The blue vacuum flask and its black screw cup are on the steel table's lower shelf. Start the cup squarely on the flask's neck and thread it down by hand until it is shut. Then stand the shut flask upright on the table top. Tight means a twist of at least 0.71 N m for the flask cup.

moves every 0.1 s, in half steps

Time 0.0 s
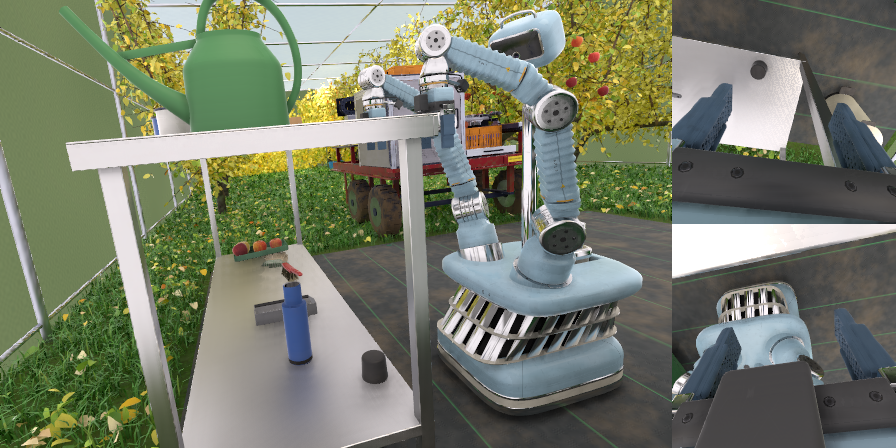C512 R532504583500600500475500597094e595486612 L558504485500600500525500403094e626487486

R503498501 L503498501
hold
Re504498489
R500496500 L500496500
Re509496478
Re511496477
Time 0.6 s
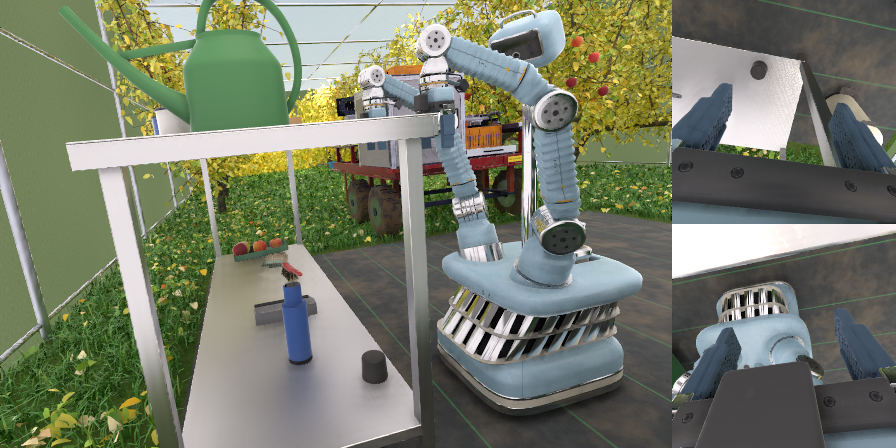C512 R532504583500600500475500597094e596485610 L558504485500600500525500403094e626487486

Re513496476
R501504497499500503500 L503506501500496500500
R496524491497498508500e521496507 L502526504500486500500
R489550481495496513500e529494532 L504554507500476500500
R480580468492494524500e534496557 L503588510500468500500
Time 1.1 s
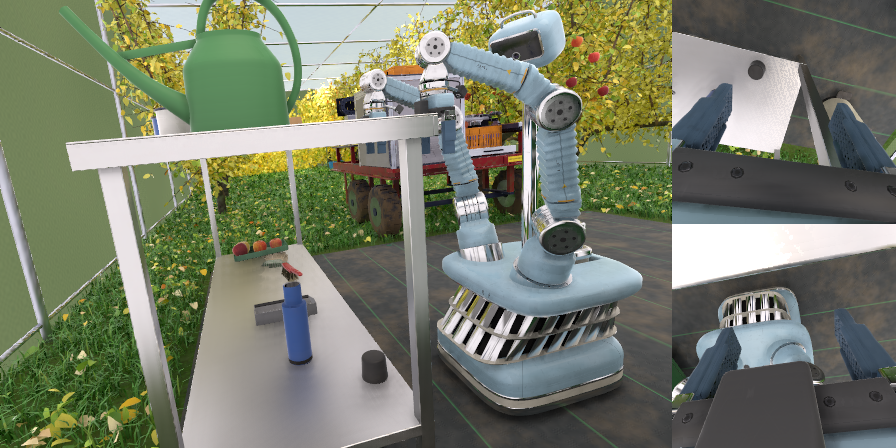C512 R531509582496600499474500596094e600484610 L558510486500600500533500406094e629487485

R474600457488492530500 L503612512500466500500
R474610452487490533500 L503622512501466502500
R475610450487490533500 L503624512501464502500
R475610450487490533500 L503624512501462502500
R474608451485490534500 L504622513500462500500
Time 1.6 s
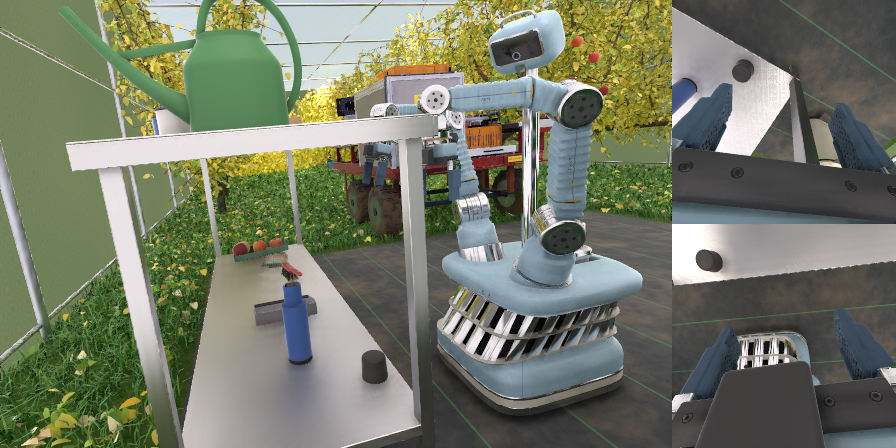C512 R524535571472595489467501594094e605485624 L558539489500600500559500419094e638486482

R472608451486490536500 L504622513500462500500
R468606453486490536500 L502622513500460500500
R466606452486492536500 L499624512501460502500
R460606455484492537500 L495622512501460502500
R458606456484494537500e491488395 L487622511501460502500
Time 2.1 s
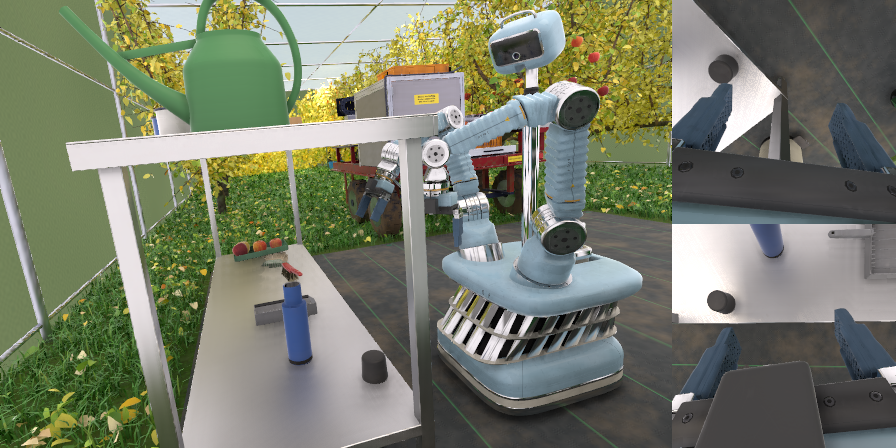C512 R516561559448582477460500592094e604484621 L558569492500600500582500443094e634487482

R455604458484494535500 L476620510500458500500
R454600456484494535500e495514275 L466618508498458501500
R448598458482494536500 L457616508498458501500
R440594463482498540500 L450614507499458503500
R435594467484498539500 L439608508501460502500
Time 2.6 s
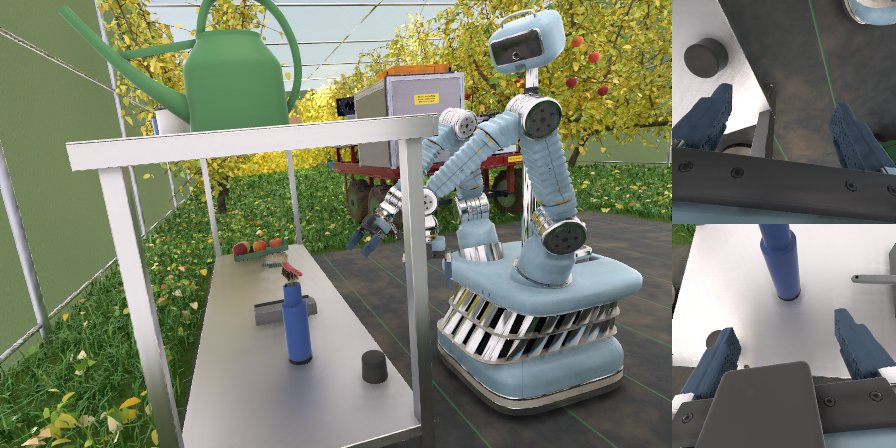C512 R504586549429560465456501590094e600491573 L550599493501600500597499475094e613491486

R433594468484500539500 L429602506501460502500
R431596469483500537500 L419598504499460503500
R432596466481500538500e412668394 L414592502499460503500
R433596468481498538500e418676418 L407588501499462503500
R435596467481500538500 L402580501499464503500
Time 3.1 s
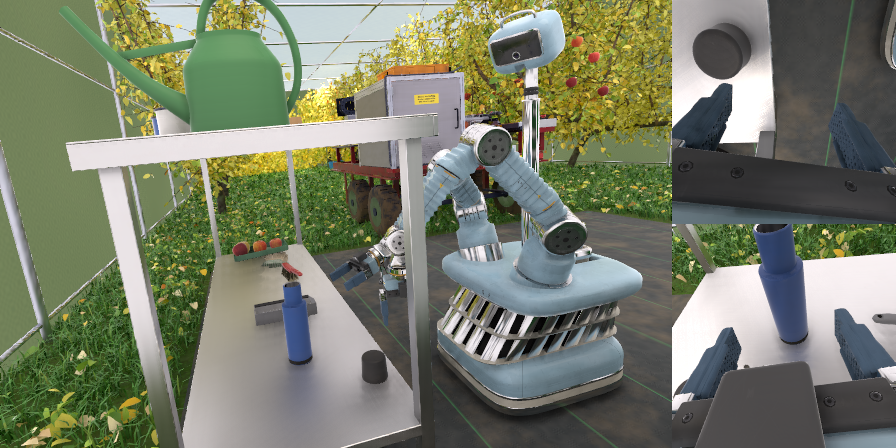C512 R487608541415530458456499590094e580527542 L531623494501600500600499508094e587507492

R437594471482500536500 L401574502499466503500
R442588473483500533500 L405568502501466502500
R454574478485500528500 L420556499501466502500
R468556485488500521500 L442540499499468503500
R480536492493500512500 L461522501499474503500
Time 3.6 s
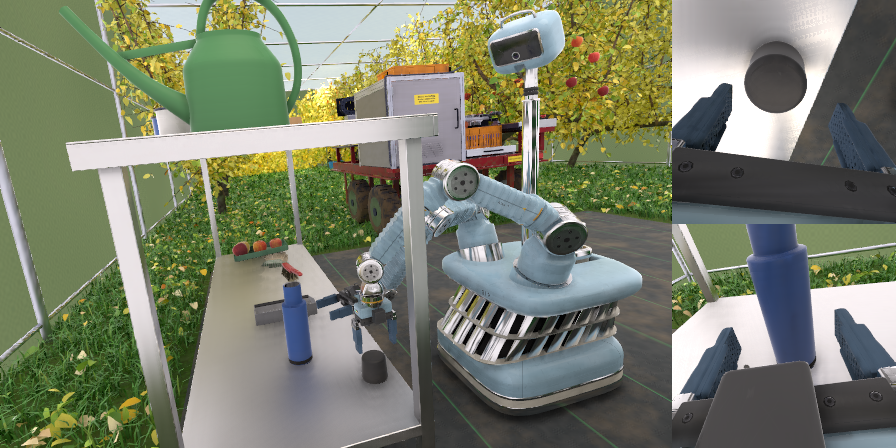C512 R475626535411505456455500590094e567559539 L513638494501600500594499534094e571526496

R492516497
R497504499 L491498500
L498496501500500500500
hold
hold
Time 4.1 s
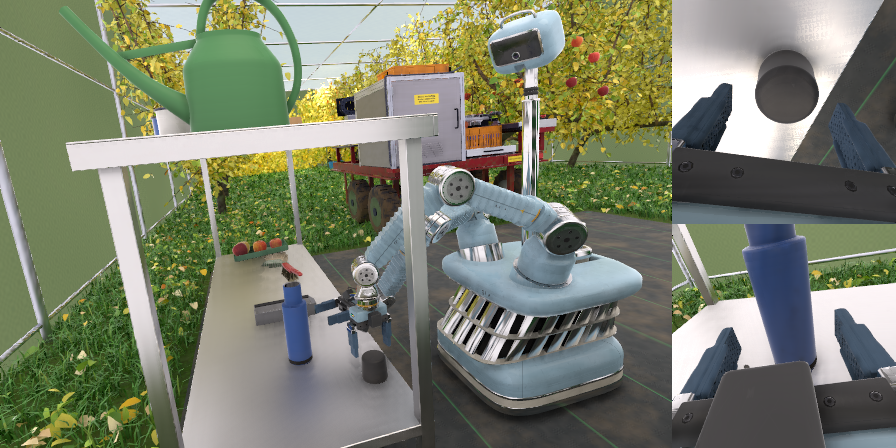C512 R473630534410500455455500590094e566563540 L509640494500600500591500542094e570529497

hold
hold
R500496500
R500494500 L502494499
hold
L500494500
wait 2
R485496492 L503506501
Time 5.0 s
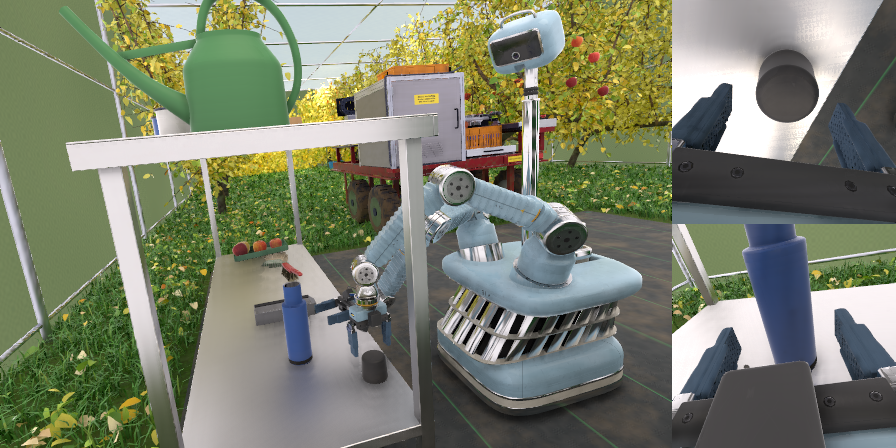C512 R473629534410501455455500590094e566563540 L509640494500600500591500542094e570529497

R465496484e490514507 L503520501
R442496473e484520512 L504534500
R429496464498500501500e479526517 L504542498
R423494460 L504548500
R423494460 L504550500
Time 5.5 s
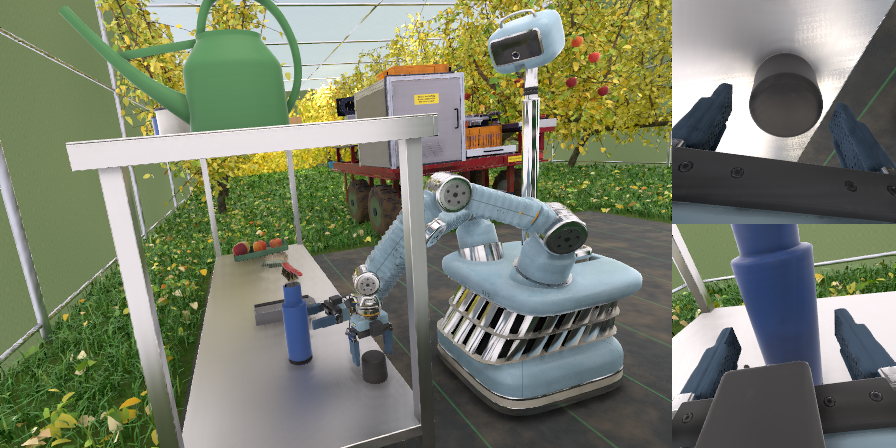C512 R461629528410500455455500590094e562567543 L509647494500600500591500542094e567533497

R430496465 L504546500
R441494471 L502536499
R456496479 L502526499
R473496486 L503516501
R486496494 L502506499
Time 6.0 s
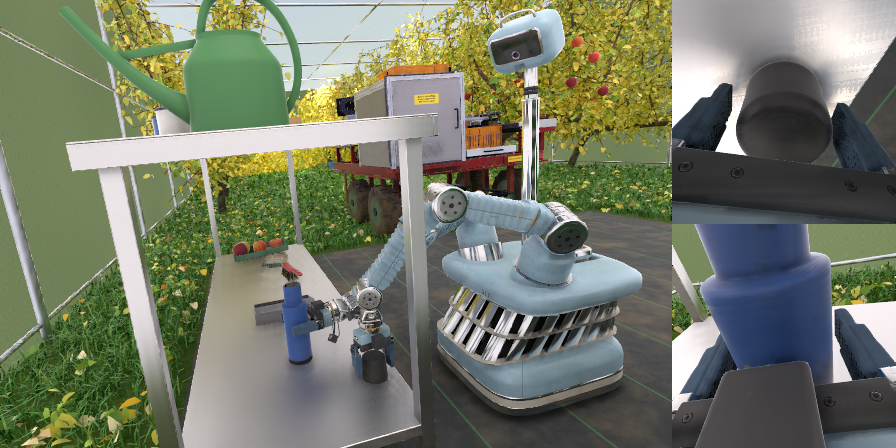C512 R446629521410500455455500590094e556573549 L510657494500600500591500542094e565540497

hold
L500498500
R503496501500500500460 L501496502500500500460
R503496501500500500460 L501496502500500500460
R500496500500500500460 L500496500498500501460
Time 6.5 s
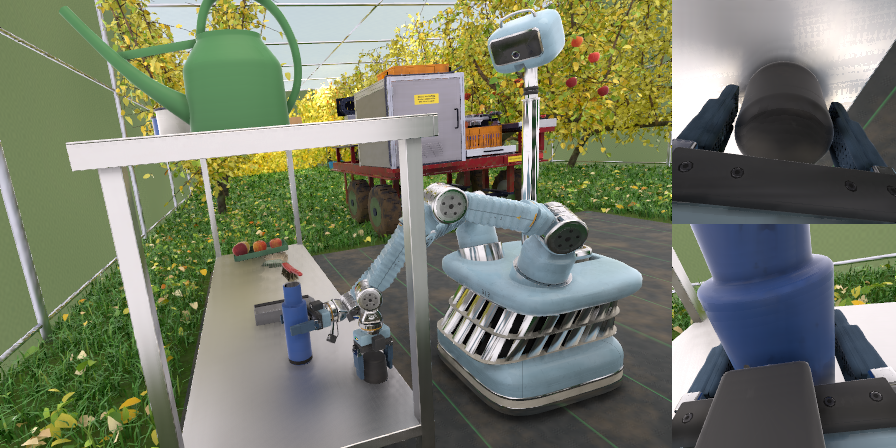C512 R446629521410500455455500590078e556573549 L510657494500600500591500542076e565540497

R500496500500500500460 L500496500498500501460
R502494499500500500490 L500494500500498500490
R509480500500500500490 L502476499500492500490
R524466499500500500490 L500452500500484500490
R555458498500496500500 L501418502500478500500
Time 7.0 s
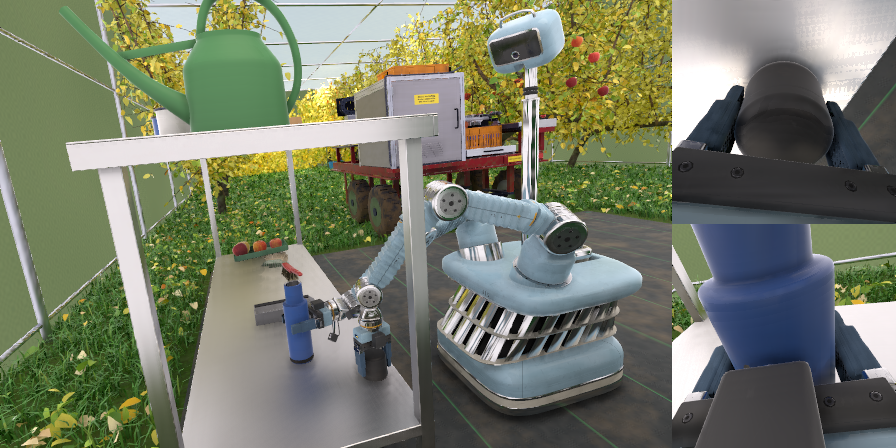C512 R448627521410501456456500590078e557570548 L510654494500600500589500546074e566537498

R583464493499492503500e546452457 L501392502500476500500
R602474490499488503500e550462456 L501378502500476500500
R605482491499486503500e550470460 L501378502500474500500
R607488490498486501500e546472466 L501376502500474500500
R607492492498486501500e547478468 L501376502500472500500
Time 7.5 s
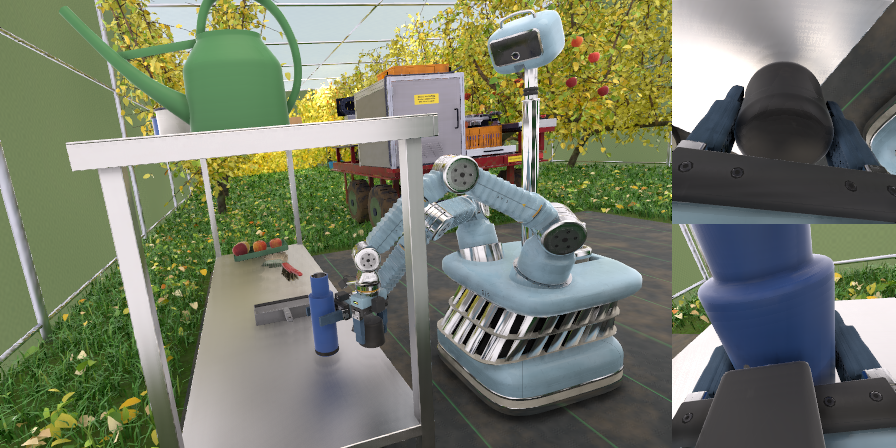C512 R471624519415501448448500585078e568560538 L510627494499600500577500564074e575520500

R607492490499486503500 L501378502499472498500
R606492493501486502500 L501378502499470498500
R600492491501488502500 L501378502500470500500
R590492492498490501500e542494477 L501378506500472500500
R568492493498492501500e531498485 L499382521500472500500
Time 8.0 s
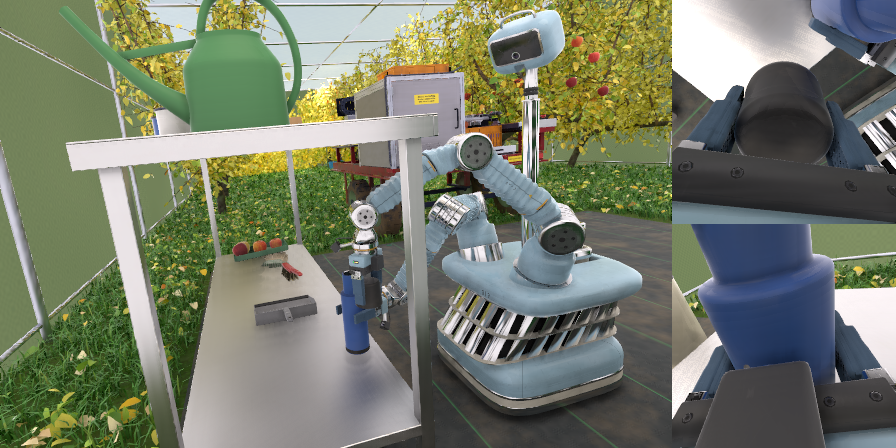C512 R495624518420501440440500580078e579555532 L510598495499600500560500580074e584508503

R546492498498494501500e520500490 L496392542499472498500
R523492498 L495420572499472498500
L493446595500474500500
R502492499 L494474605500474500500
L492490597500476500500
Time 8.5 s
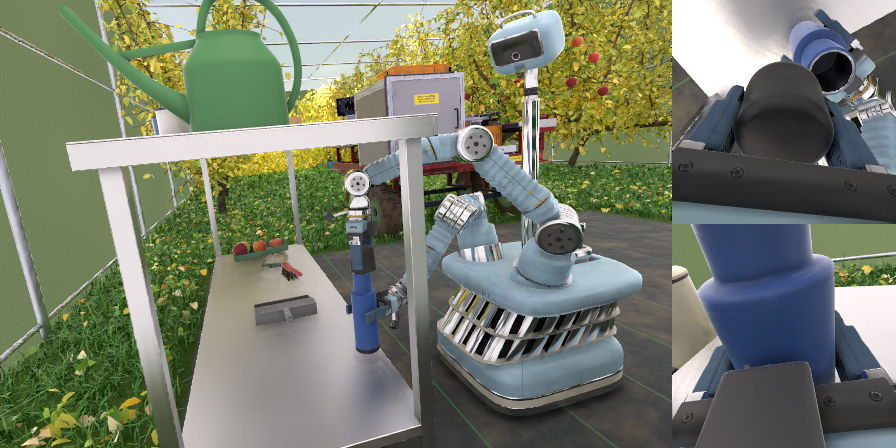C512 R501623517422500438438500578078e582555530 L509581512500600500540500592074e587505512

L495500576500478500500
L496500551500480500500
L501498524500486500500
L501498511
hold
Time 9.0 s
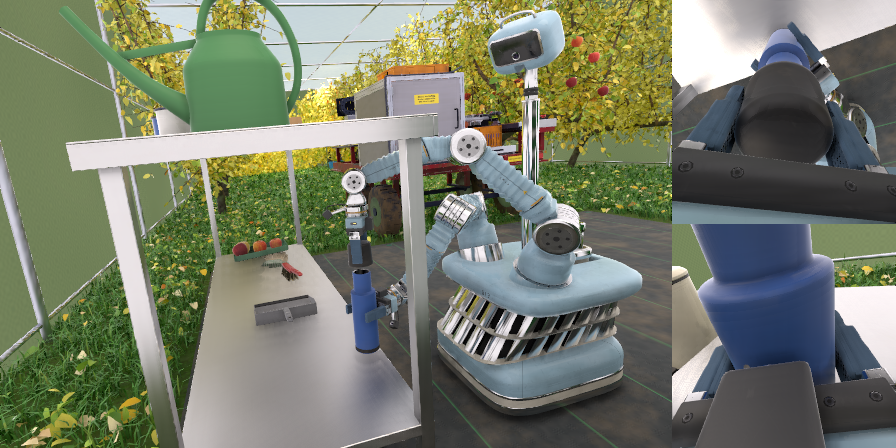C512 R501623517422500438438500578078e582555530 L508582523500600500527500596074e586506519

hold
hold
L502510499
L502524499
L502542499
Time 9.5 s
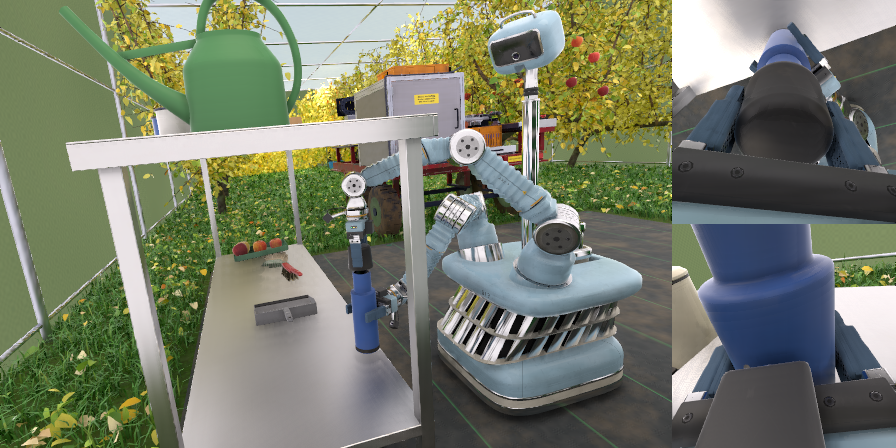C512 R501623517422500438438500578078e582555530 L508585523500600500527500596074e586507519

L502550499e487512511
L502556499e486514513
L503556501
L503548501
L500538500
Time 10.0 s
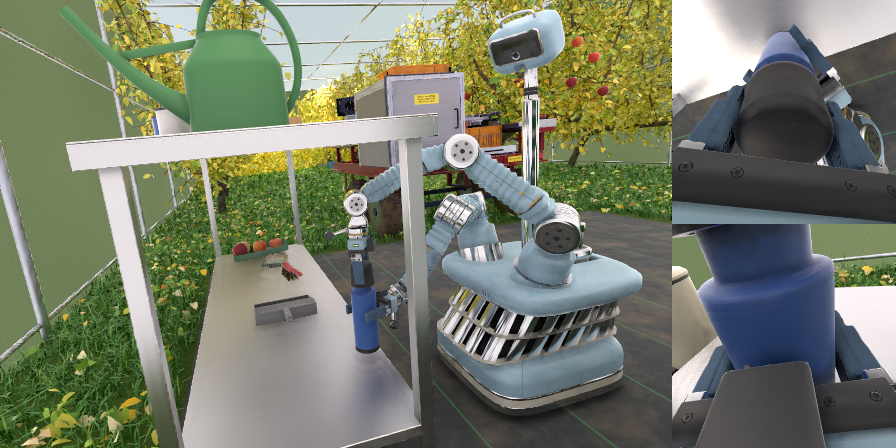C512 R501623517422500438438500578078e582555530 L508598523500600500527500596074e583510521

L500526500
L500516500
hold
hold
hold
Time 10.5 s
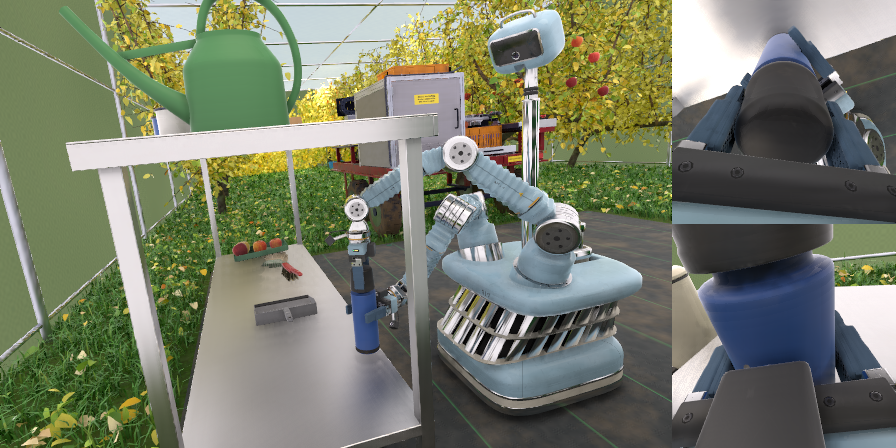C512 R501624517422500438438500578078e582555530 L508601523500600500527500596074e582511521

L502502499500534500500
L502502499500570500500
L502502499500602500500
L502502499500616500500
L502502499500622500500
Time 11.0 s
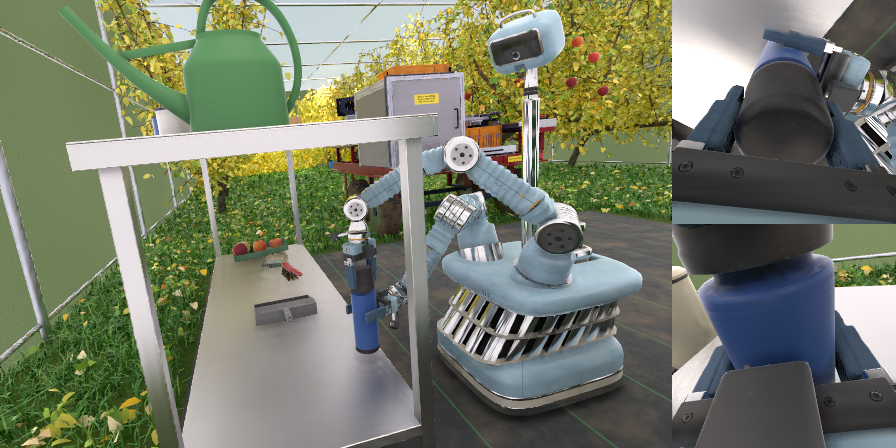C512 R501623517422500438438500578078e582555530 L508601523500600500581500559074e582511517

L503502501500624500500
L503502501500624500500
L503502501500626500500
R500492500502498499500 L503502501502626499500
L503502501502626499500
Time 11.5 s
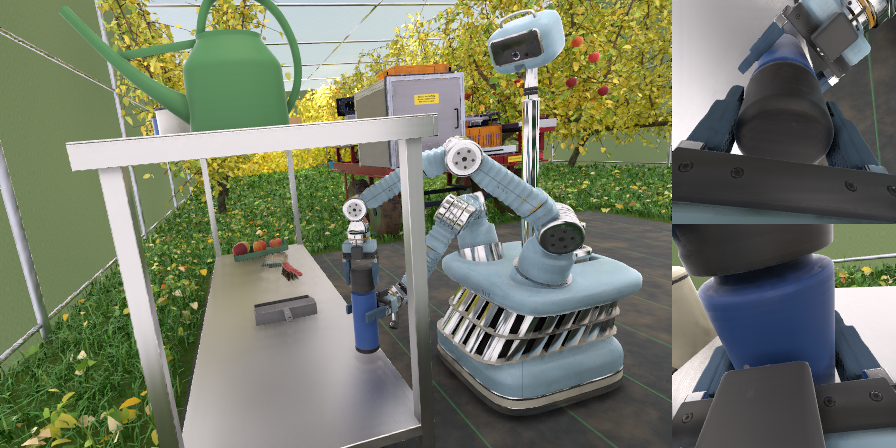C512 R501623517422500438438500578078e582555530 L508601523500600500592500462074e581511509

L503502501502626499500
L503502501500626500500
L503502501500624500500
L503502501500624500500
L503502501499626498500
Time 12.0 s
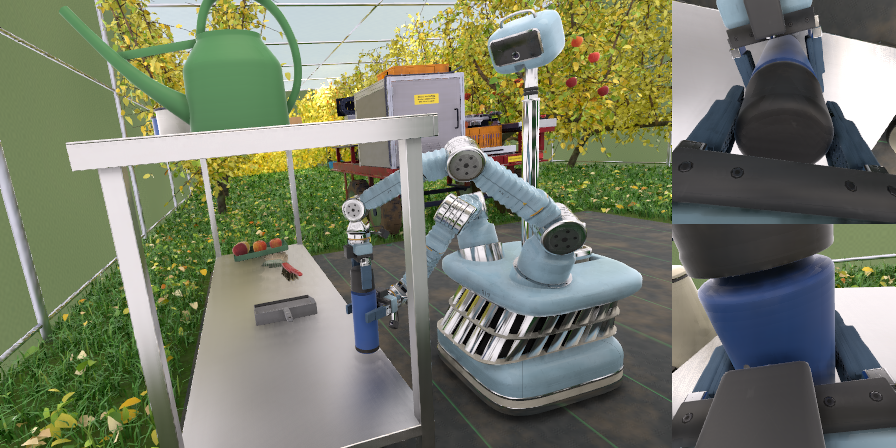C512 R501623517422500437437499578078e582555530 L508602523499600500515500401074e580513501

L503502501499626498500
R500494500 L504502500501626497500
L504502498501626497500e489524463
L504502498499626498500
L504500498499624498500
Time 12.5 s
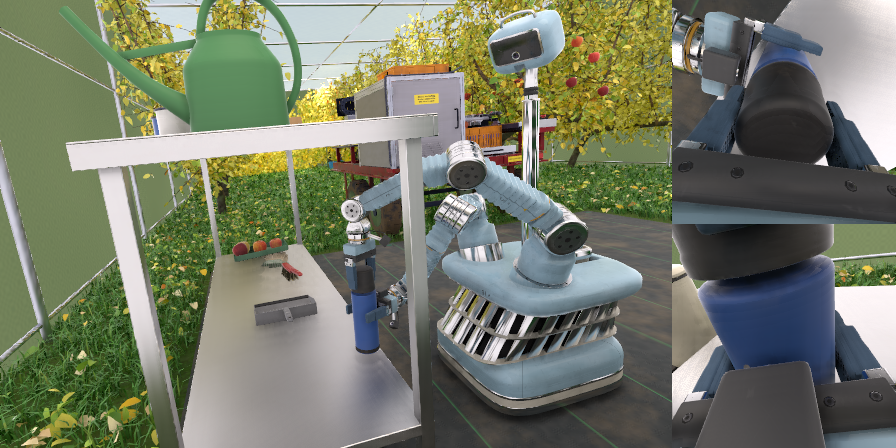C512 R501623517422500437437499578078e582555530 L508602523499600500423499436074e578516494

L504500498499626498500
L504500498499624498500
L504502498499624498500
L504500498499626498500
L502500499499626498500
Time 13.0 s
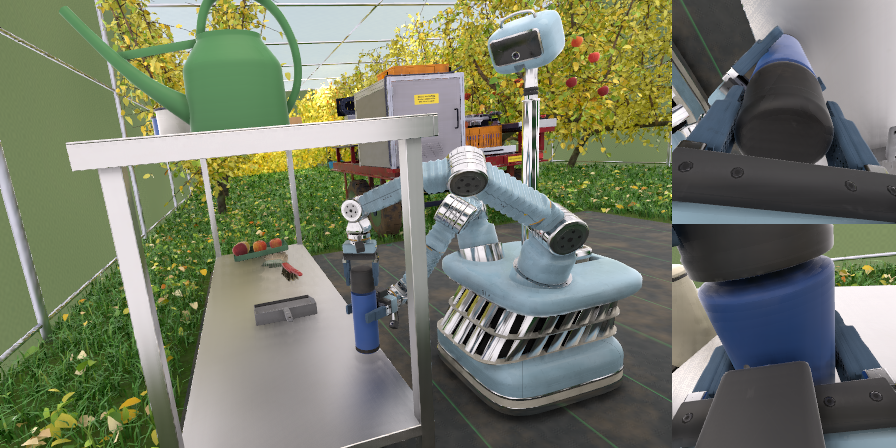C512 R501623517422501437437500578078e582555530 L508602523499600500403499523074e577520488

L502500499499626498500
L504500498499626498500
L504500498499626498500
L503500496499626498500e490530476
L501500497499622498500
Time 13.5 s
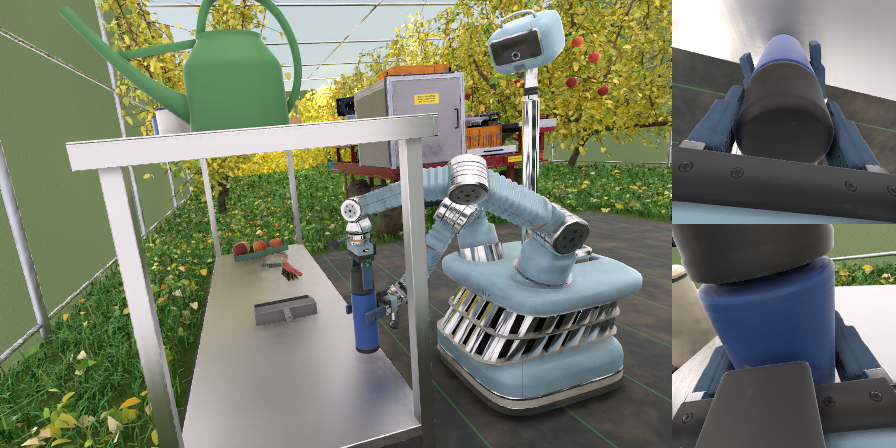C512 R501623517422501437437500578078e582555530 L508602523499600500479500598074e576525483

L501500497499602498500
L502500499500578500500
L504500498498548501500
hold
L502498499497514499500
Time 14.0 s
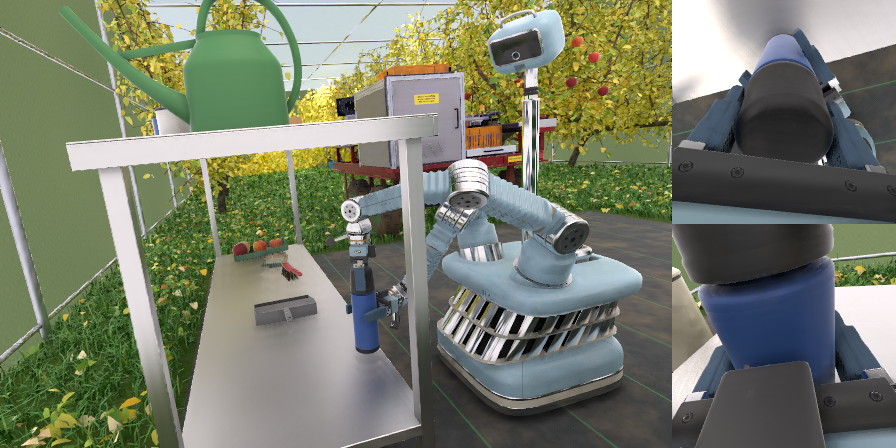C512 R501624518420500441441500580078e583555530 L508602523499600501520499598074e575527481

hold
hold
hold
L502500499498510501520
hold
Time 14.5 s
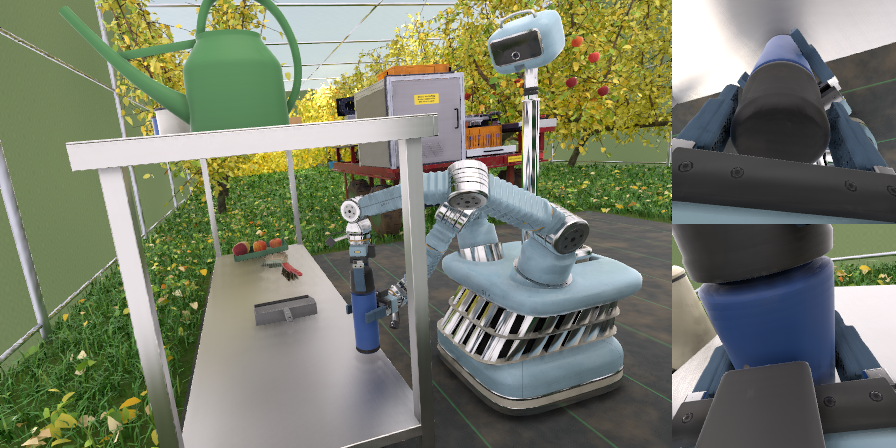C512 R501623517422500438438500578078e583555530 L508603523500600500522500598091e575528481

hold
hold
L501494502
L501490502
L501476502500496500500
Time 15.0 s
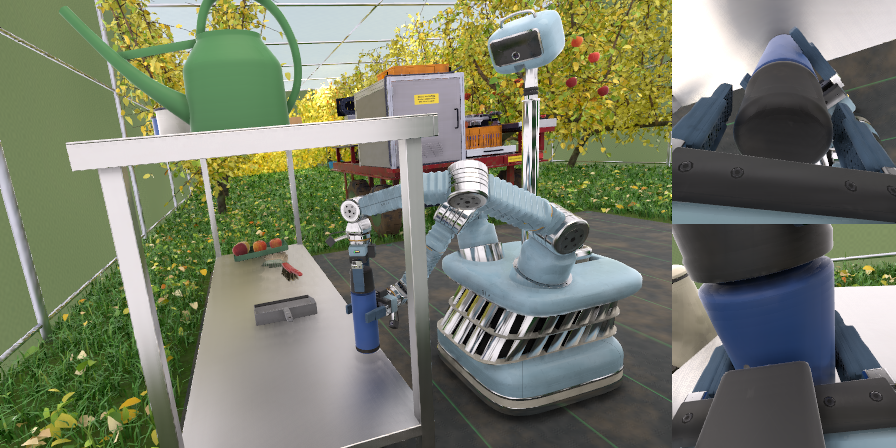C512 R501623517422500437437500578078e582555530 L508602523500600500524500597094e575528481

L500454500500486500500
L502426499500478500500
L505404496500474500500
L523404484500474500500
L550424466499472498500
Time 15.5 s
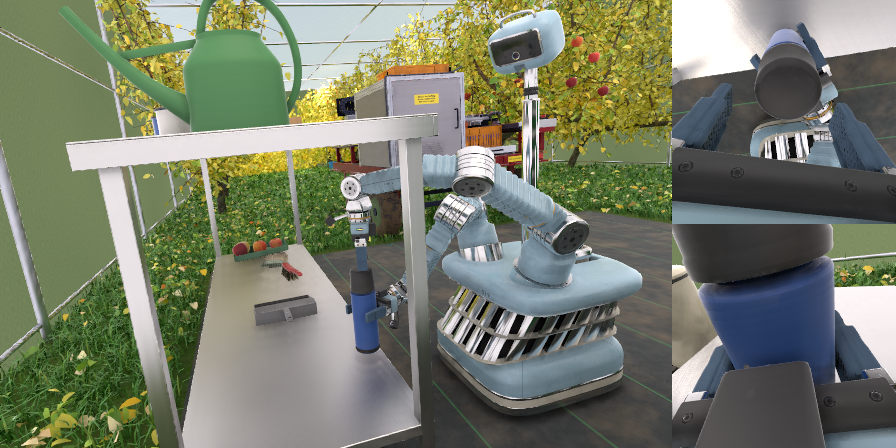C512 R501623517422500437437500578078e582555530 L509586522499600500508500600094e579520482

Re485490510 L557452461499476498500
Re457470530 L537478475
Re432460549
Re424458559 L502498499
Re415456573
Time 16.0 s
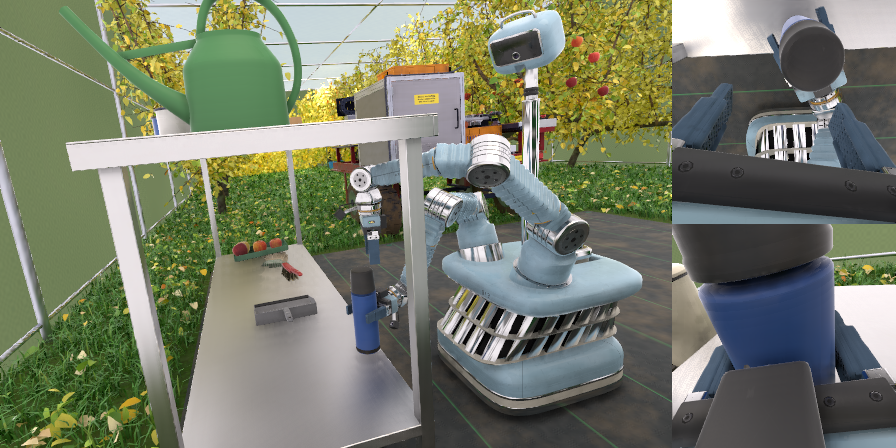C512 R501624517422500438438500578078e574550536 L516580516500600500498500600094e586514477

R503480501498498501500e431458565 L525496483500492500500
R513468500500494500500e477468531 L559494458500480500500
R528440502500490500500 L586490438500472500500
R538418506500486500500 L595492434500468500500
R547400506500480500500 L596492433500468500500
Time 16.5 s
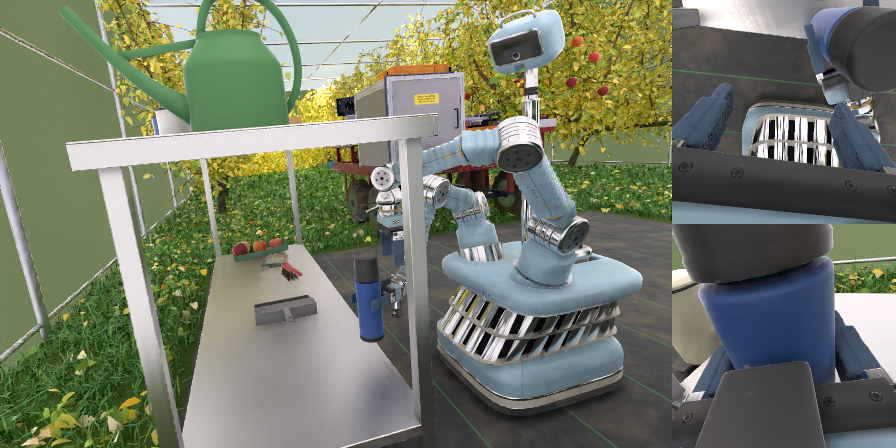C512 R507613518427501432432500573078e568537545 L532580505499600500479500598094e600506470

R554390505498478501500 L596492433500468500500
R556384506498478501500e547400533 L595492434499468498500
R557382508498478501500e554402538 L595492434499468498500
R557380508498478501500 L595492434499468498500
R557380508498478501500 L595492434499470498500
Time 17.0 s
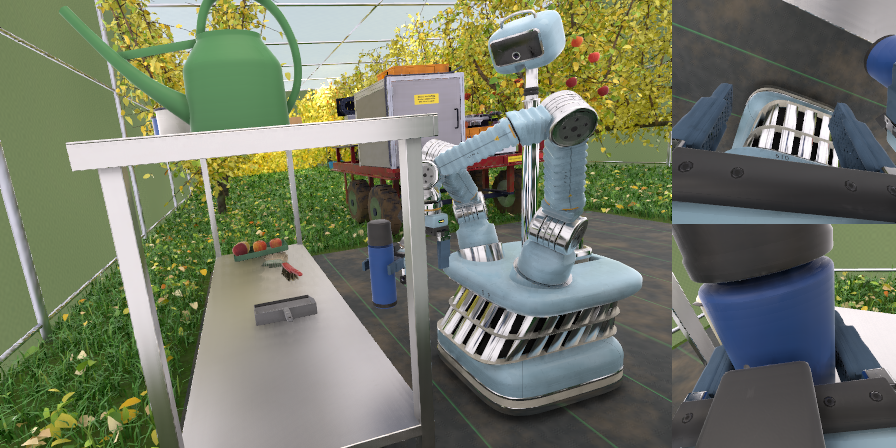C512 R520587520440501420420500560078e579513554 L554578489499600500454500589094e626494469

R559380507498478501500 L589492436499470498500
R559380507498478501500e573406585 L583492442500472500500
R559382507498478501500 L565494455500474500500
R559380507500478500500e570420629 L547494468499476498500
R555380509500478500500e566428657 L525496483499482498500
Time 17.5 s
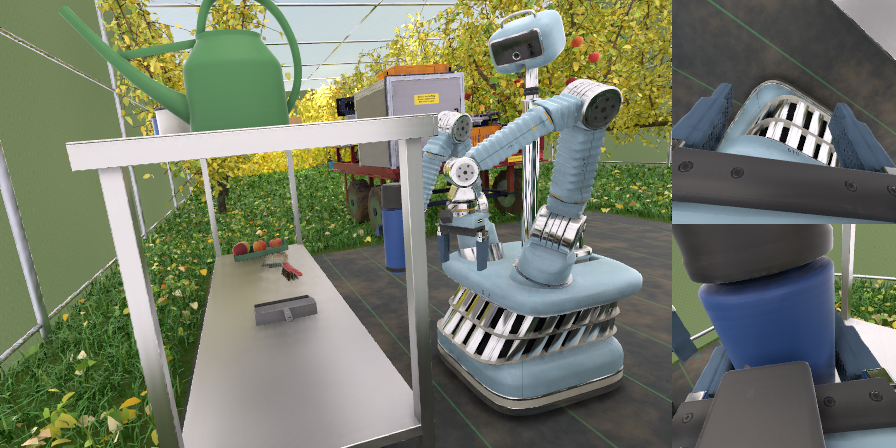C512 R534560521455501411411500545078e596491576 L570578477500600500436500577094e643487478

R553376508499480503500 L512496492
R548376508499482503500
R543372506498486501500
R534372506497490499500 L501496502
R527372505497492499500
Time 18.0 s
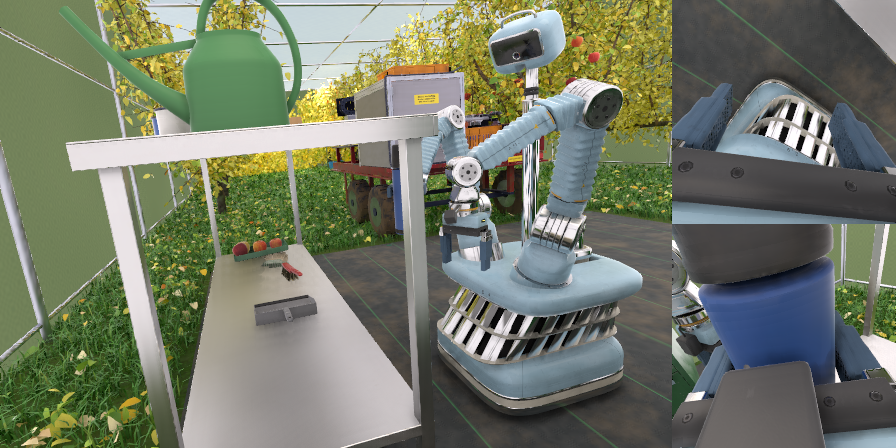C512 R544532522466501406406500534078e606484623 L571578477500600500434500575094e644487478

R522372505
R516370506
R512366503498500501500
R505366502498504501500
R504370500
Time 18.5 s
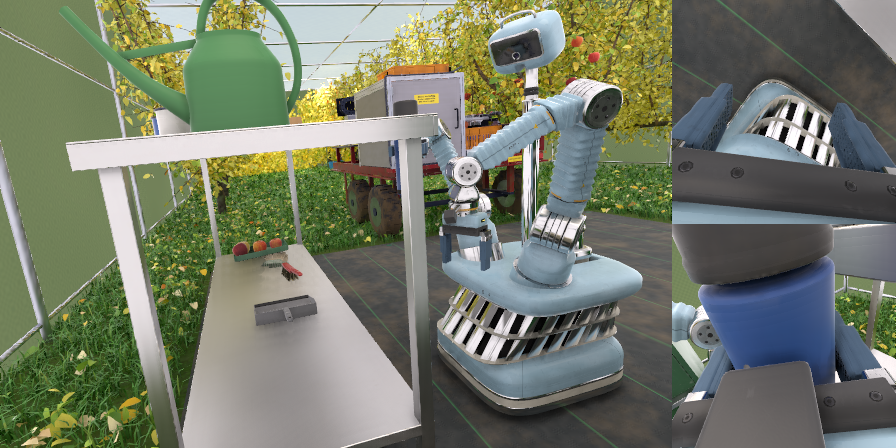C512 R546502523466501406406500534078e601495649 L571578477500600500434500575094e644487478

R502370499498506501500
R502368499498506501500
R502368499498506501500
R502370499496504502500
R502370499496506502500e493484468
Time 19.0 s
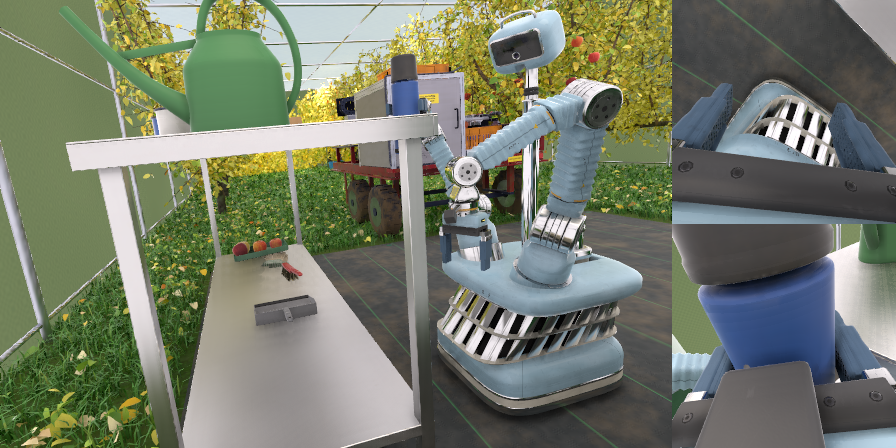C512 R546473523462501407407500538078e596496649 L571578477500600500434500575094e644487478

R499370498498506501500e503476456
R496370497498506501500e516468446
R489396496499506503500e521470447
R485428496e523474455
R479458494498506501500e522480463
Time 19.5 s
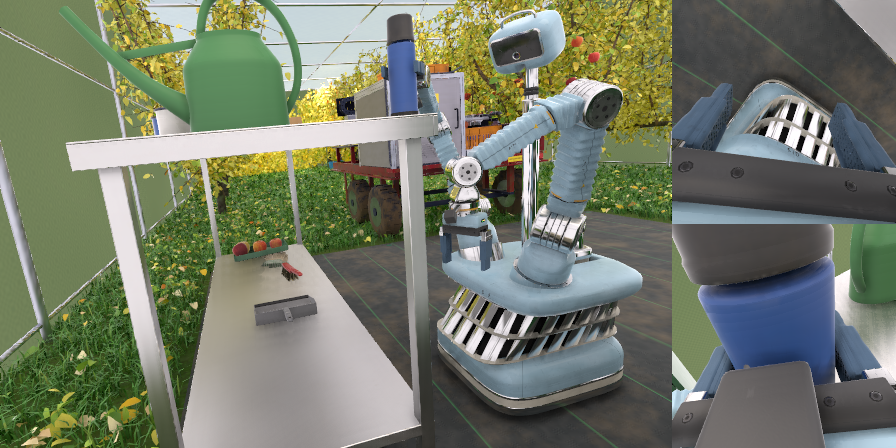C512 R543450521458501409409500542078e599490637 L571578477500600500434500575094e644487478

R477468494e524482464
R479468494500504500500e534478456
R481464503500504500500e559474447
R479464499499506503500e572472429
R458478487499508503500e558476409
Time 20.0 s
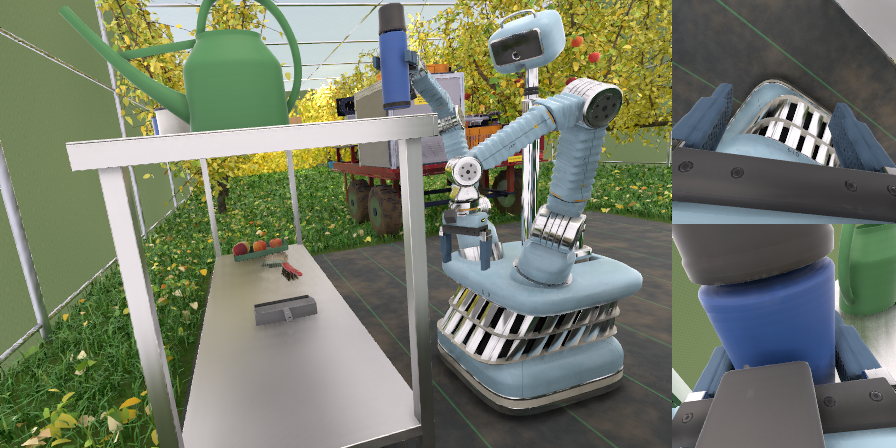C512 R538444521455500411411500545078e609484626 L571578477500600500434500575094e644487478

R441488475499508503500e525484405
R429496477500508500500e495492413
R415502477499508498500e476498414
R400510473499510498500e458504409
R395514471500512500500e449512414
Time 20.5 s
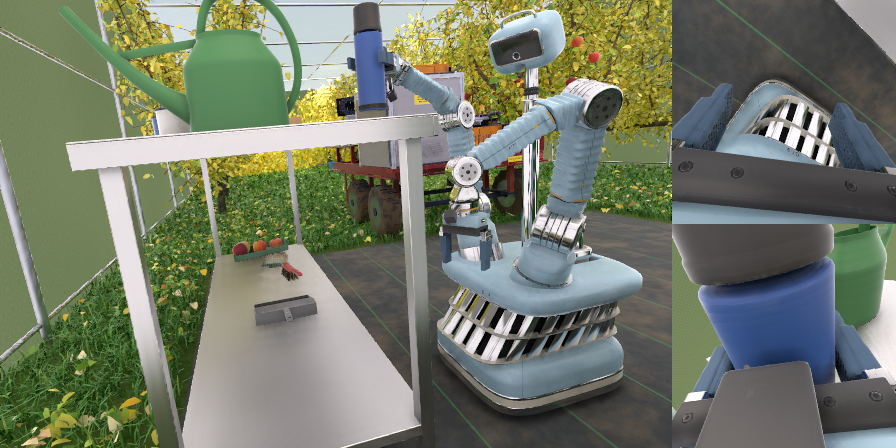C512 R518445513449500414414500551078e608482604 L571578477500600500434500575094e645487478

R404512476500510500500e444518423
R431508482500508500500
R454502492
R479498497
R494494501497502499500
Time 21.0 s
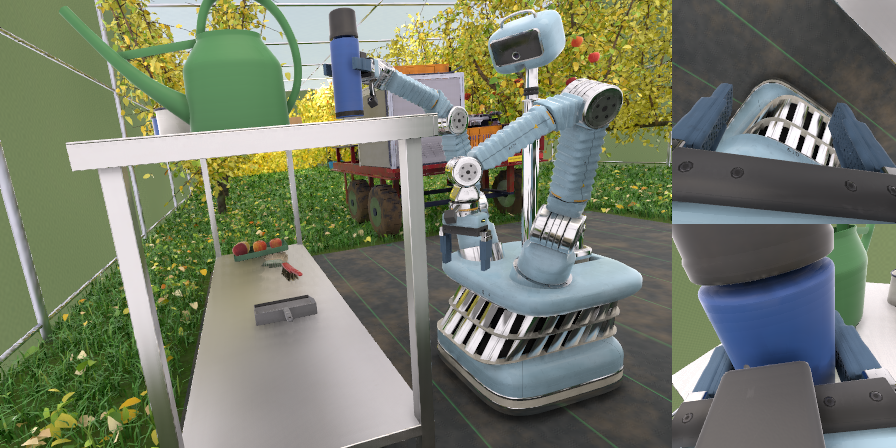C512 R504448509445501417417499555078e598486591 L571578477500600500434500575094e645487479

R502492504
hold
hold
hold
hold
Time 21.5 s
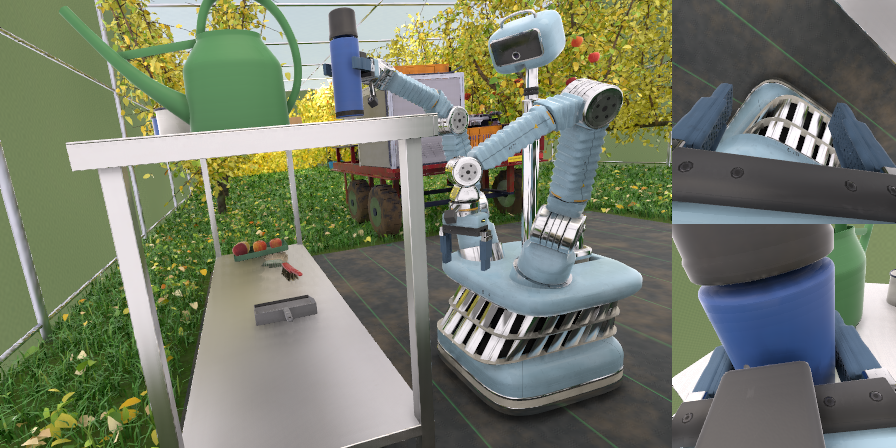C512 R504448509444500417417500556078e599486592 L571578477500600500434500575094e645487478

R504494505
R505494506
hold
R504492503
hold
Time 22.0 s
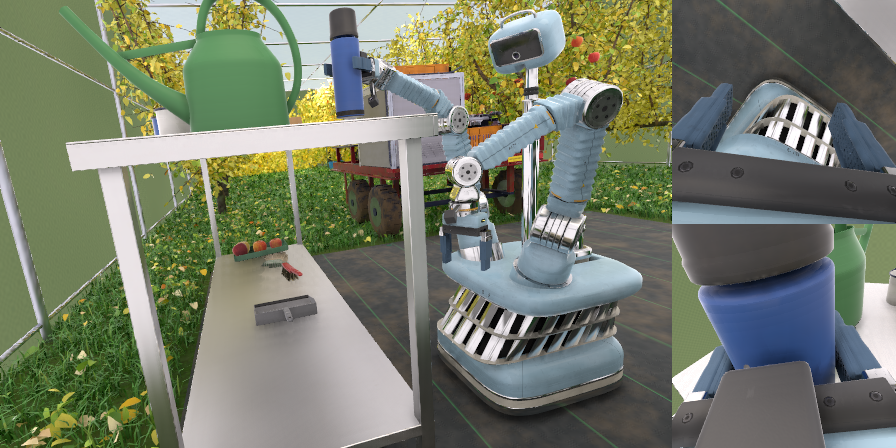C512 R504447510444500417417500556078e599485592 L571578477500600500434500575094e645487478

hold
R502504504
R502514504
R504522503
R503524501
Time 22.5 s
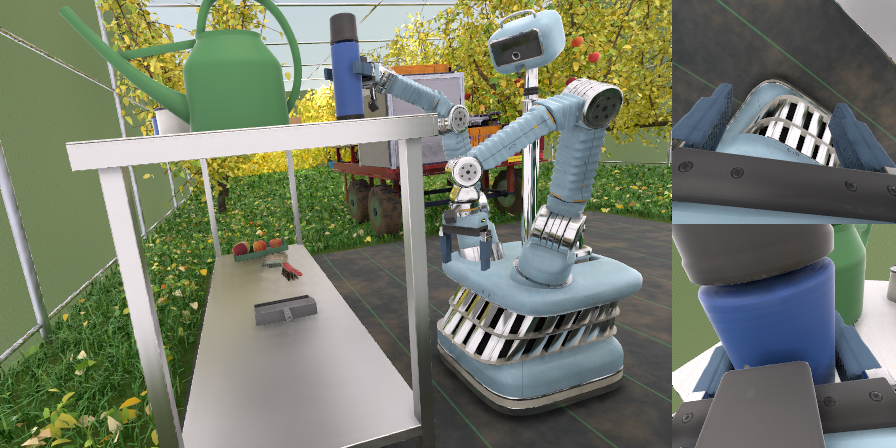C512 R504451510444500417417500556078e600485594 L571578477500600500434500575094e645487478

R504518503
R502512504
hold
hold
hold
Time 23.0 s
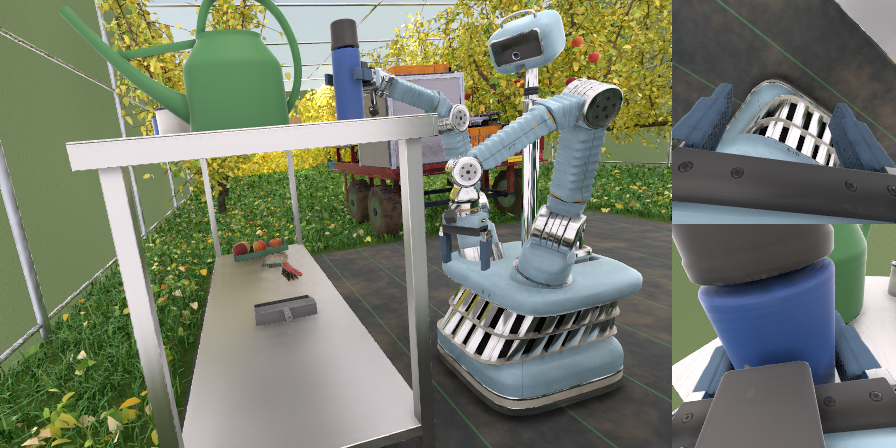C512 R504454510444500417417500556078e601484596 L571578477500600500434500575094e645487478

R503500501
R503502501
hold
R501504502
hold
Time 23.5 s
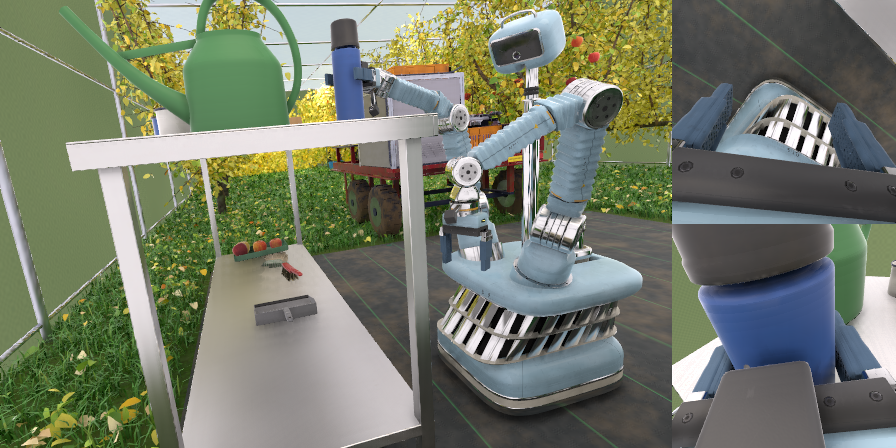C512 R504454510444500417417500556078e601484596 L571578477500600500434500575094e644487478

hold
R501506502500500500516
hold
hold
hold
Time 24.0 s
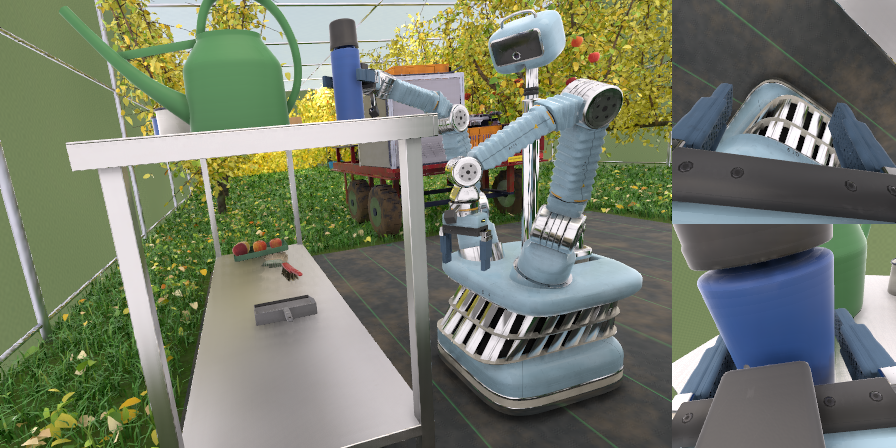C512 R504455510444500417417500556094e601484597 L571578477500600500434500575094e644487478

R504496503
R510496515
R519494531
R534492552
R546490567
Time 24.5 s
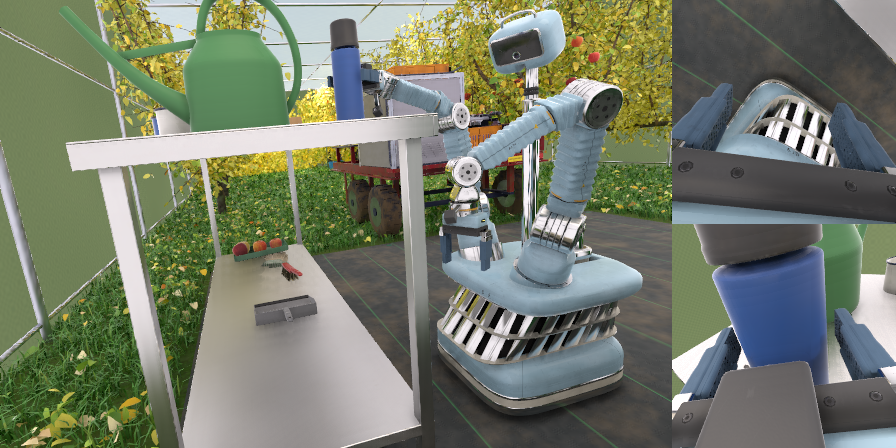C512 R508454516444500417417500556094e604483603 L571578477500600500434500575094e644487478

R553490576
R553492576
R544494567
R537496558
R530496543
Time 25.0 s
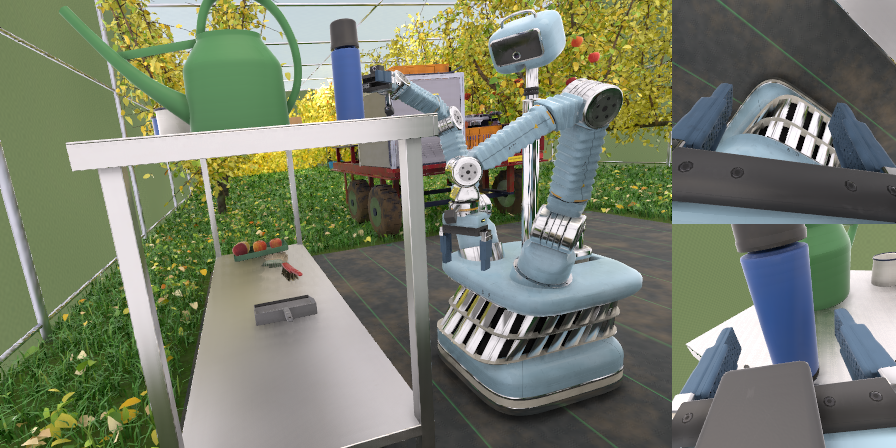C512 R519453532444500417417500556094e607485628 L571578477500600500434500575094e644487478

R524496535
R516494523
R509496513
hold
hold
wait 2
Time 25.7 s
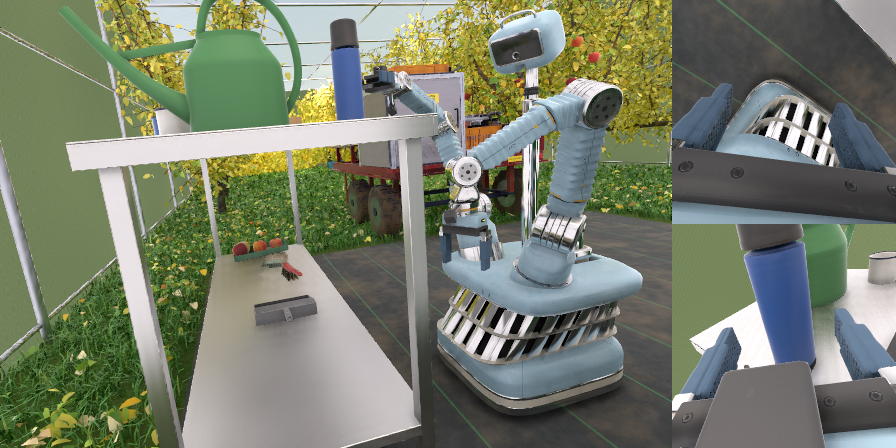C512 R521453536444500417417500556094e604488636 L571578477500600500434500575094e644487478

hold
R502498499
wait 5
R502496499
hold
hold
hold
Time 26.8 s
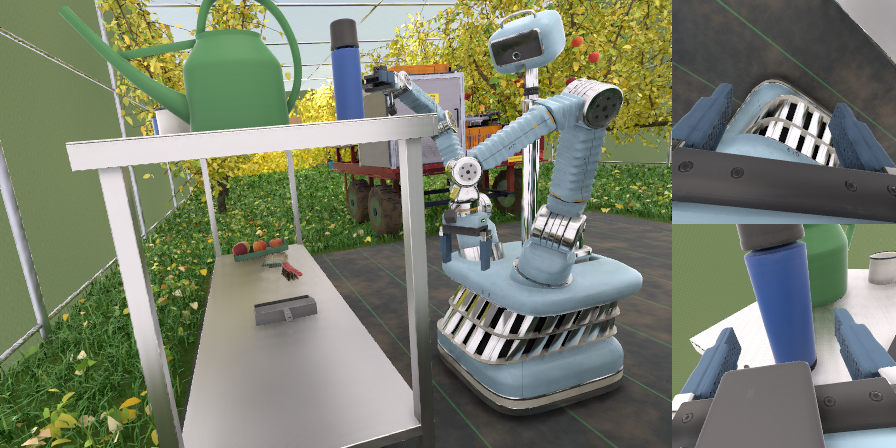C512 R521453536444500417417500556094e604488636 L571578477500600500434500575094e644487478

hold
hold
hold
hold
R503498501
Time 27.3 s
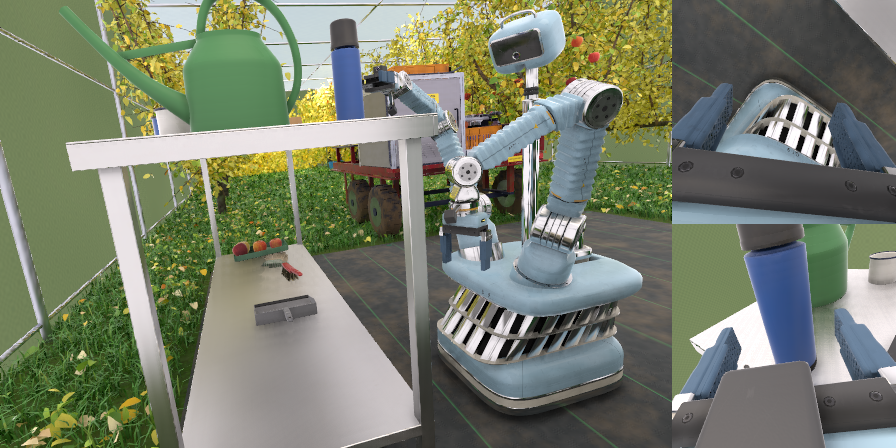C512 R521453536444500417417500556094e604488636 L571578477500600500434500575094e644487478

hold
hold
hold
hold
hold
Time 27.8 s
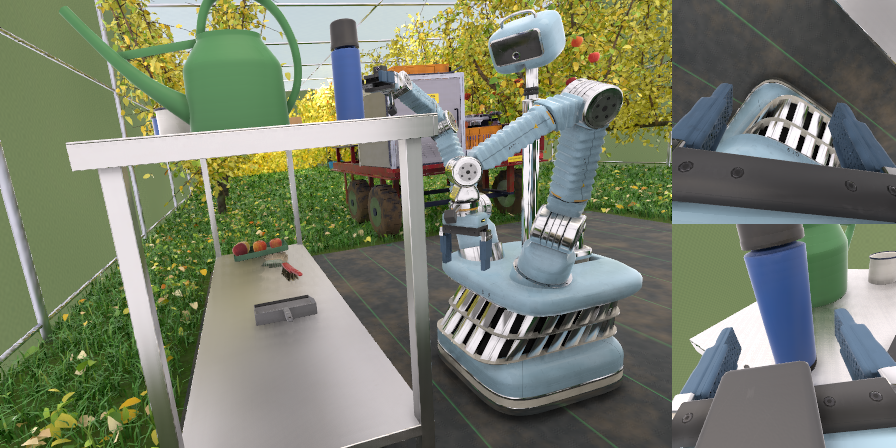C512 R521453536444500417417500556094e604488636 L571578477500600500434500575094e644487478

done
